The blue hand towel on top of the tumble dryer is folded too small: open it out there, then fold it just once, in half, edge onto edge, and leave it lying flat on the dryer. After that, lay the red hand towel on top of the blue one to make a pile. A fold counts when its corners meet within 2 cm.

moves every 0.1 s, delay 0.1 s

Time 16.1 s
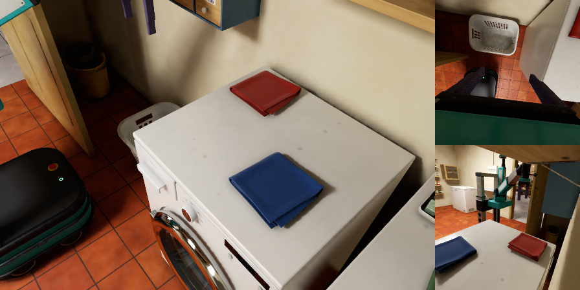C546 R442626502501600500565500424128e419567499

hold
R500497500
R500490500e500490500
R500482500e500482500
R500477500e500477500
R500477500e500477500
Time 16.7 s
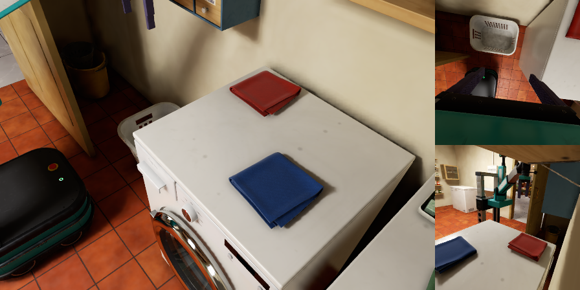C546 R442619502501600500565500424128e419560499

R500480500e500480500
R500487500
hold
hold
hold
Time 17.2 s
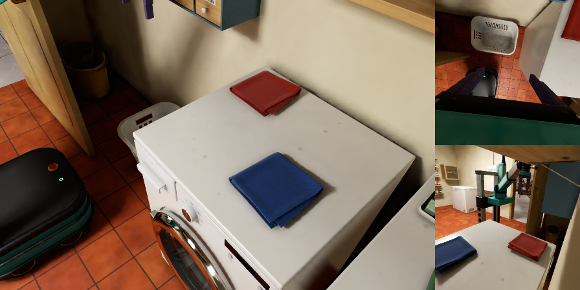C546 R442613502501600500565500424128e419554499

hold
R506502493500501498460
R512504484501503496460
R518506474501504494460
R523508467501505492500
R528510460501506490500
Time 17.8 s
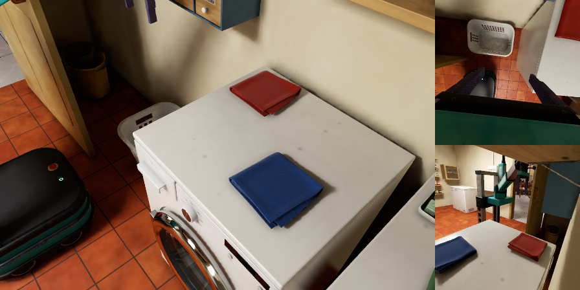C546 R447615494507600501561496421122e420557489

R531511456501507489460
R532511454501508488480
R532511453501508488500
R533511453501508488500
R533511453502509488500
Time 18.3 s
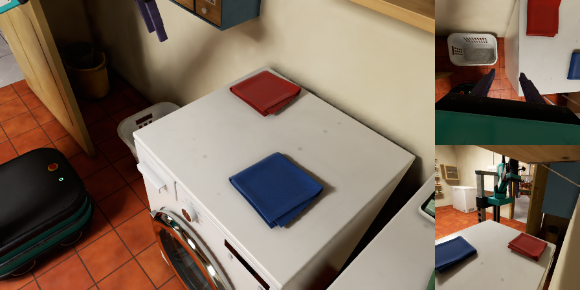C546 R463621470527596501549488414069e422564468

R533510454502510489500
R533511454502510489500
R534511454502511489500
R533511454502512490500
R533510453503512490500
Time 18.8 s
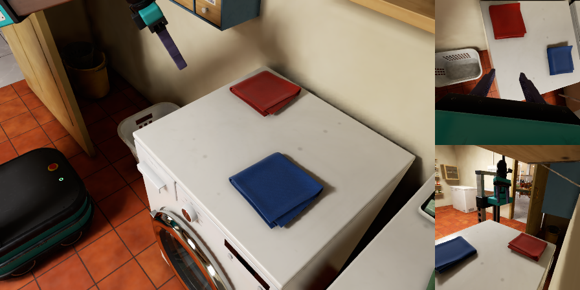C546 R481627445545589499529484406069e427573449

R533511453503512490500
R533511454503512490500
R533511454503512490500
R533511454503513490500
R533511454503513490500
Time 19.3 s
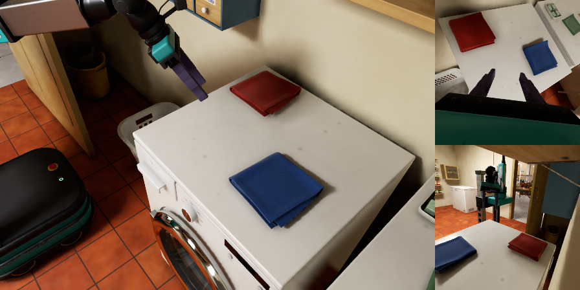C546 R498633420559581492505487401069e434584431

R533511453503512490500
R532511453503512490500
R532510453503512490500
R532511455502512491500
R529510458502511491500
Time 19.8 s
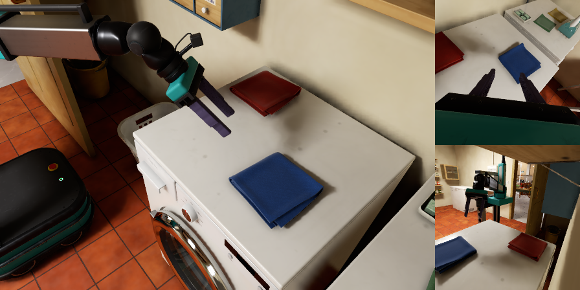C546 R516640393570569481479494402069e444595415

R526509463502510492500
R520506471502508494500
R514504480501506496500
R507502490
R502500497500501499500
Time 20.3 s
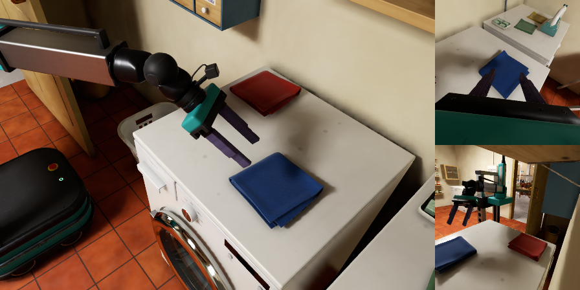C546 R525643379573563474467500406069e451601407

hold
hold
R506506500500501499500
R512513500499502498500
R518522500499503497500
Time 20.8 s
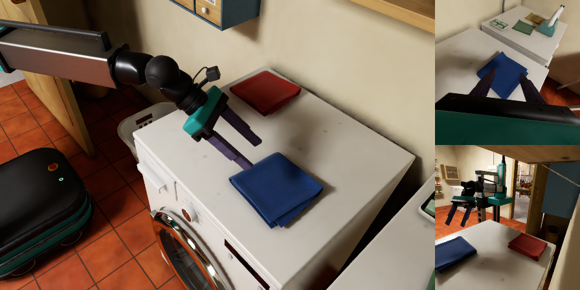C546 R527644379574562473466500406069e453604407

R522527499498504496500
R525530498498504496500
R525532498498504496500
R519530498499503497500
R511527499
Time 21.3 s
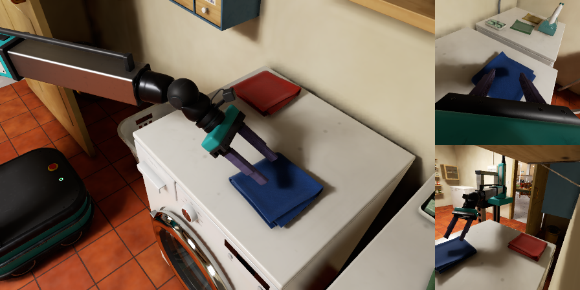C546 R539659378575557466459500409069e463621410

R505522498
R503518499
R502511499
hold
hold
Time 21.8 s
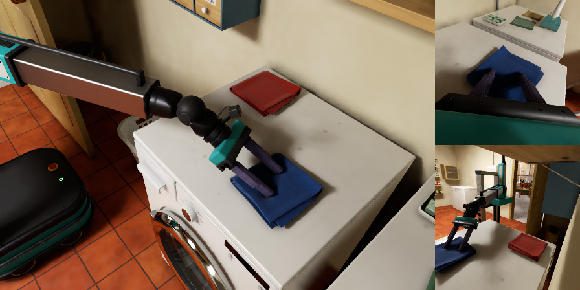C546 R541667377576555466459500409069e465628410

hold
hold
R494506501502495505500
R487506502503489509500
R482505504503486511500
R481505506503484511500
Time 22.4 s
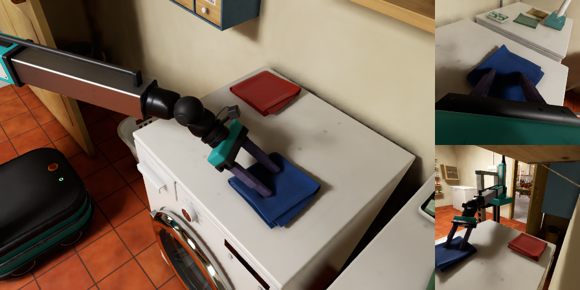C546 R538667378575561474468500405069e462624404

R480504507503482511500
R479504508502481510500
R479504508501481508500
R480504509501480507500
R479504509500480506500
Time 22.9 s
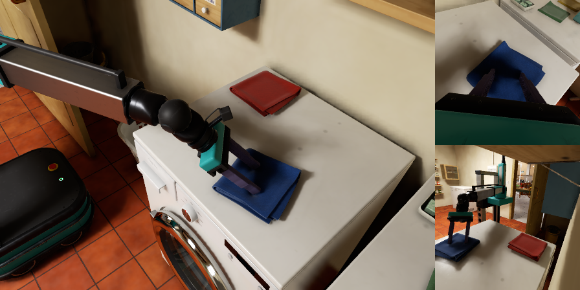C546 R528667382570572499499499400069e456617392

R479504510500480506500
R476504513499481508500
R474505514498482509500
R473505515497482510500
R472505516497482511500
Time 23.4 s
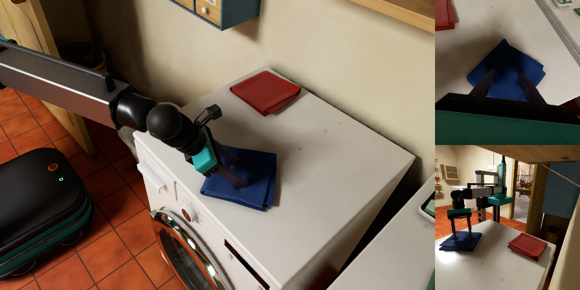C546 R516668387558579518531499405069e454613386

R472505516496483512500
R473505517495483511500
R474505517494483511500
R476505517493483511500
R478505516492483511500
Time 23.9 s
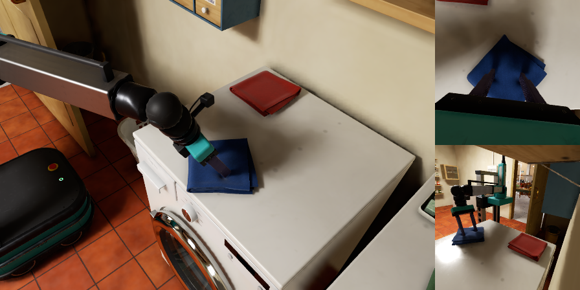C546 R502668396534591525560499420069e456607390

R479505516492483510500
R481505516492483509500
R484505515492483508500
R486505515493483507500
R488505516494482506500
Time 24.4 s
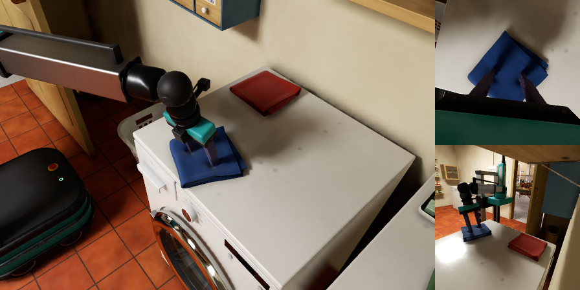C546 R494669403516597519579499439069e460603401

R491504516495481504500
R495504517496481503500
R499504516495481503500
R502505515492482503500
R504505514489484503500
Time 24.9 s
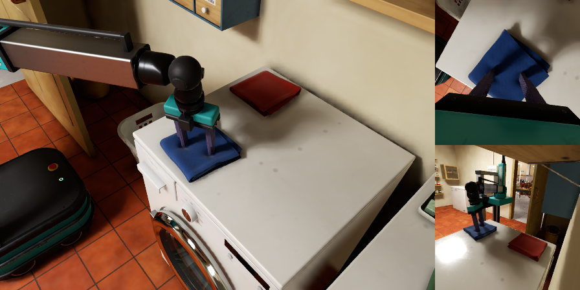C546 R491669410505599512595499468069e465602412

R506504512487486503500
R508504512486487503500
R510504512487486502500
R513504512487485501500
R515503513488485501500
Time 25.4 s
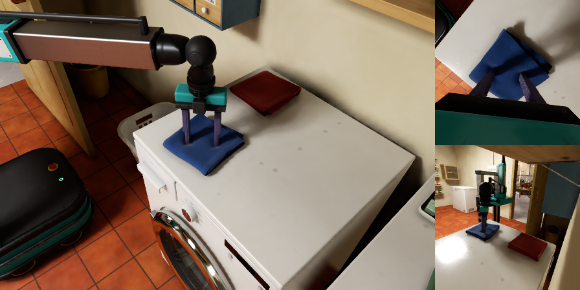C546 R495669416500599487600499496069e471602432

R516503515491483500500
R515504517494481500500
R514504520498481500500
R512504521501481500500
R509504523503480501500
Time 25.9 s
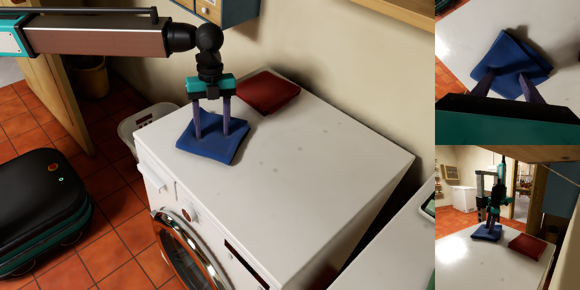C546 R502669424505597478597501524069e474603444

R505504523504481501500
R503503519504486501500
R502500513503491501500
R501492508502495501500
R500483504
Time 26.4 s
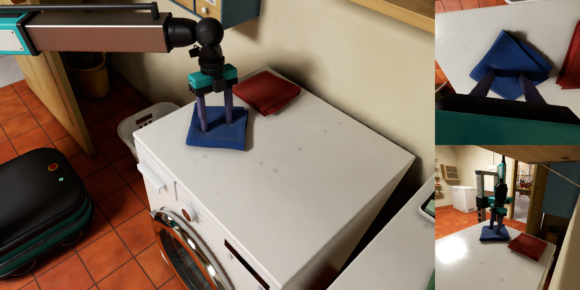C546 R504668432509598484588500548069e474601447

R499477503501505500500
R499476503502512499500
R498482505503516499500
R498488505503518498500
R498492506503519498500
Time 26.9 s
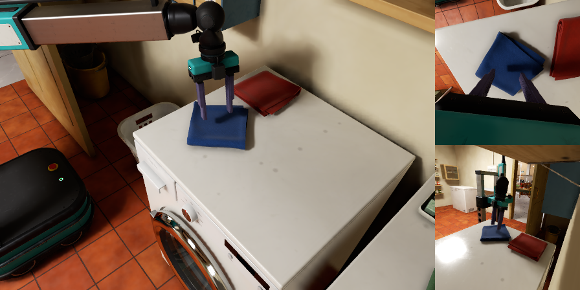C546 R504658434507599486596497529069e474592448

R497493506502519499500
R498495506502519499500
R498496506503519498500
R498497506503519498500
R498497505503519499500
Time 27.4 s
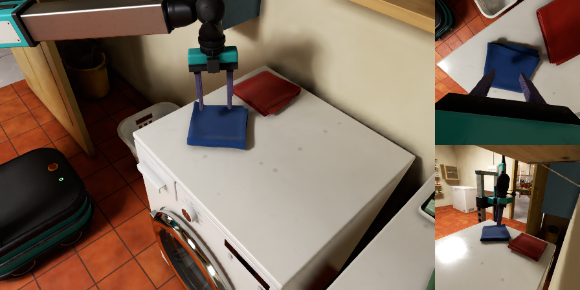C546 R502655437506599488600493497069e474589449

R498497506503519499500
R498497506502519498500
R498497506502518498500
R498497506503518498500
R498496506503519499500
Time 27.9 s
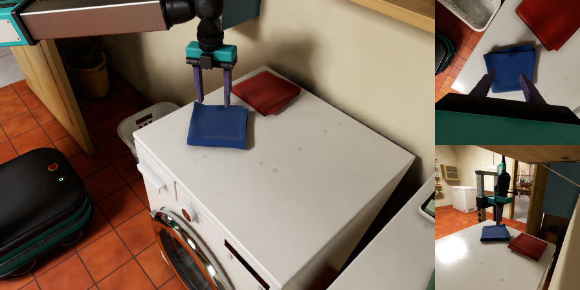C546 R501653440506599491592492463069e473588450

R498496505503519499500
R499497506503519498500
R498497506503519498500
R498497506502519499500
R498497505502519499500
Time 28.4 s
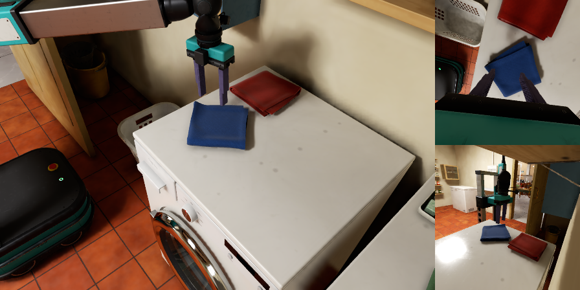C546 R500652443506600494573492433069e472586451

R499497505503519498500
R498497505503519498500
R498497506503518499500
R499497506503518499500
R499497506502519498500
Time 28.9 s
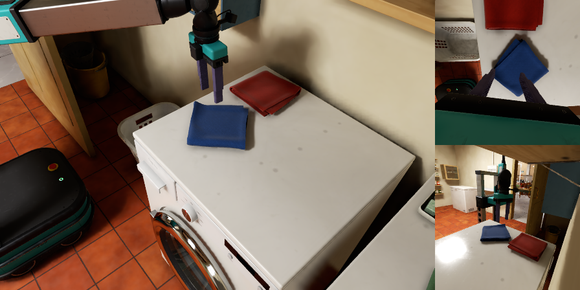C546 R500650446507600497546494411069e470585452

R498497505502519498500
R498497506503519498500
R499497505503519498500
R499497505503519499500
R499497505502517499500
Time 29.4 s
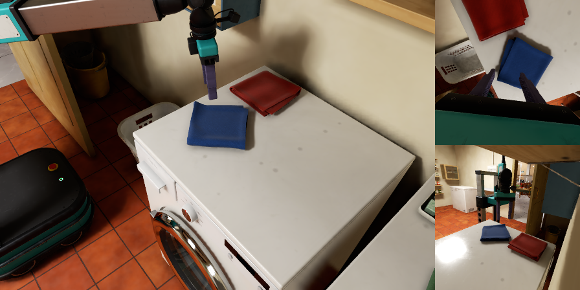C546 R499649449510600498512497401069e468584453

R499498504501511499500
hold
R500499500
hold
hold
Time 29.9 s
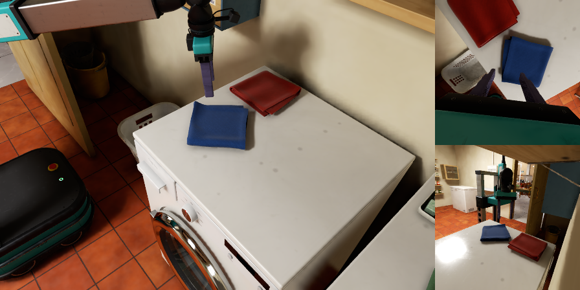C546 R499648450511599498498499400069e467583454

hold
R502508501501501501474
R503517502501502502500
R505526503501503503500
R506531503501503504500
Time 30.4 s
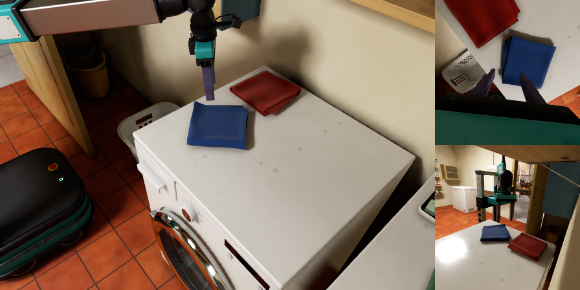C546 R500654451508600499496500400053e470589454

R505530502500503504500
R502528501500502503500
R501523501500500502500
R500519501501500502500
R500510500
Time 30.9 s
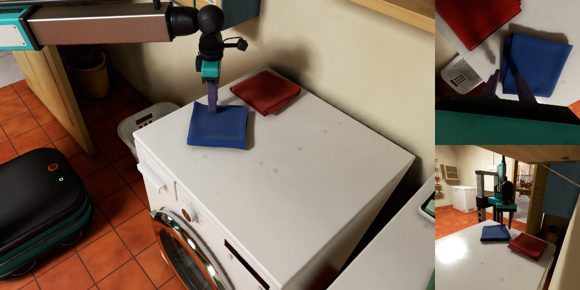C546 R501668451502600500493500400043e475600454

R500503500
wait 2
R500501500500500500460
R500500500500500500460
R500500500500500500460
hold
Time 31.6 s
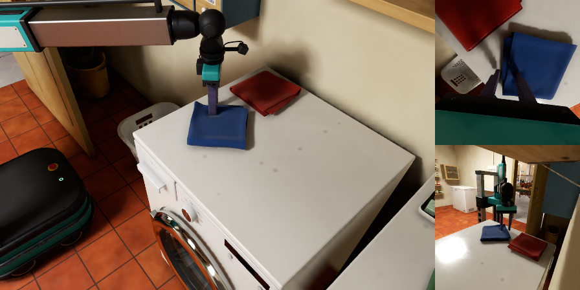C546 R501668451502600500493500400040e475601454

R500501500500500500460
hold
hold
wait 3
R500492499499500499500
R500483496499500497500
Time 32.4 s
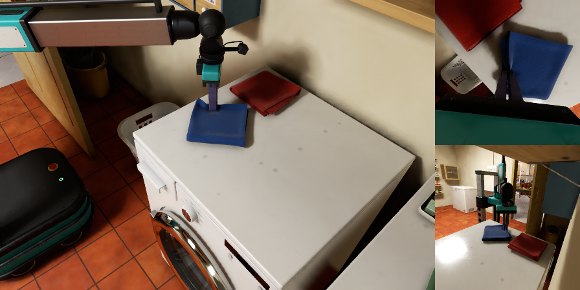C546 R501668451502600500493500400006e475600454

R499472493498500495500
R499466489498500494500
R499462482500499492500
R499461473503499491500
R498463467506499491500
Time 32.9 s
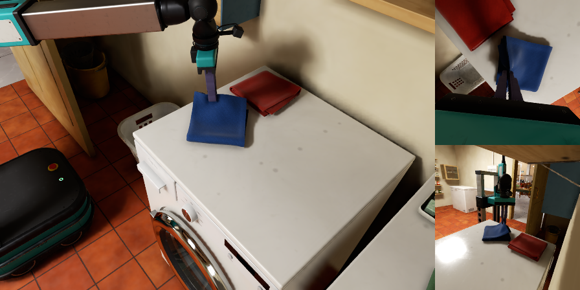C546 R501652445513599499494500400006e466585447

R498468463507498491500
R498475460509497491500
R497481457511496491500
R497486455512496491500
R497489455512496491500
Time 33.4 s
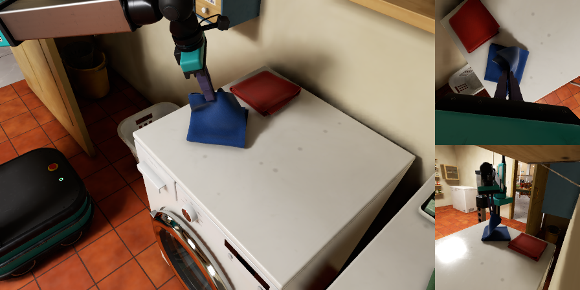C546 R499638424529595515500516401006e455577417

R497496455512495491500
R497503455512494490500
R498509455512493490500
R498514457510494490500
R498518461508494490500
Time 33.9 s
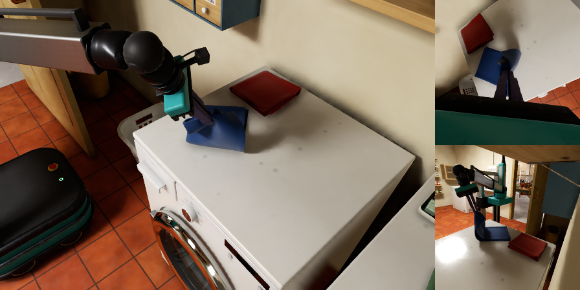C546 R497638400542583538514535407005e446587383

R497522466506495490500
R498525470504496491500
R498527474502496492500
R498528479501497494500
R499528482501498495500
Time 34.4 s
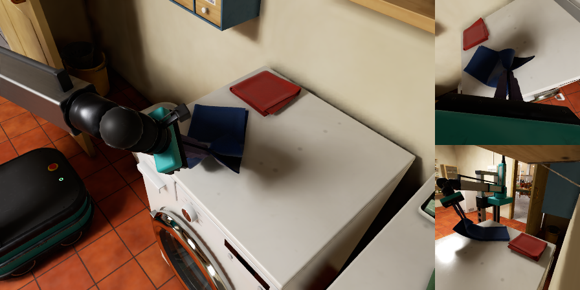C546 R496651384551572548528539412005e440605364

R499527488
R499526491500499498500
R500523495
R500520496499500499500
R500512498
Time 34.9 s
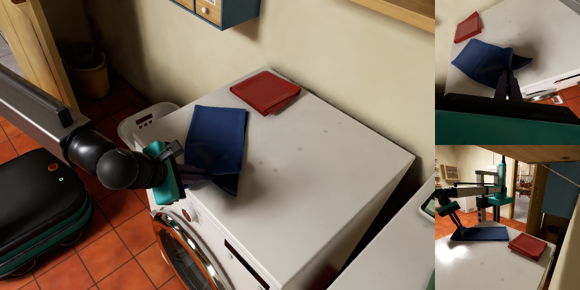C546 R495665378553569549531538413005e438618359

hold
hold
R500500500500499500500
hold
R500500500500500500519
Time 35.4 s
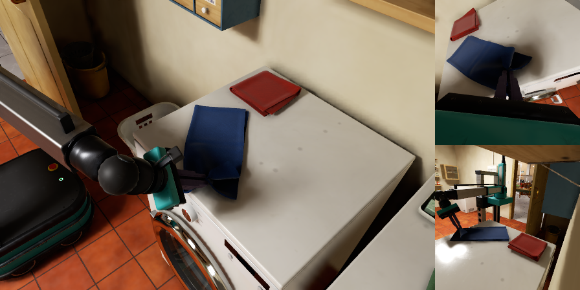C546 R495667378553569549531537413005e438618359

hold
hold
hold
hold
R500497494499500497500
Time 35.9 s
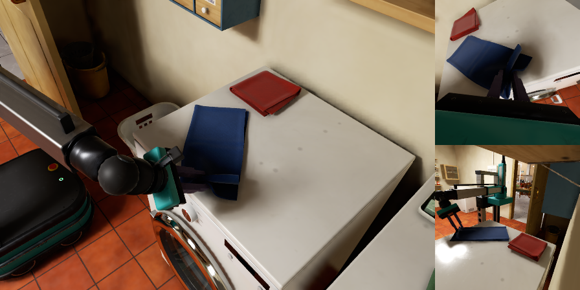C546 R495667378553569548531537413024e438618359

R499494487498500495500
R499484488498500495500
R499472495
R501467506499503501500
R503469513498508504500
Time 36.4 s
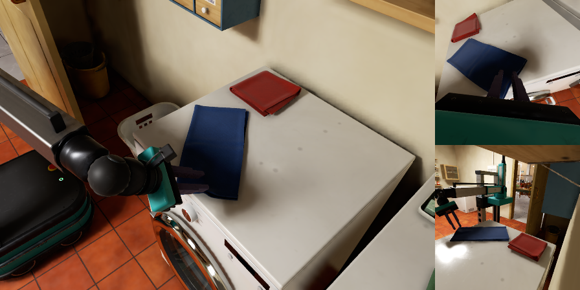C546 R495658374557567547533533412024e435610358

R504477518498512507500
R504486519498515508500
R504492519497516509500
R504494520497515509500
R504494519497515509500
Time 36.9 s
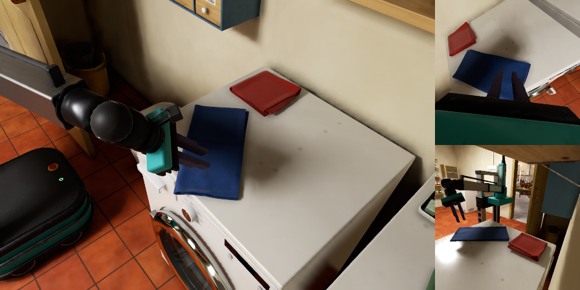C546 R497649383557577530506532405024e437597378

R504495519498516509500
R503495520498516509500
R503494519497515509500
R503494519497515510500
R503494520498515510500
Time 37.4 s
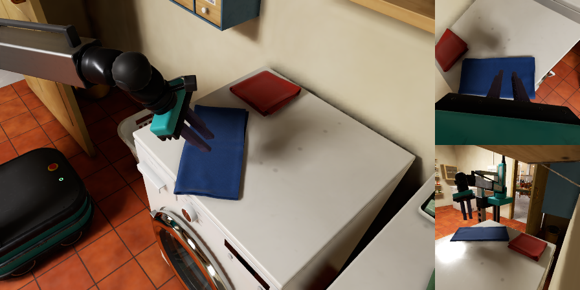C546 R499646393549587511474526407024e444589399

R502494520498515509500
R502494519497516509500
R502494520497516509500
R502493521498515509500
R502493520498515509500
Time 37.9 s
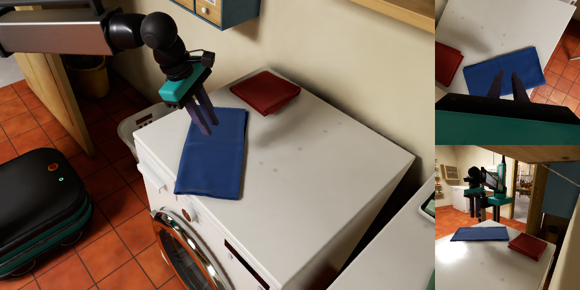C546 R500643404534594495445516418024e454582418

R502494520498515510500
R501495519498514509500
R501495517498512508500
R500496510498508505500
R501498504
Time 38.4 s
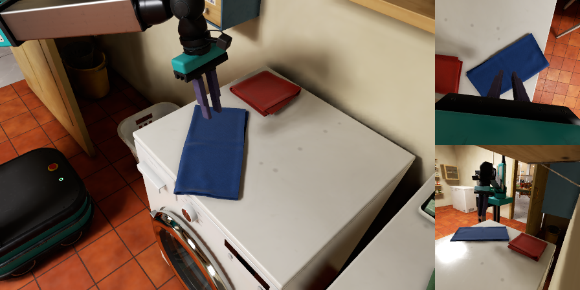C546 R501640414517597485425503434024e466577431

R500500500
hold
R500501501500500500540
R501507500501501500540
R501515499501501500540
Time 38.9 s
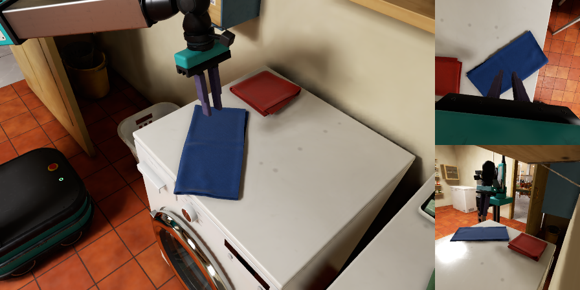C546 R501641414516598484424502436035e466578431

R501526498500502501540
R501534498500504502540
R502539498501505502540
R502542497501504501520
R502538498500503501500
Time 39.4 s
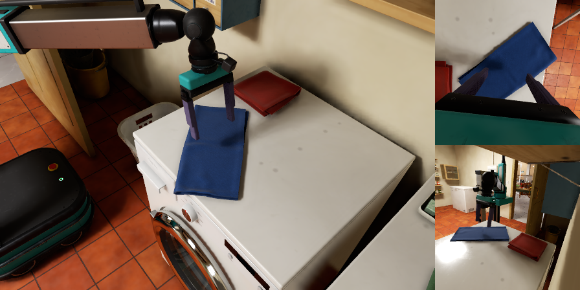C546 R502659413512598485420501441110e469593430

R501532499500502501500
R501525499
R500520499
R500512500
R500505500
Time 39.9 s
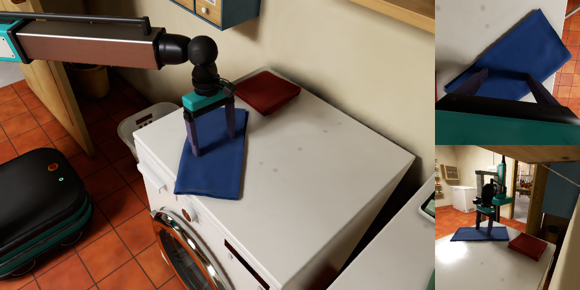C546 R502670412511598484419500442110e470604429

hold
hold
R505504502499494499500
R509503505498488498500
R513503508498484498500
R516503509498482498500
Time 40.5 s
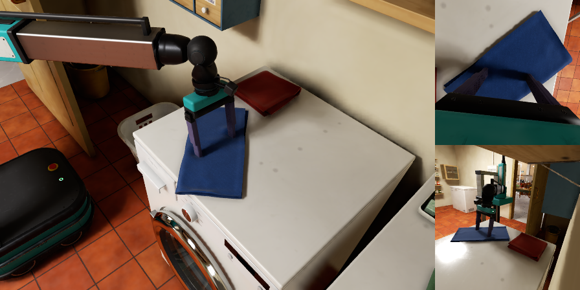C546 R504670413515598484425500434110e470604431

R516503510498481497500
R516503510498481497500
R516503510498480497500
R517503509499480497500
R516503509499480496500
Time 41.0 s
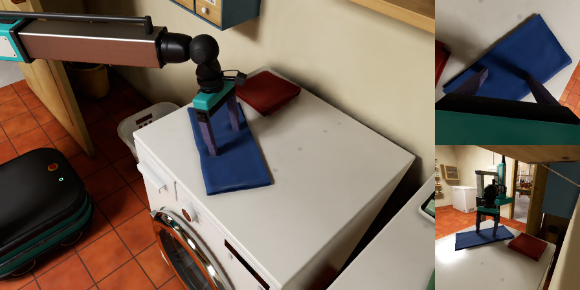C546 R512670418524596487452500412110e471605432

R516503509498481495500
R516503509498481495500
R516503510499481494500
R516503509499482494500
R514503508500483494500
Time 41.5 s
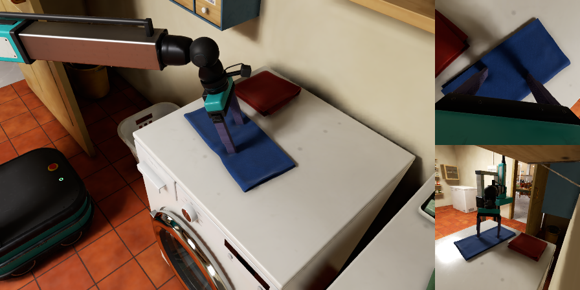C546 R520670422536593494483500401110e471607432

R511501507500487496500
R506498504500492498500
R504489503
R502479502500500499500
R502470505500504498500
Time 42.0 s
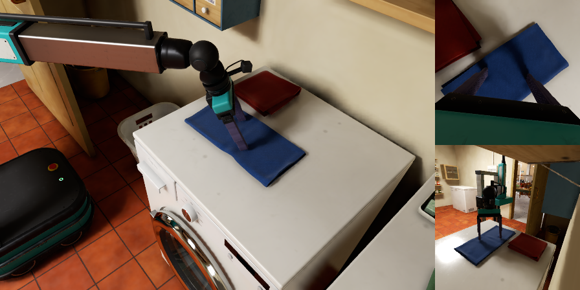C546 R524667424541591500499500400110e471604430

R502467509499509497500
R504473514499514496500
R505479517498517495500
R505485517498518494500
R505485517498518494500
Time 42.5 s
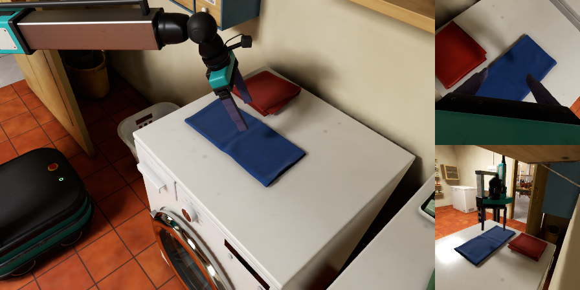C546 R525653430545588488477499403110e469594445

R504485517498518494500
R505485517498518494500
R504487516499516494500
R503489514499514495500
R502494508
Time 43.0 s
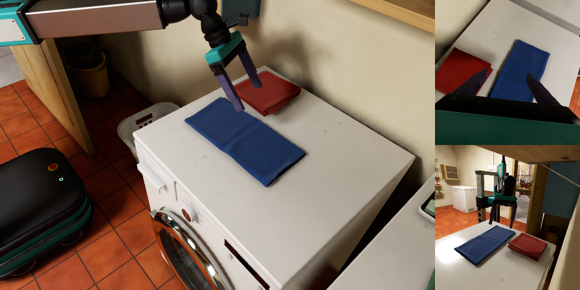C546 R528645439548582469446500416110e470591462

R501498503
R500500499500501500500
hold
hold
R502510501500501501460
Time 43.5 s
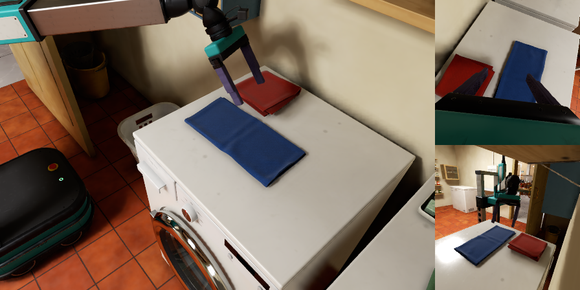C546 R528644440548582468443500418110e470591464

R503519502501504501460
R505530503501506502460
R506535503501508502500
R506536502501506501460
R504531500501503501470
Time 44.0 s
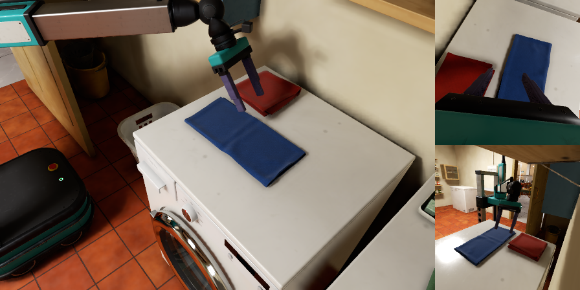C546 R530658441542584465436500423070e476603467

R502525499500501500500
R502520499500501500500
R501512500
R501504500
hold
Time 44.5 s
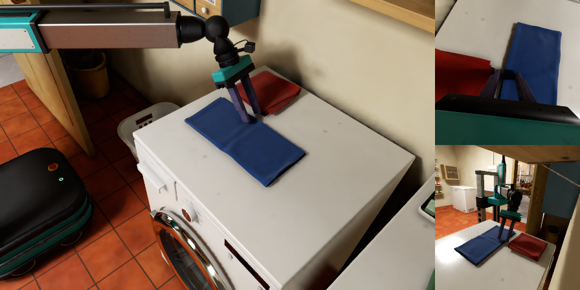C546 R531668440541584464434500425044e478611467

R500500500
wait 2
R500500500500500500460
R500500500500500500460
R500500500500500500460
hold
R500500500500500500475
hold
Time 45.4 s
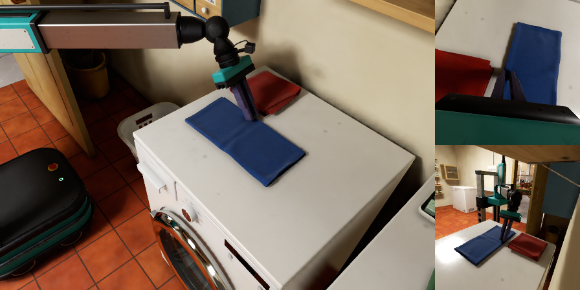C546 R531668440541584464434500425003e478611467

hold
hold
hold
hold
R499491499
R498482498
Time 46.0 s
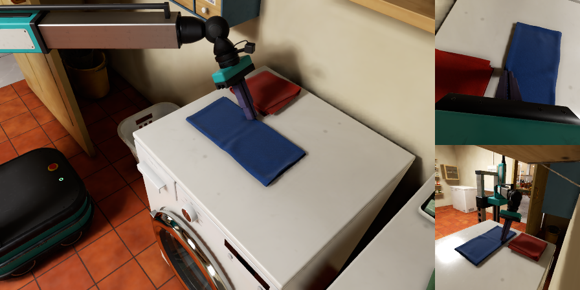C546 R531667440541584464434500425003e478610467

R495472496
R493466494501500500500
R489460489503500499500
R484458484505501497500
R479459479507501495500
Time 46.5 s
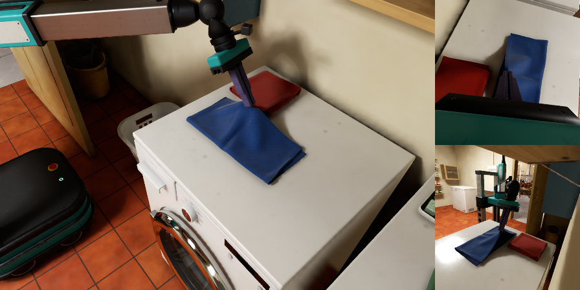C546 R526649436543584467434504425003e472593461

R476464477508502494500
R473471474510502492500
R470476472511502491500
R468481470512502490500
R467485469512503489500
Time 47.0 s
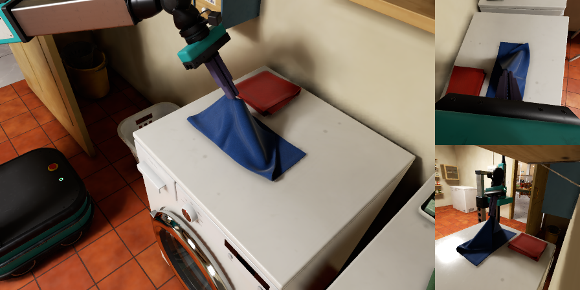C546 R511634422554582481434528430003e449582441

R467492468513503489500
R467499468514503489500
R467506468514503489500
R467512469514503489500
R470517471512503490500
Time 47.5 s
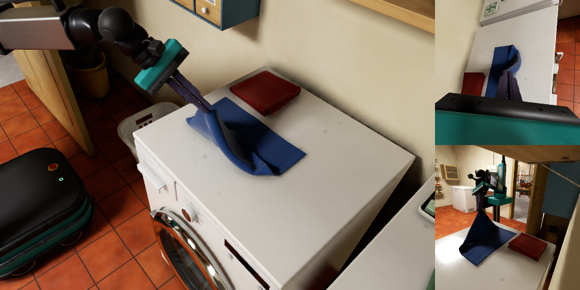C546 R493634405570572496439556444003e422589417

R473521473511502491500
R476525477509502493500
R479527480507502495500
R482529483506501497500
R484530485505501498500
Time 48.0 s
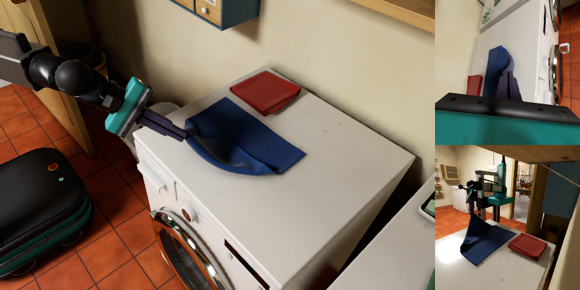C546 R481647394578563504445571456003e405606403

R487530488504501498500
R490529491
R493528493501500500500
R495527495
R497524497501501501500
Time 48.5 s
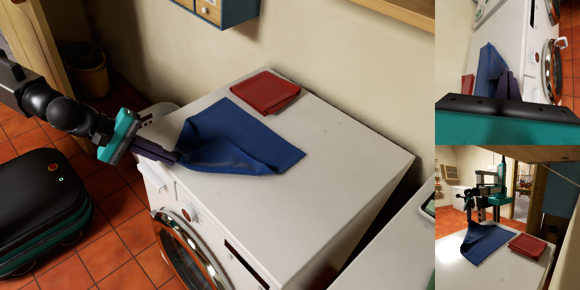C546 R476663389579561506446574459003e400620398

R497520498
R498512499
hold
hold
hold
R500500500500499500522
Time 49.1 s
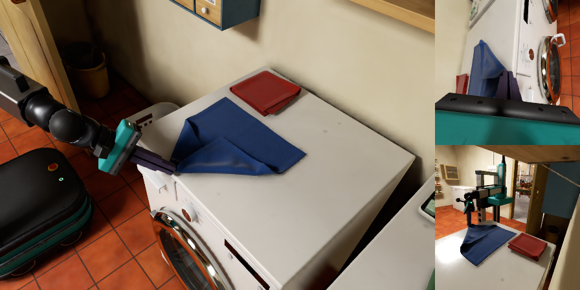C546 R475668388579562506445574460003e399624398

hold
hold
hold
hold
hold
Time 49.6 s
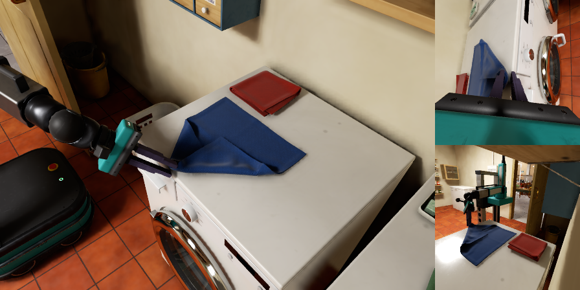C546 R475668388578562507446573459025e399624398

R498498498
R493494493
R491486492
R494476495
R502469501499500502500
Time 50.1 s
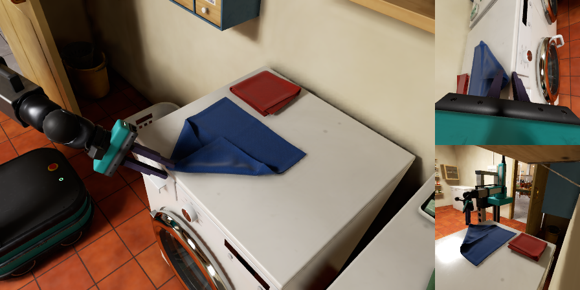C546 R472664386579562507446574459025e397619396

R510467508497499505500
R517472514494498509500
R521481517492497513500
R523488518492496516500
R523490518492496516500
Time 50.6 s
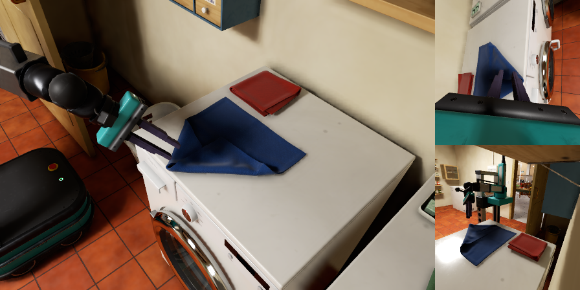C546 R479650391568573503437560451025e413600403

R522490518491496516500
R521490518491496516500
R521490518491496516500
R521489518491496515500
R522489518491496515500
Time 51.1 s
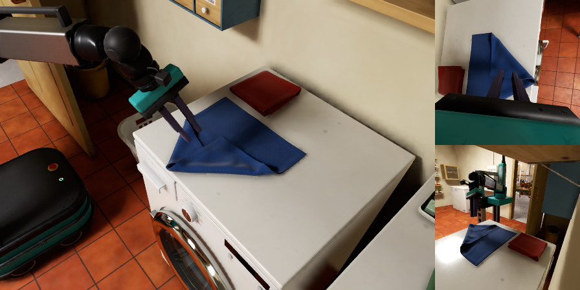C546 R491645401543590494427531439025e441586415

R522489517491496516500
R520490516492497515500
R516491514494498512500
R510494509496498508500
R504497503
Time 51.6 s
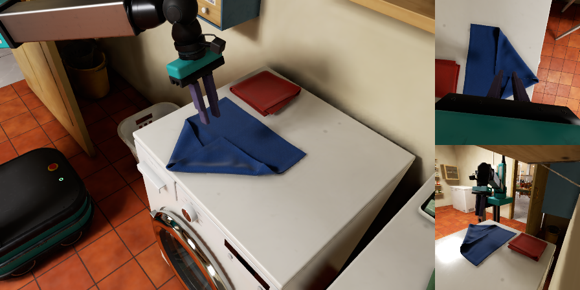C546 R501640409520597483426504432025e465578427

hold
hold
R503508503500500499521
R505516506
R508525510499501500500
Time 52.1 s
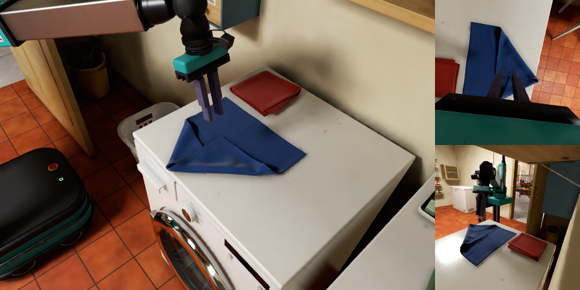C546 R502642410519597483427502432025e465580429

R510531511499502500500
R511536513500502499500
R510538513500502499500
R508534509500501500500
R505529504500500502500
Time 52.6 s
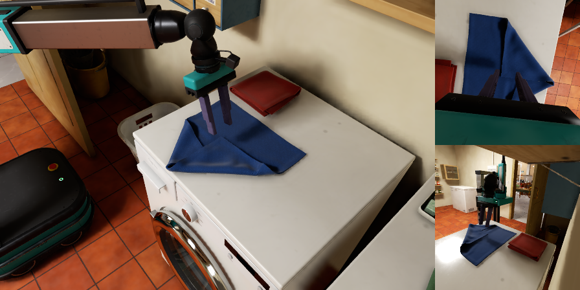C546 R508661416519596481425502434046e470596435

R502524500
R501519500500500502500
R500510500
R500504500
hold
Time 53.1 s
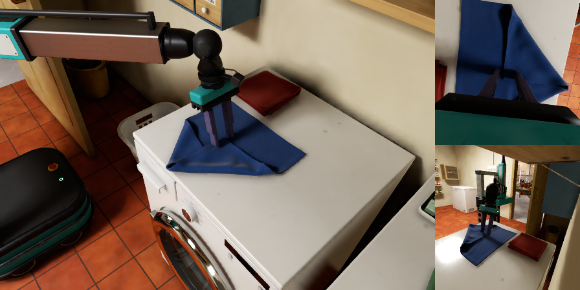C546 R508669416516597481425500434046e473603435

hold
R500500500501500500460
R500499500501500500460
R500499500500500500460
R500500500500500500462
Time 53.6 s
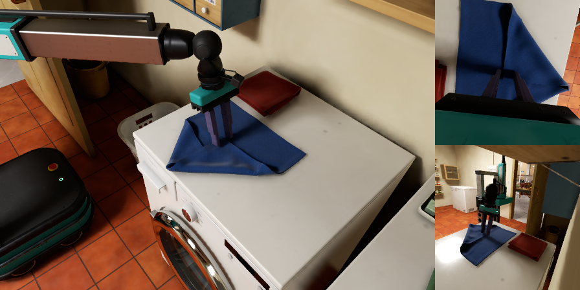C546 R508669416516597482425500434016e473603434

hold
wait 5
R500500500500500500540
R500500500500500500540
R500500500500500500540
R500500500500500500540
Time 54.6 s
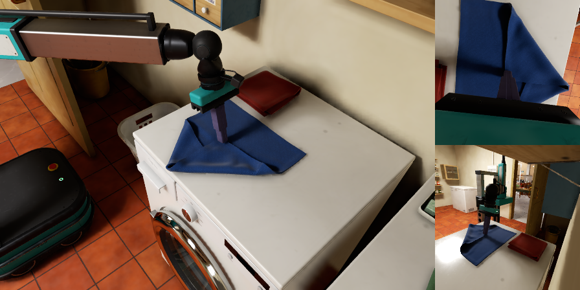C546 R508669416516597482425500434000e473603434

R500500500500500500540
R500500500500500500521
hold
hold
R498496498
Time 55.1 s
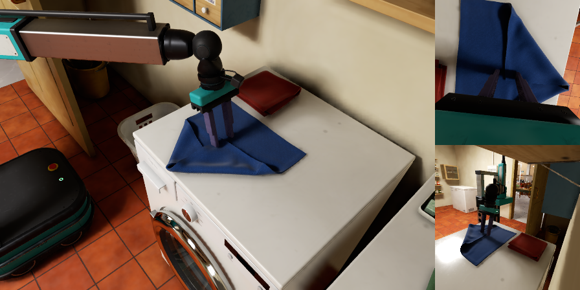C546 R508669416516597482425500434046e472603434

R495490495
R494493494
R496505497
R499511500
R500507501
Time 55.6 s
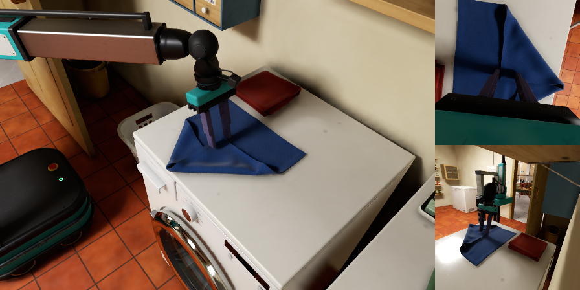C546 R506669414516597482425500434046e471603433

hold
R500500500
hold
R500500500500500500460
R500500500500500500460
R501500500500500500460
R501500500500500500460
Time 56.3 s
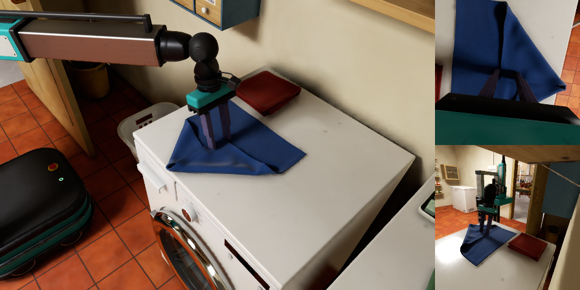C546 R506669414516597482425500434029e471604433

hold
hold
hold
hold
R500493498
R500486496
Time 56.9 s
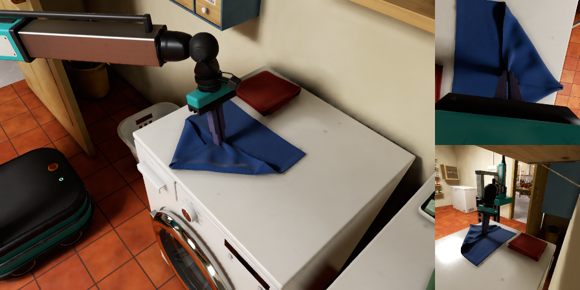C546 R506668414516597482425500434005e471603432

R499482495
R500483496
R500489498
R500496499
hold
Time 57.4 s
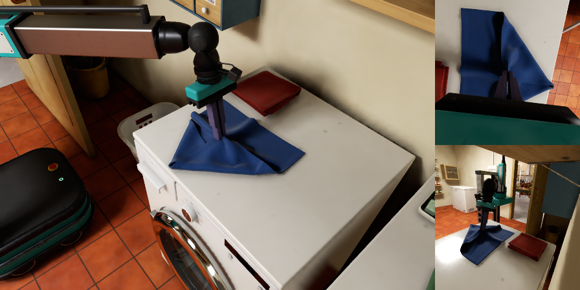C546 R506662412516597482425500434005e471597431

hold
R500507502
R500513504
R501517505
R501515505
R500509503
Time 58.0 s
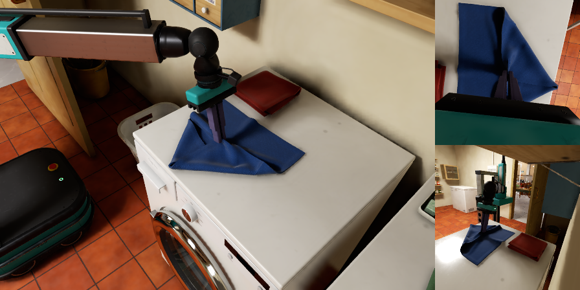C546 R506667414516597482425500434005e471602432

hold
hold
R500501500500500500540
R500501500500500500540
R500500500500500500540
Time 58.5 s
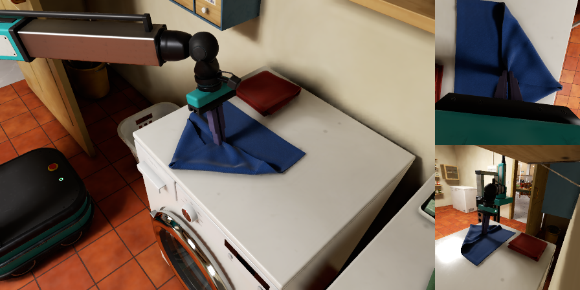C546 R506669414516597482425500434005e471603433

R500499500500500500540
R500500500500500500519
hold
R500499500
R500493500
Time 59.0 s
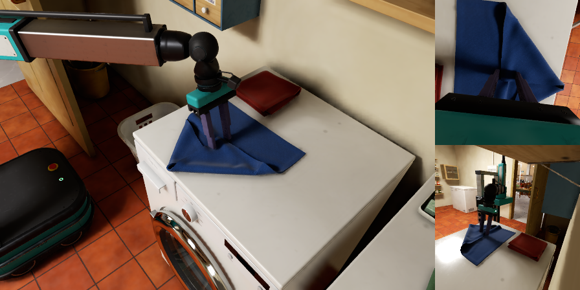C546 R506669414516597482425500434046e471603433

R500487500
R500481500499500499500
R500477500
R500475501499500498500
R500476500
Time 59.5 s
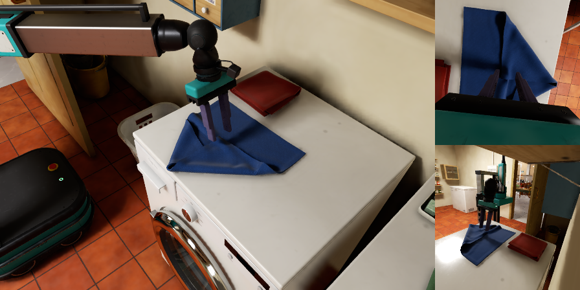C546 R506659414518597481425501434046e469595433

R500479500500500499500
R500483500500500499500
R500491500
hold
hold
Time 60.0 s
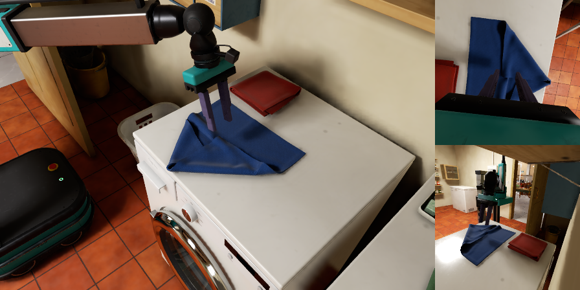C546 R506652414519596481425502434046e469589434

hold
R499502499500493500497
R499503499500485501497
R498504499500482501500
R499503499500482501500
R498504499500482501500
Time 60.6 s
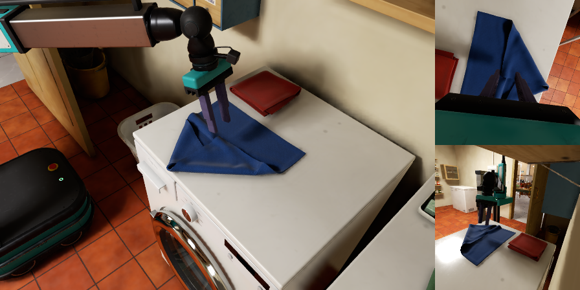C546 R505653414522596485440501420043e466590430

R498504498500482501500
R498504499500482501500
R498503499500482501500
R498504499500481501500
R498504499500481501500
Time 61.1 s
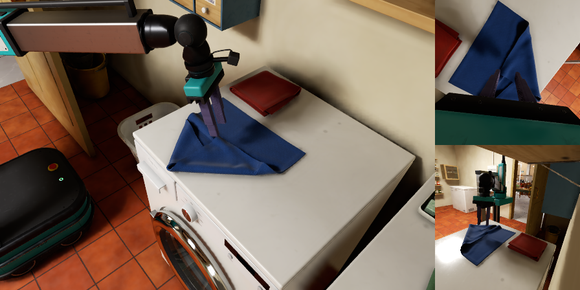C546 R505655413524597493470500405043e464591425

R498504499500482501500
R497503498500482501500
R497503499500482500500
R498504499500482500500
R498504499500482501500
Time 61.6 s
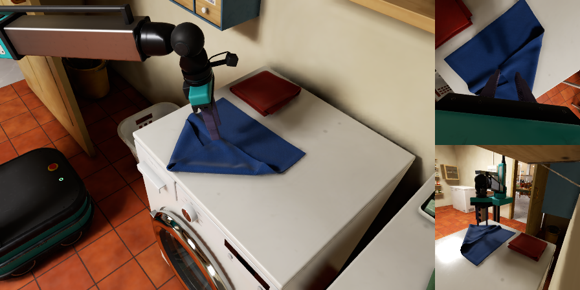C546 R503657413524597501503500400043e463593419

R497504499500482501500
R497504499500482501500
R497505498499482501500
R498507498499482501500
R497508499500482501500
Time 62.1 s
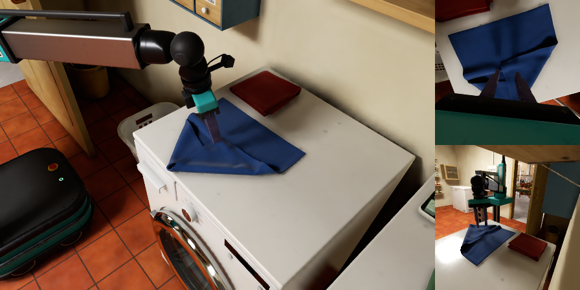C546 R502660412521598508536499407043e464595414

R497512499500484501500
R498516500500487501500
R499519500500492501500
R500517500500497500500
R501511500
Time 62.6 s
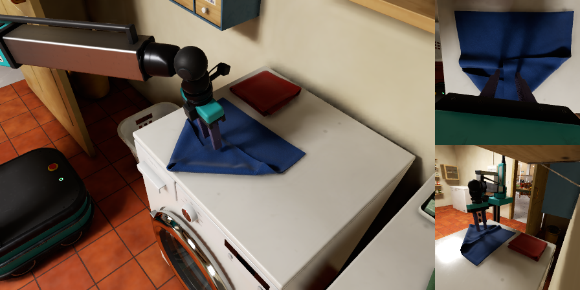C546 R501667412517598512557500418043e465602412

hold
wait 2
R500500500500500500460
R500500500500500500460
R500500500500500500460
R500500500500500500463
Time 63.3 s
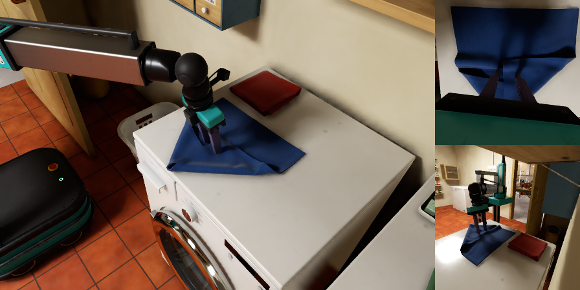C546 R501669412517598512557500417026e465603412

hold
hold
hold
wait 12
R500492499
R500483496499501499500
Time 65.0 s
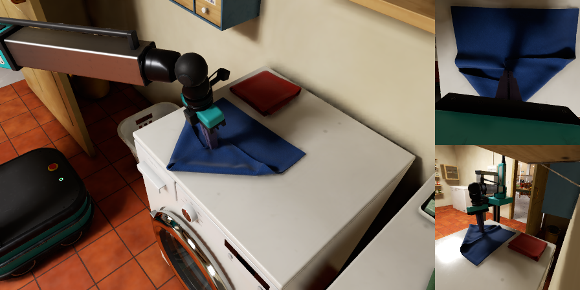C546 R501667411517598512556500417002e465602412

R499474490499504497500
R499470485500508496500
R499471481501512496500
R500476479501516497500
R500482479502518498500
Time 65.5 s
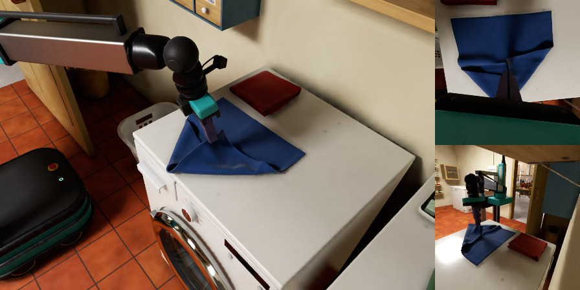C546 R500654404525597509542497409002e460591407

R499487479502518498500
R499490479502517498500
R499492480503517498500
R499494480503518498500
R499496480503518498500
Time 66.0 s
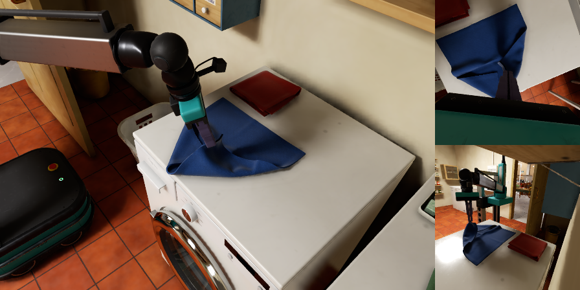C546 R500649393530595504510501401002e456587400

R499497480503518499500
R500499481503518499500
R500501481503518499500
R499502481504518499500
R499503480504518499500
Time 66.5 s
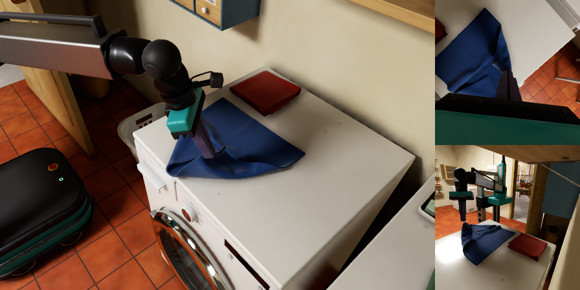C546 R499649382533595500478508403002e454587393

R499505481504517499500
R499508481503517498500
R499512479503518498500
R499517476503518497500
R499522476503516496500
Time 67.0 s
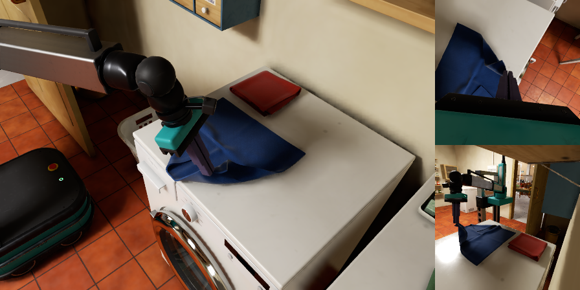C546 R499654371535593495448515416002e452592386

R499526480502512496500
R499526485501508498500
R499524491
R500519495500501500500
R500512498
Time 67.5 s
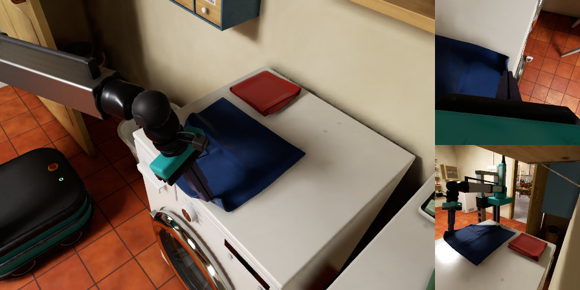C546 R498667364538592492439519423002e450604382

hold
hold
R500499500
R500500500500500500528
hold
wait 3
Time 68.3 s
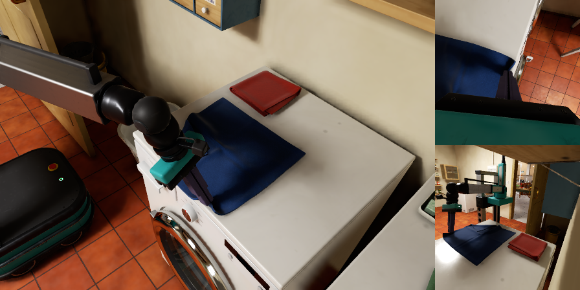C546 R498668364538592493439519423010e450605381

hold
R500498500
R500491497
R500483495
R500473497500500499500
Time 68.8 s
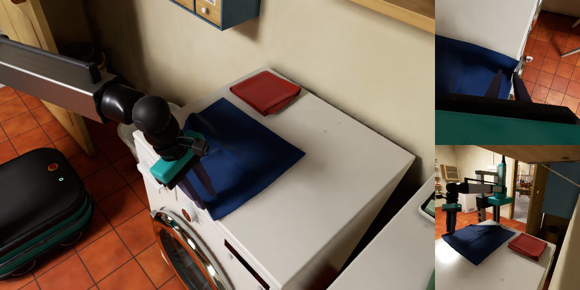C546 R498665363538592492439519423030e450602380

R500467504499501499500
R498467519499502501500
R496472535500504505500
R495478545501505508500
R495482550501505510500
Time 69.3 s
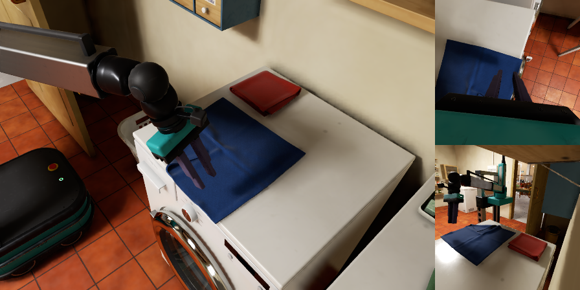C546 R497650372534593491435516426030e452588393

R495484551501505511500
R494485551501505511500
R495486546502505509500
R495487540502504508500
R497491531501503506500
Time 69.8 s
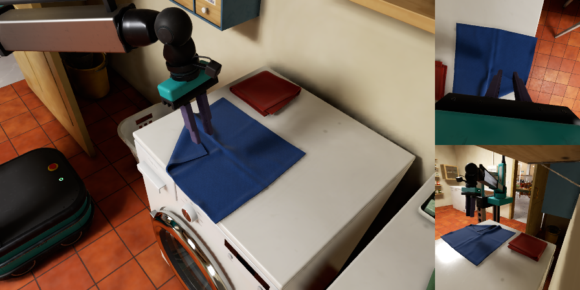C546 R494642398517598490427506432030e461578415

R498494522501502505500
R499497512
hold
R500500501500500500500
R500499500
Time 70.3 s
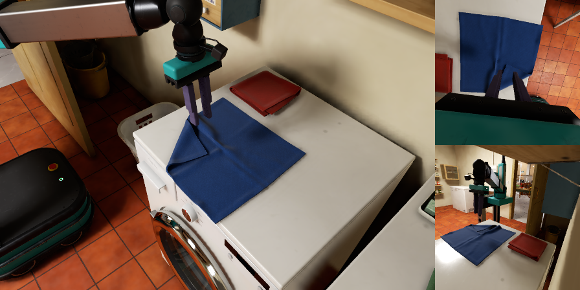C546 R494640406510599491425502434030e463576420

R500501500500500500516
R500508499500501501500
R500517499501503501500
R501526499501504501500
R500533499501505502500
R500538499501506502500
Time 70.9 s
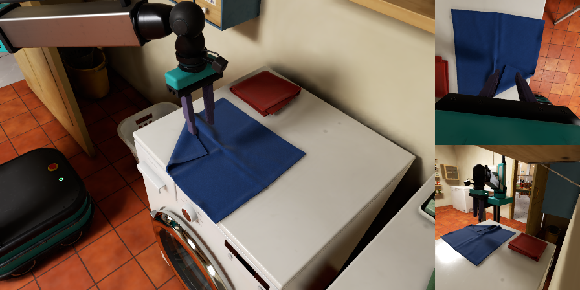C546 R494650406508599492421501438046e465585419

R500540499501506502500
R500535498501504502500
R500528499
R500522500
R500518500
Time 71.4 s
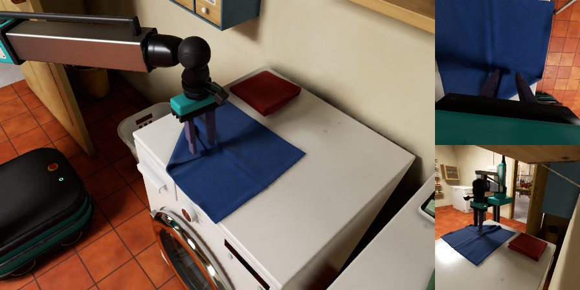C546 R494668405505600493418500443046e467600418

R500511500
R500504500
R500500500
hold
R500500500500500500460
R500500500500500500460
R500500500500500500460
hold
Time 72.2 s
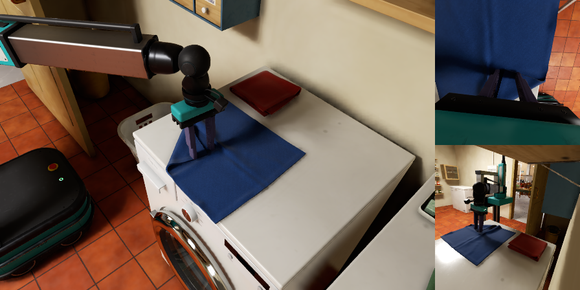C546 R494670405505600493418500443046e467602418

hold
R500500500500500500467
hold
hold
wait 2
R498492501
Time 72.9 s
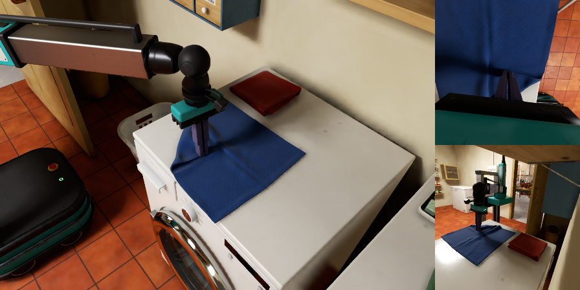C546 R494670405505600493418500443004e467602418

R496484501
R489476502
R482472503
R471473505
R462477506
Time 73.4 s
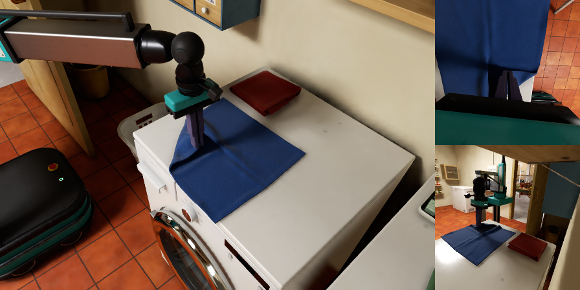C546 R488659406505600493418500443004e459592419

R455487507
R453497508
R457508508
R462516507
R471523505
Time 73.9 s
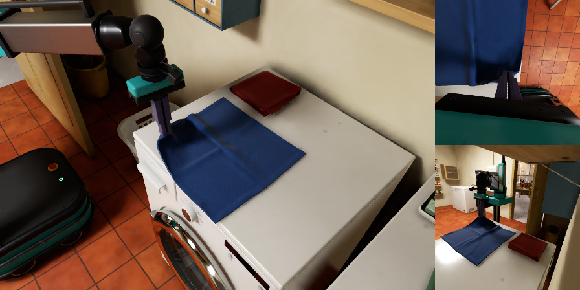C546 R465657410506600493418500443004e436593424

R479525504
R487524503
R493519501
R497510500
R499504500
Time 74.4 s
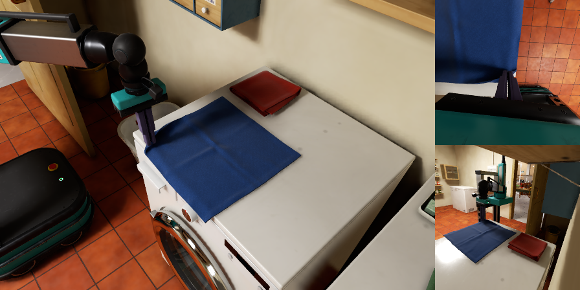C546 R457668412505600493418500443004e430602425

hold
hold
R500500500500500500526
hold
hold
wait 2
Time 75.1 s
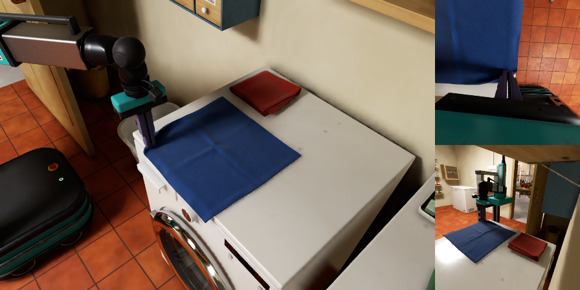C546 R457669412505600493418500443022e430602425

hold
R500498501
R497492501
R495483501
R497473501
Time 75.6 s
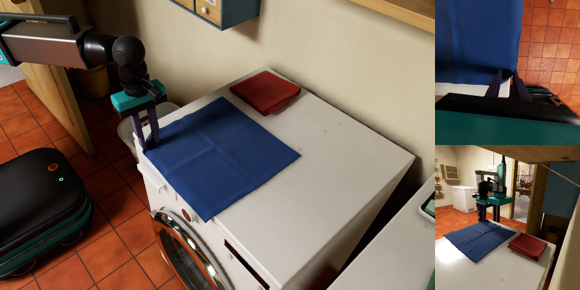C546 R456666412505600493418500443030e429599425

R504467502499500499500
R519470508497498497500
R535476514494496494500
R545484519492495493500
R549489521492494492500
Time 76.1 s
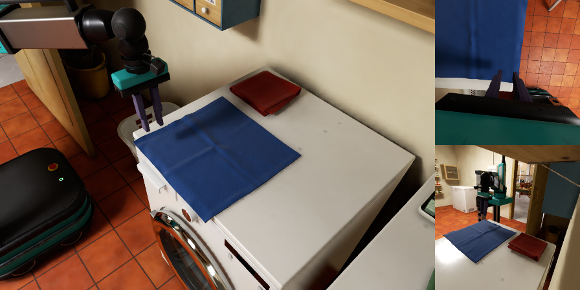C546 R465652416511599487420501440030e436588434

R551491522492493491500
R551491522491494491500
R550490523491494491500
R550490523491494490500
R550491522491493490500
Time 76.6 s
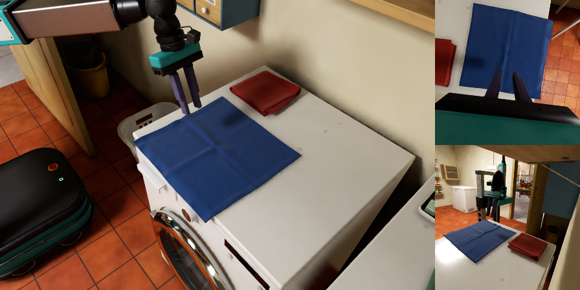C546 R495647429529592473428502430030e450587452

R550491523491493491500
R550490523491494491500
R549490522492494491500
R545491520493494492500
R539492518493495493500
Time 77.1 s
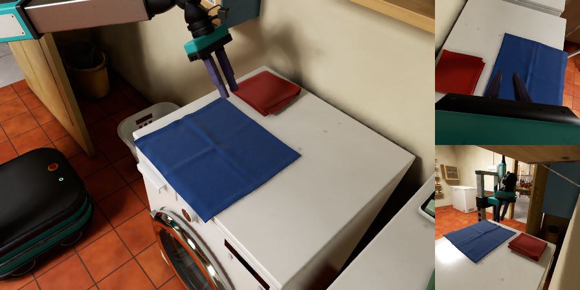C546 R518642439544582464436501423030e464589467

R530493514494496494500
R521495511496497495500
R511498505
hold
hold
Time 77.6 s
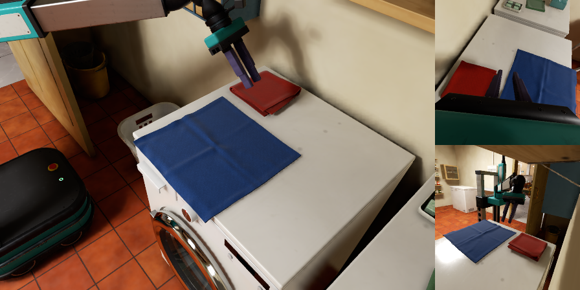C546 R530640444552576461440500420030e469591473

hold
R499508499501501501510
R499517497502503502500
R499527495503505504500
R499534495504506505500
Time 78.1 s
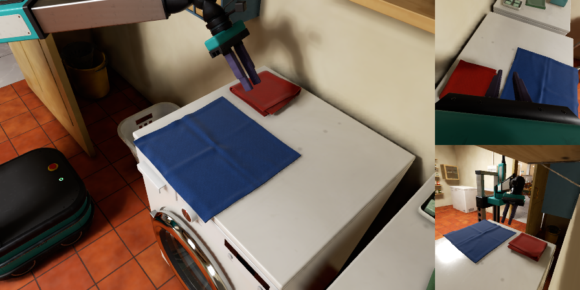C546 R530644444550577461438500422030e471595472

R500539495505506505500
R499541494504506505500
R500535495503505504500
R501528497
R501522498
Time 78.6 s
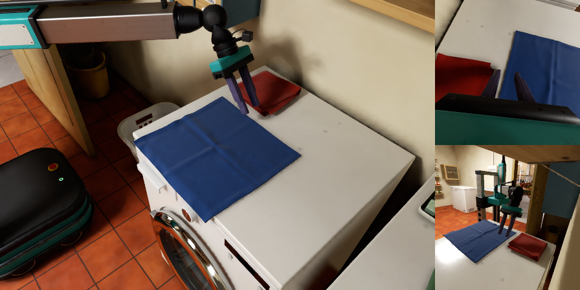C546 R530664441539583462430500428040e477608469

R501518499
R501511499
R501503500
hold
hold
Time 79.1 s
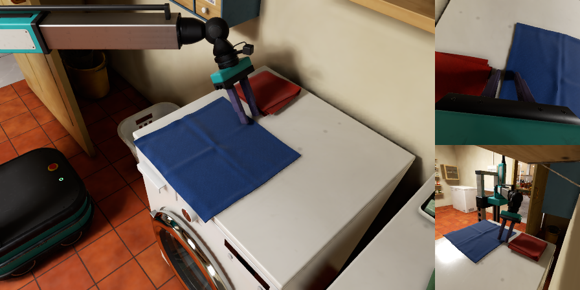C546 R530670440539584462430500428040e478612468

R500500500501500500460
hold
R500501500
hold
hold
hold
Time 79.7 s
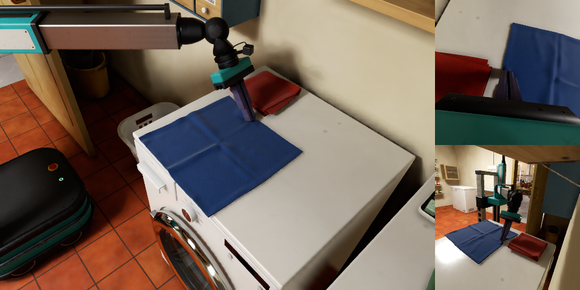C546 R530670440539584462430501428003e478612468

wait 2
R506495505499500497500
R511489509499500495500
R513486512499500493500
R513486510499500493500
R508491506
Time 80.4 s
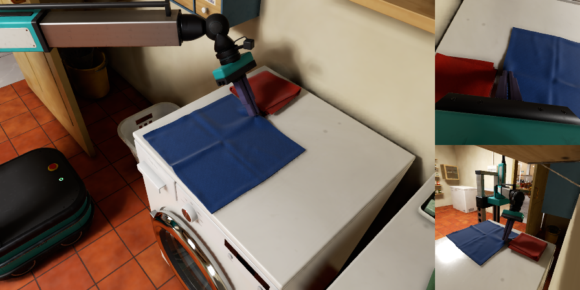C546 R534666444545580461430505428003e478611472

R503496503500500498500
hold
hold
hold
hold
R499491499
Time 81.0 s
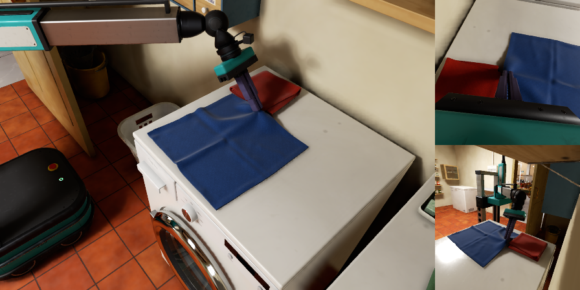C546 R536664445547579461430506428003e477610473

R497481497
R494470495501500500500
R490463493502500499500
R484458488503501496500
R477458482505502494500
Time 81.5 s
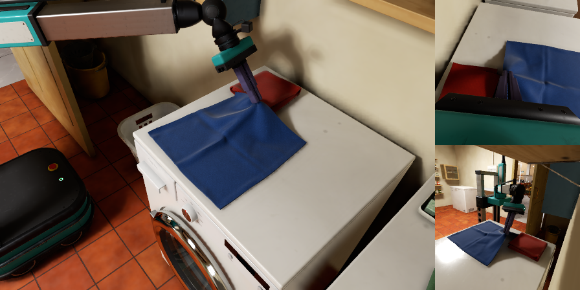C546 R532650443548579462430508429003e472596469

R472463477507502492500
R468469475509503490500
R464477472510504489500
R462484470511504488500
R461493469512503487500
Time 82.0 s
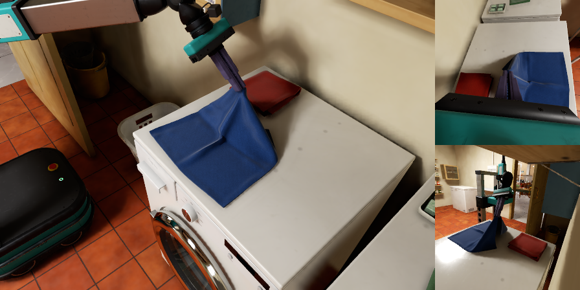C546 R516634430560575470430530435003e447587452

R461500470512503487500
R462509471512504488500
R464516472512504488500
R467522474510503490500
R470526477508502492500
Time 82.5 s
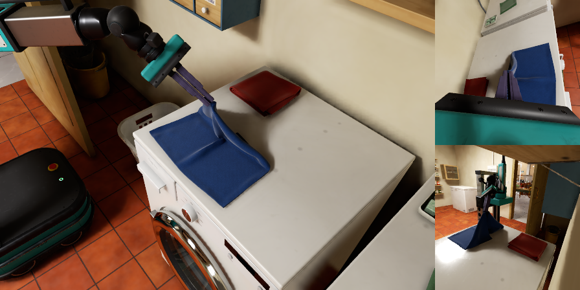C546 R495637414574564481437558449003e417598434

R475529481507502494500
R479531484506502495500
R483532486504501497500
R486532489503501498500
R490530493
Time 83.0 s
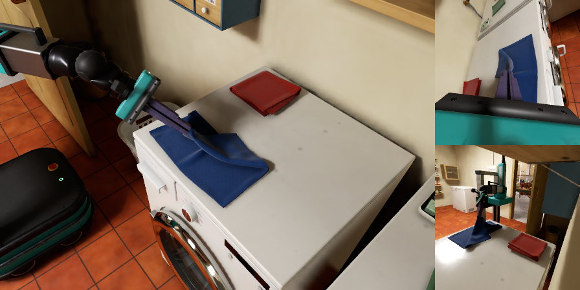C546 R483653405580558485442569457003e404615425

R493528495
R496526496
R497522497
R498513499501500500500
hold
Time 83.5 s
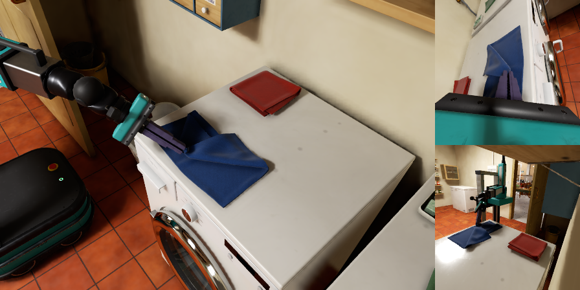C546 R480667403580558486442570458003e401625423

R500500500500500500500
hold
R500500501500500500522
hold
hold
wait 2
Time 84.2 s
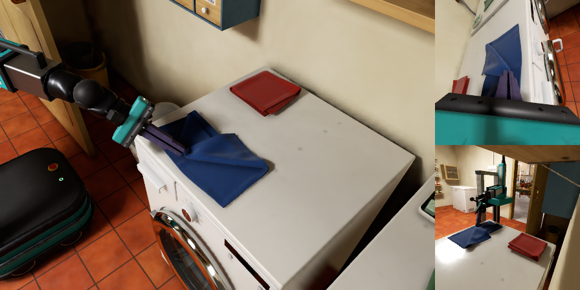C546 R480667403580558486442570459020e401625424

hold
R499501499
R496496496
R493489494
R494477495
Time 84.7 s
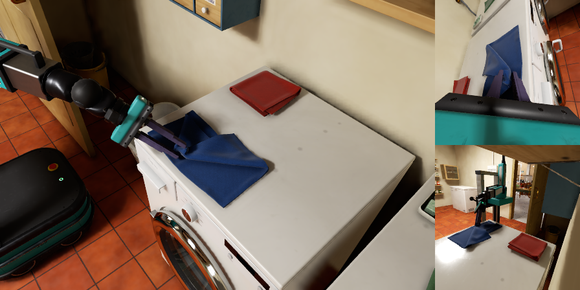C546 R479664402580558486442570459025e400623423

R498469499499499500500
R505470503497494501500
R511476506494489503500
R513483506492485504500
R513489507492484504500
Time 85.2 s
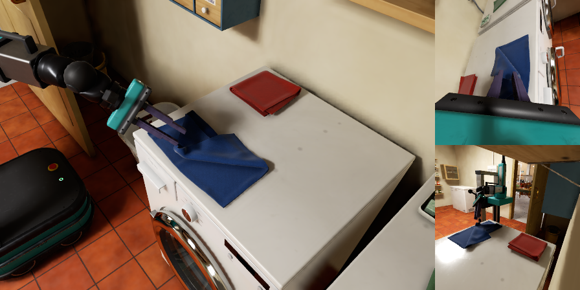C546 R482651403579560493446564446025e404611420

R512493507492484503500
R512495507491484503500
R511496507491484504500
R511496507492484504500
R511495507492484504500
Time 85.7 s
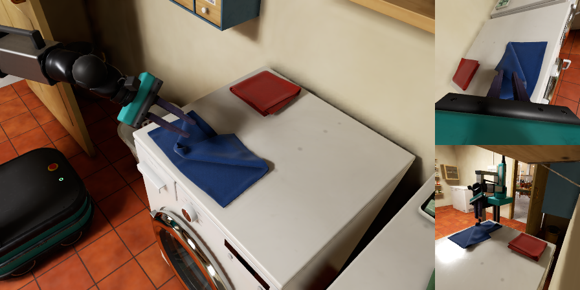C546 R488648407575566506461551423025e413605414

R511495506492484504500
R511495507492484504500
R511496506492484504500
R511496506491484503500
R511495506491484503500
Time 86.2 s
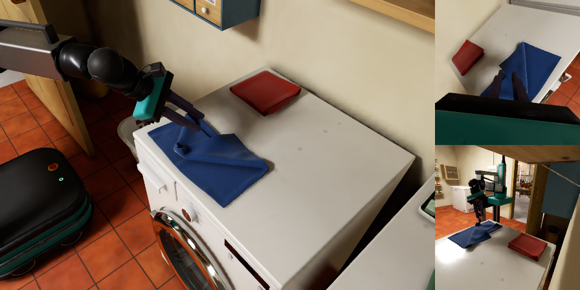C546 R494646410567572516484535408025e424599410

R511495506492484504500
R511496506492484504500
R510496505491484504500
R510496506491484504500
R510495506492485504500
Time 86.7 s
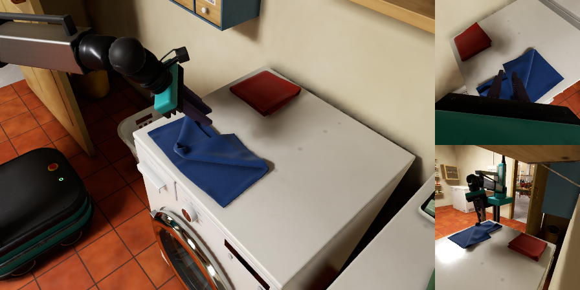C546 R499643413556580522510520403025e438592408

R511496505492485504500
R510495504491484504500
R510495505491484504500
R510496505492484504500
R510496505492484504500
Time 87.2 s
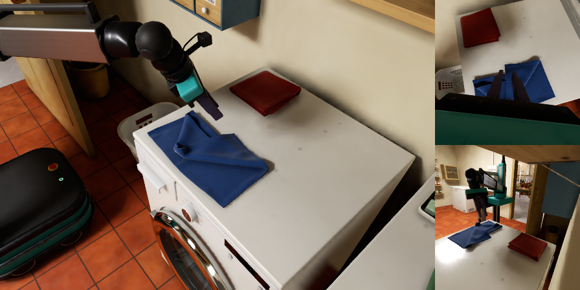C546 R505641416543587524537507407025e452585409

R510496504492485504500
R509496503493487503500
R505497502496493502500
hold
R500500500500500500500
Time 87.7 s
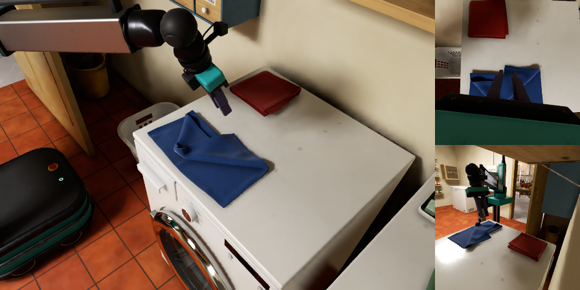C546 R508639417534591522553501415025e461581410

R500500500
R501501500500500500517
R503508502500500499500
R506517504
R509526505
R512533507501500499500
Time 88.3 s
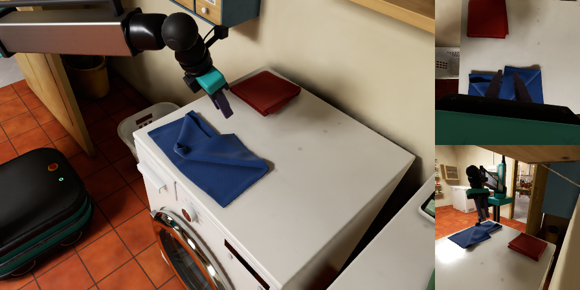C546 R510644418535591522553500415042e463587411

R514539508501500498500
R514541508501500498500
R510536506
R506530504
R503523502
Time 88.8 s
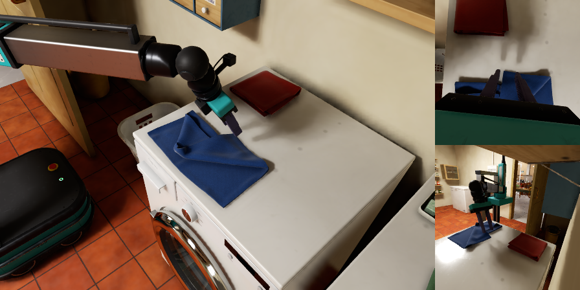C546 R516664421537590523553500415042e467604413

R502519501
R501511501
hold
R500501500
hold
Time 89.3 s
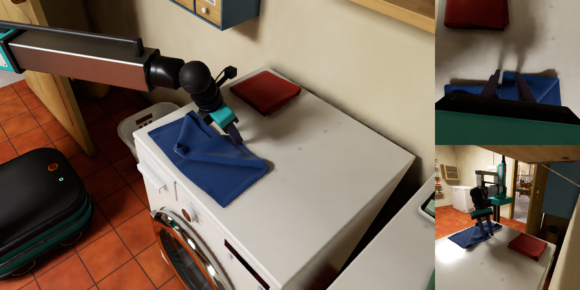C546 R517670422537590523553500415042e467609414

R500501500500500500460
R500501500500500500460
R500501500500500500460
hold
R500501500500500500464
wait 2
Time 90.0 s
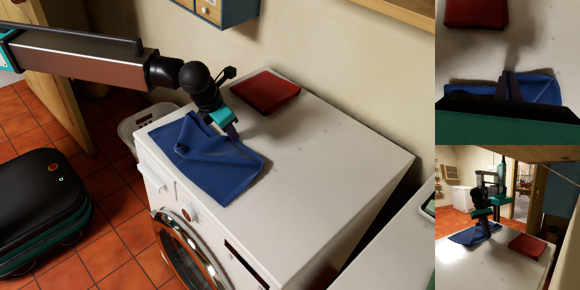C546 R517670422538590523553499415004e467609414

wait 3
R500499500
R500493499
R500484496500500499500
R499473490499500497500
R498467484498500496500
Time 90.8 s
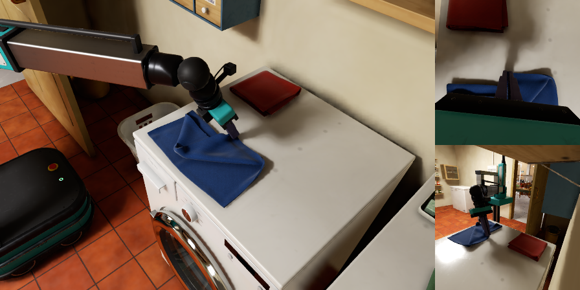C546 R516664420539589523553498415004e465604412

R497465474498500495500
R496467465497500494500
R495472458497500493500
R494480454497500493500
R494489451497500493500
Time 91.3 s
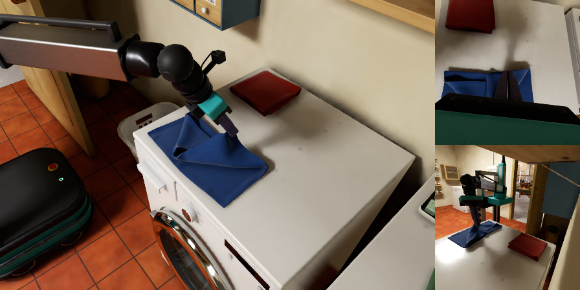C546 R513648398549585518552488416004e457592398

R494497450497500494500
R495506452497500495500
R495514456497500495500
R495521463497500495500
R495525469497500496500
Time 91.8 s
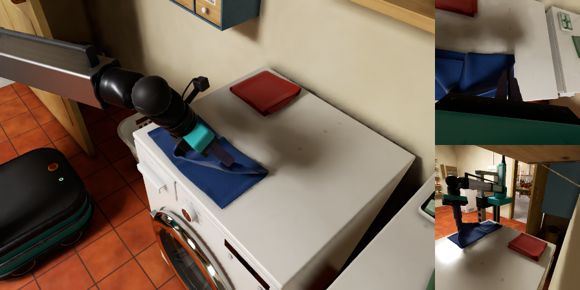C546 R510653377556581515551480416004e450599379

R497527478498500497500
R498527484499501498500
R499525491499501499500
R500520494
R500512497
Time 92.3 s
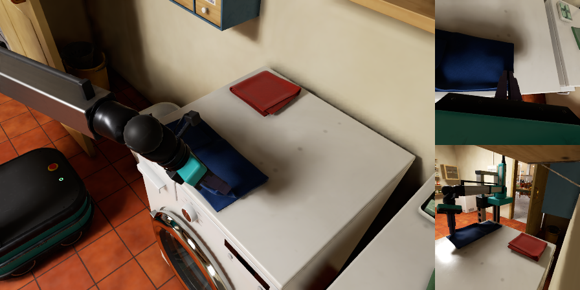C546 R509666370559580513550477417004e447611374

hold
hold
hold
hold
R500500500500500500526
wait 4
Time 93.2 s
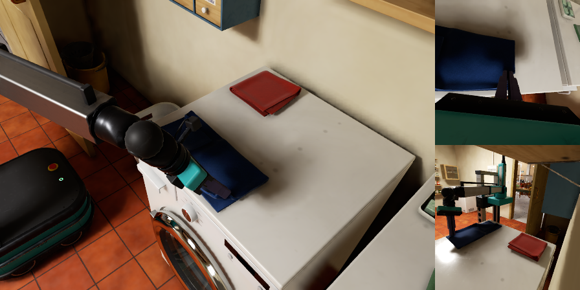C546 R509667369559580513550477416010e447612373

hold
hold
hold
R500495499
R499487496
R499477496500500499500
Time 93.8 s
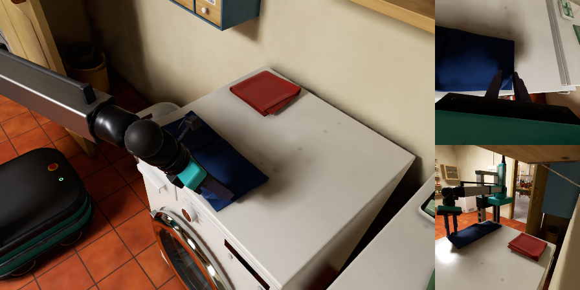C546 R509665368559580513550477417030e447610373

R499468500499500498500
R497467512499500501500
R493472529499500507500
R490480543499501513500
R488485550498501515500
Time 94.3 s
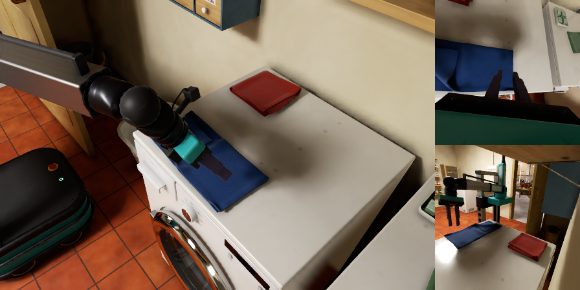C546 R506650379552585511551480417030e449594383

R486488552499501516500
R486488552499501517500
R487489549499501516500
R488490544499501514500
R490492536500501512500
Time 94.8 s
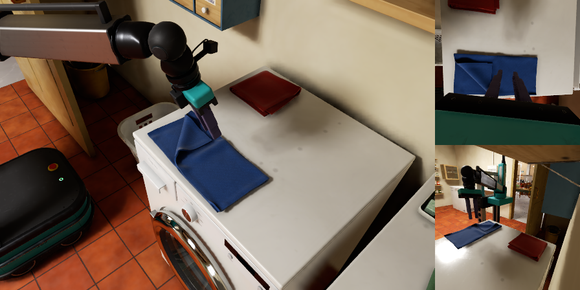C546 R500644405527596508553492416030e458582408

R493493527500501509500
R496496518500500506500
hold
hold
R500500500
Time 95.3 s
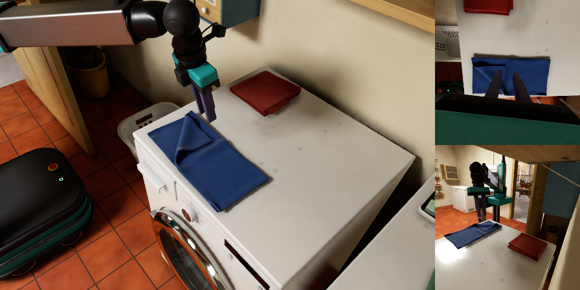C546 R498642413518598508553497415030e462579415

hold
R500504501500500501514
R499510502500499502500
R499519505499499503500
R498526507498498504500
R497530507498497505500
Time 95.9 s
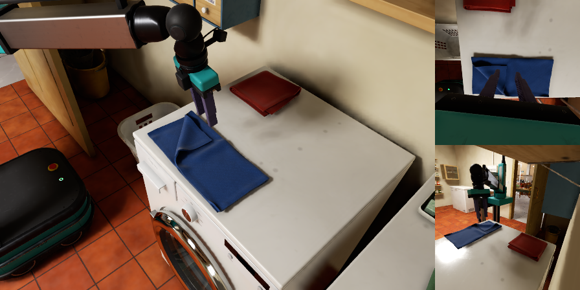C546 R497648414515599507554498416044e464585417

R497533506498497506500
R498532505498498505500
R499528504
R499522502
R500518501
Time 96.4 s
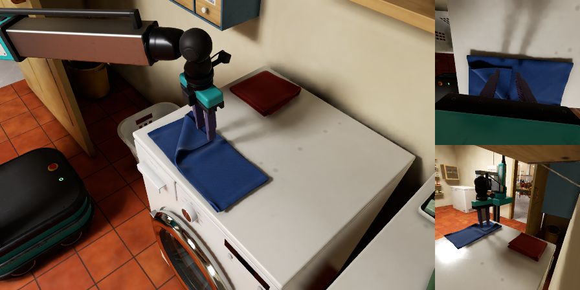C546 R496664417507600505557500418044e467598421

R501513500
R500506500
hold
hold
hold
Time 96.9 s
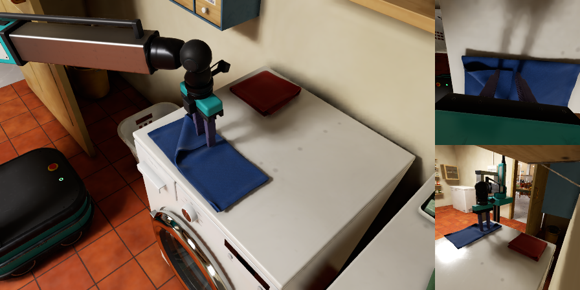C546 R496668417507600505557500418044e467601421

R501500500500500500490
R500500500500500500490
R500500500500500500490
R500500500500500500490
R500499500500500500490
R500500500500500500490
R500500500500500500490
hold
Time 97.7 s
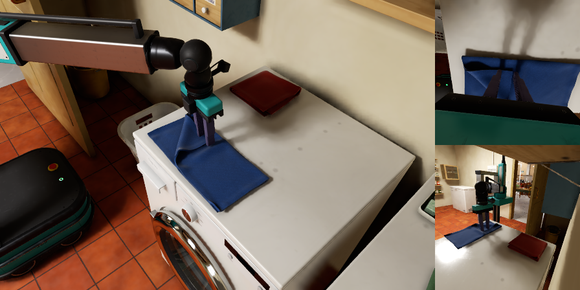C546 R496668417507600505557500418026e467601420

R500500500500500500490
R500500501500500500490
R500500501500500500493
R500500500500500500493
R500500500500500500495
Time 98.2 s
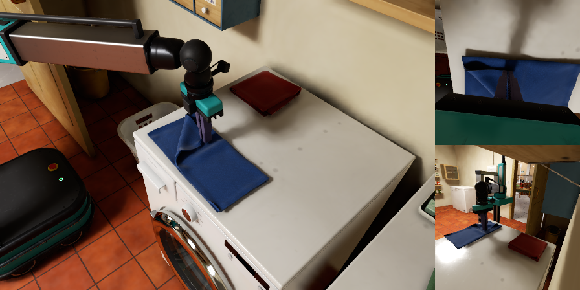C546 R496668417507600505557500418005e467601421

hold
hold
hold
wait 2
R498490500
R494480501
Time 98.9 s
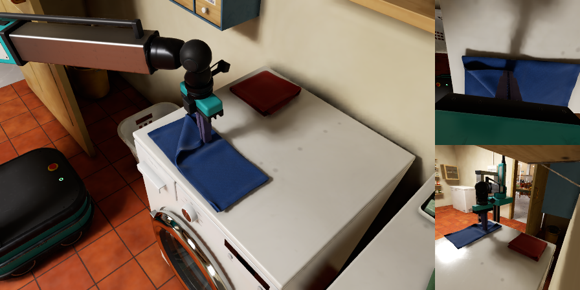C546 R496667417507600505557500418003e467600421

R484472503
R474471504
R462477506
R453485508
R451499509
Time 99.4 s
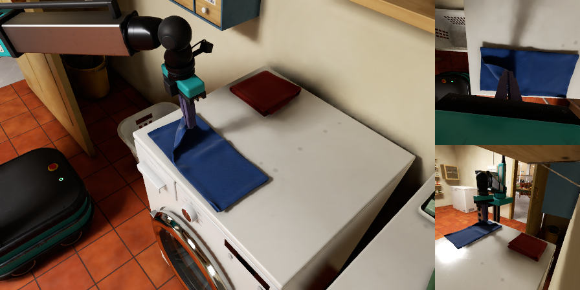C546 R480655420508600505557500418003e451589424

R453511508
R462522506
R471526505
R483526503
R491523501
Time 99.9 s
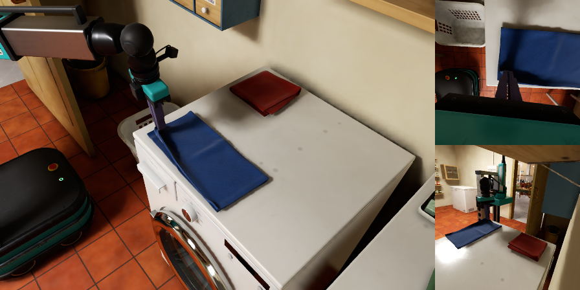C546 R462665423508600505557500418003e433599427

R496513500
hold
R500500501
hold
hold
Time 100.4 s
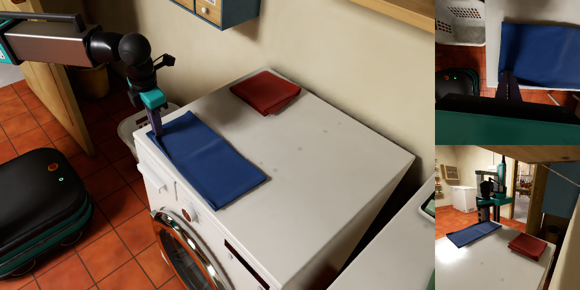C546 R461668423507600505557500418003e432602428

R500500500
R500500500500500500527
hold
hold
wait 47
R499496500
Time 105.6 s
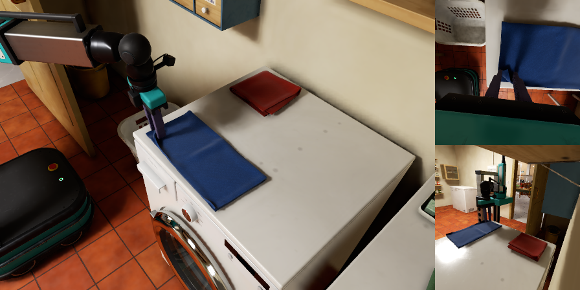C546 R461668423507600505557500418030e432602428

R496488501
R496478501
R499468501500501500500
R509468505500505499500
R520475513500510497500
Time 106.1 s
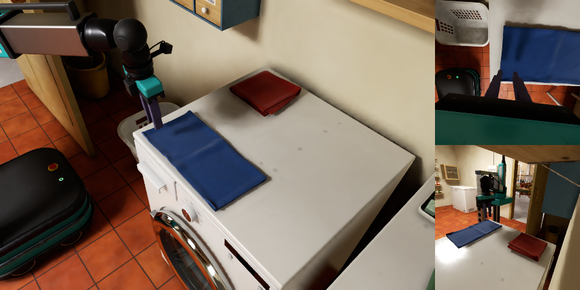C546 R461656424508600505555499416030e432591429

R528485519500515495500
R532491521500517494500
R533495521500518493500
R532496522500517493500
R531496522500517493500
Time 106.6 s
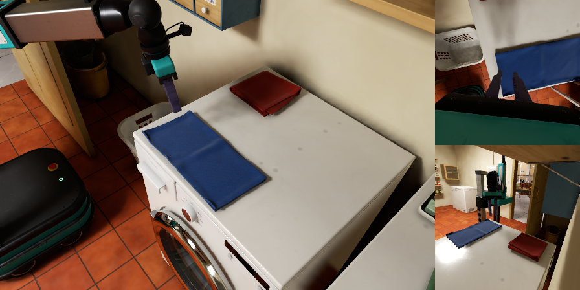C546 R477651435519598500527495404030e440588440

R532495521500517493500
R532496520500518493500
R531496521500518493500
R531495521500517493500
R531495520500517493500
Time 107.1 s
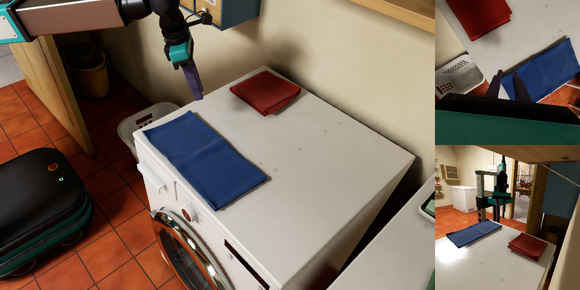C546 R494649445530595492495493400030e449587455

R531496521500517493500
R531496521500518493500
R531495520500518493500
R531495520500517494500
R531496520500517494500
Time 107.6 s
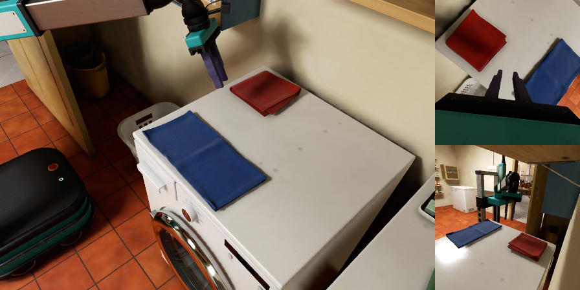C546 R511646456536591481462495407030e461587470

R530496520500517493500
R526496518500515493500
R521496514500512495500
R514497509500508497500
R507499504500504498500
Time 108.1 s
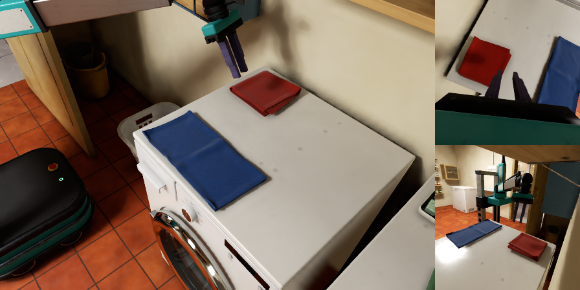C546 R523645464539588471441500420030e472588483

hold
hold
R503506500501502499524
R507514499503505497500
R511522499505507496500
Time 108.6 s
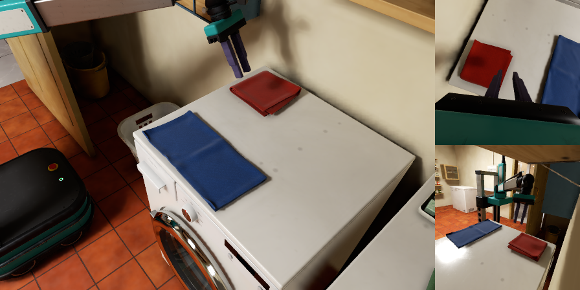C546 R525647464540587471437503422030e473590484

R514527499506509495500
R515531499507510494500
R514532498506509494500
R510529498504506496500
R506524499502503498500
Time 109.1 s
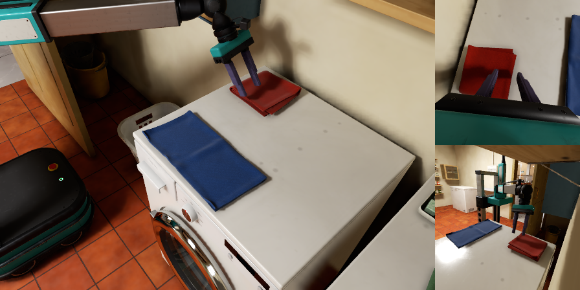C546 R532663463543586473427516434054e477605482

R503520499
R502516499
R501510499
hold
hold
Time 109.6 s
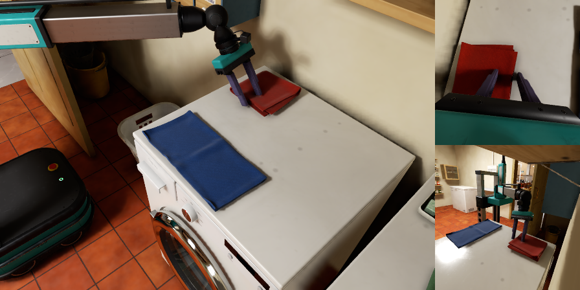C546 R533669463544586474426518435054e477610481

R500503500500500500460
R500505500500500500460
R500506500500500500460
R500507500
R502506501501500501490
R499507499500501502490
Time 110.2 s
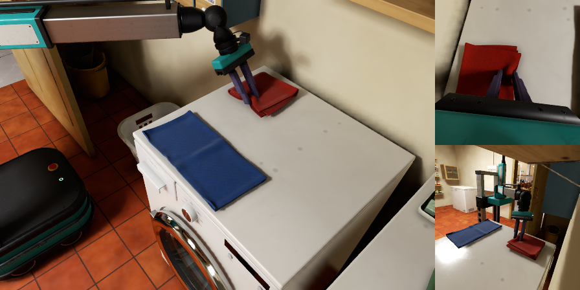C546 R533669464545585474427519434016e477611481

R499507498500500502492
R499507498500500501492
R500507499500500501490
R499508499499500502494
R499507499499500502494
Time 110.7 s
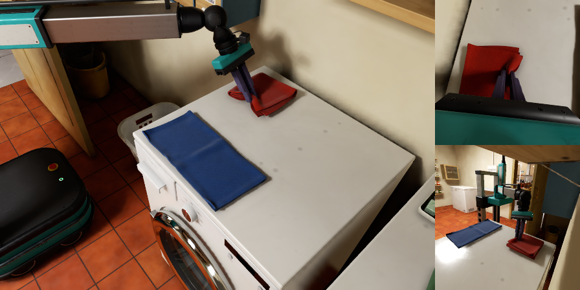C546 R533669463545585474427519435013e477611481

R500507499500500502493
hold
R499508499499500502495
R499508499499500502495
R499508499500500502495
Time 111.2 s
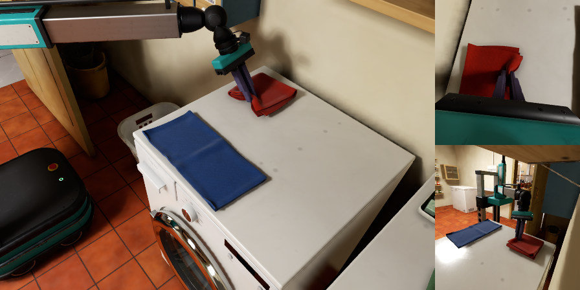C546 R533669463545585474427519435011e477611481

hold
hold
R500500500499500501500
R501491500
R502480501499500500500
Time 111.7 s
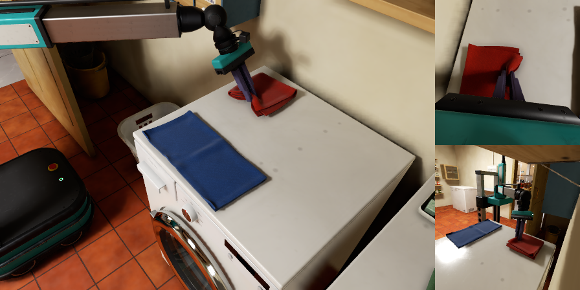C546 R533668463545585474427519435010e477609481

R503472502500500499500
R502472502500500498500
R502478502
R501488501
hold
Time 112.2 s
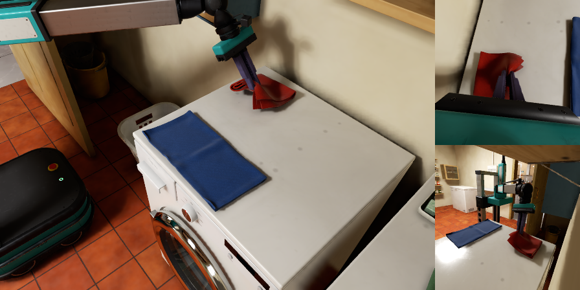C546 R534656464547585474427520435010e477600482

hold
hold
hold
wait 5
R500499500
R501491501500500499500
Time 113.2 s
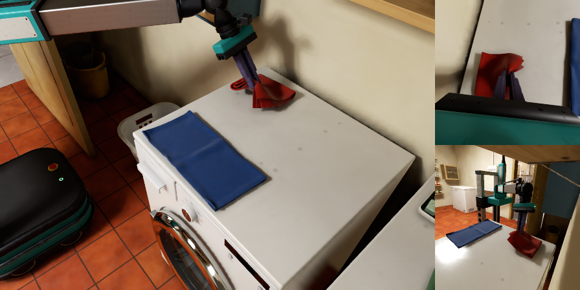C546 R534656464547584474427520435010e477599482

R501481501499500497500
R501471498499499496500
R499465493498496496500
R496465482496491499500
R492468473494486502500
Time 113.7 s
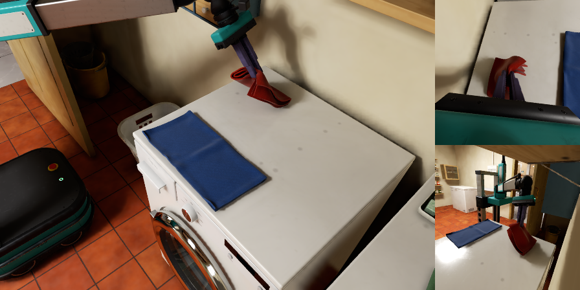C546 R534641461552581474432521429010e473588479

R491472468493483503500
R490475466492483504500
R490480466492483504500
R491484467492483503500
R491488466493483502500
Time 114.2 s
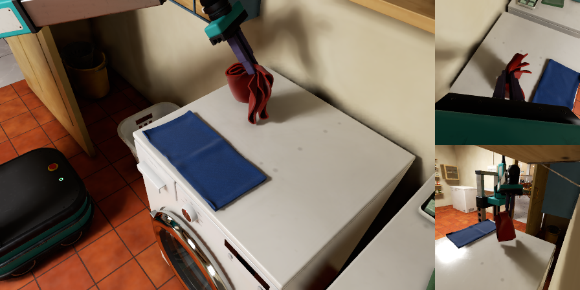C546 R529629443554582480456507410009e467578460

R491491467493483502500
R491494466492482502500
R492496466492482501500
R492498467492483501500
R491499467493483501500
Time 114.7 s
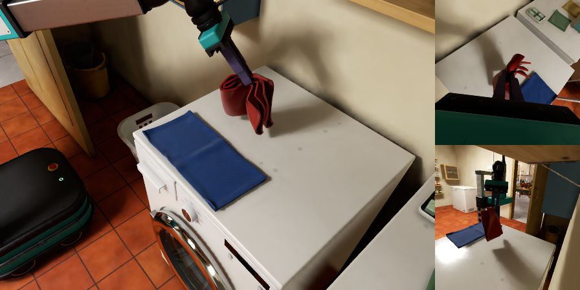C546 R524626426557581487486493401009e460576440

R491499467493482501500
R491498466492482501500
R491498467492482501500
R491498468493483501500
R491499467493483501500
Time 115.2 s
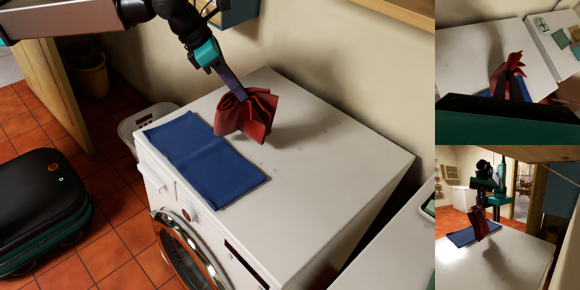C546 R519625408559581495518481404009e455575419

R491499466492482501500
R491499467492482501500
R491499467493482501500
R491500467492483501500
R490503471492484501500
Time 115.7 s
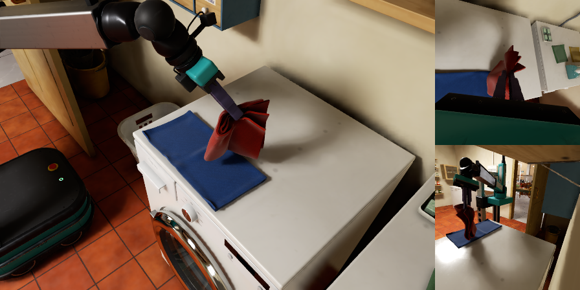C546 R514625390558582503547469417009e452574399

R488514484492488499500
R486524498492492497500
R484526513493496496500
R481523522493499496500
R479519526493500496500
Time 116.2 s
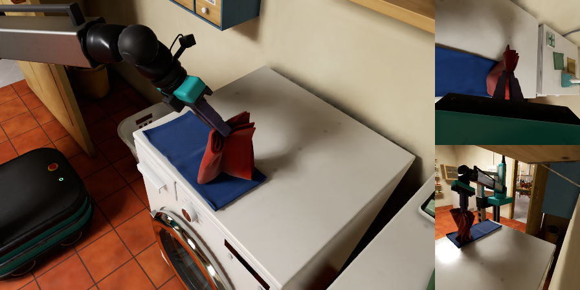C546 R506636391561579500555457429009e441585402

R478517527493500495500
R479518527494499495500
R480520526494499495500
R482522523493500495500
R483524522492500494500
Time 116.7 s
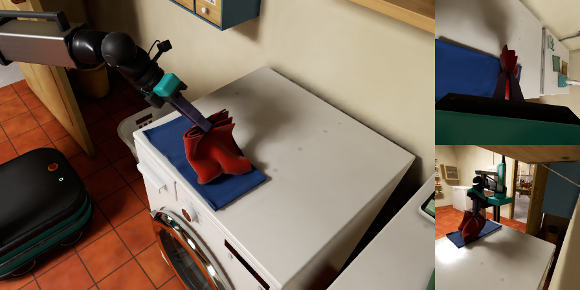C546 R495646405568573491551444435009e425598421

R485525520493500495500
R487524517494500495500
R489524514494500495500
R490524511494500496500
R492521510495500496500
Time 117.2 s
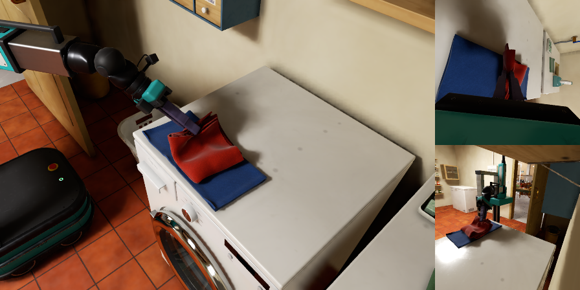C546 R489659413574565483546433442009e413614434

R494517508496500497500
R496510505
hold
hold
hold
R500500500500500500525
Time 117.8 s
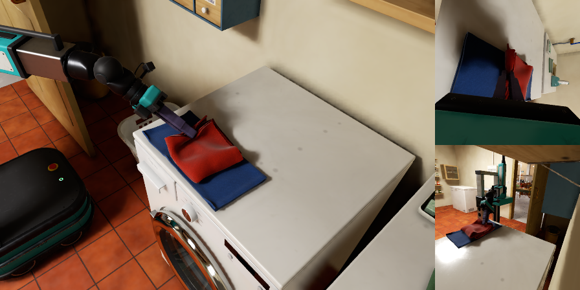C546 R487664416575563481544430444009e410620437

hold
hold
hold
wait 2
R498497501
R494492502
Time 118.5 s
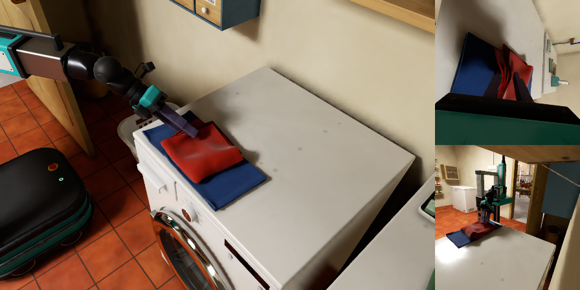C546 R487663416576563481544430444034e410620437

R489486502
R487483503
R487480504501500500500
R486475506502500502500
R486467508504500503500
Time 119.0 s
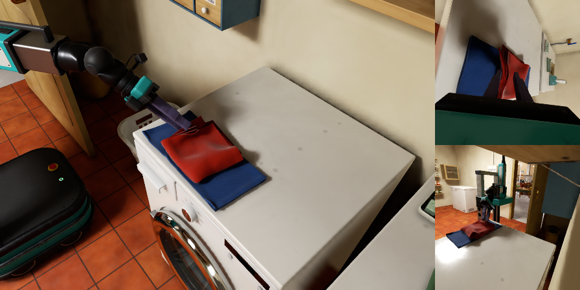C546 R481655417575563481544430443034e404611438

R486462510506500505500
R487459511507500506500
R487458511508500506500
R487460511507500506500
R488464510507500505500
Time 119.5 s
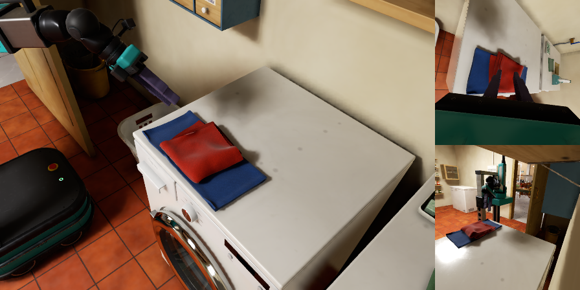C546 R473634423569571489550442436034e402588438

R491470509506500504500
R493477506504500503500
R496485504502500502500
hold
hold
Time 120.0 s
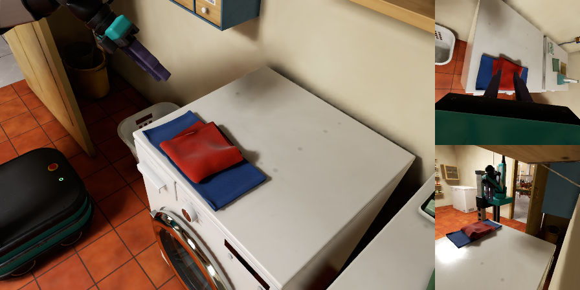C546 R469622426565576494553450432034e402577438

hold
R500500500
hold
hold
hold
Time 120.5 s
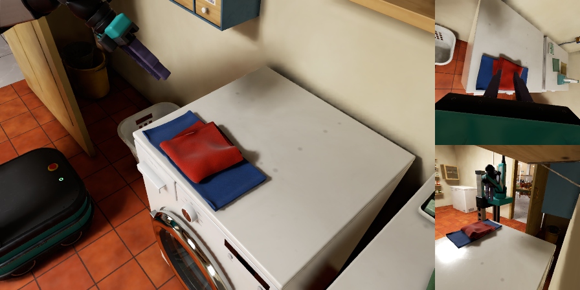C546 R469622426565576494553450432034e402577438

hold
hold
hold
hold
hold
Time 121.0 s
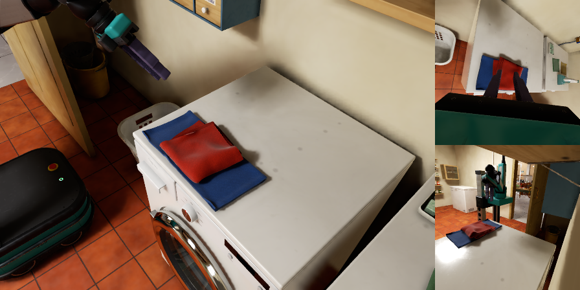C546 R469622426565576494553450432034e402577438

done
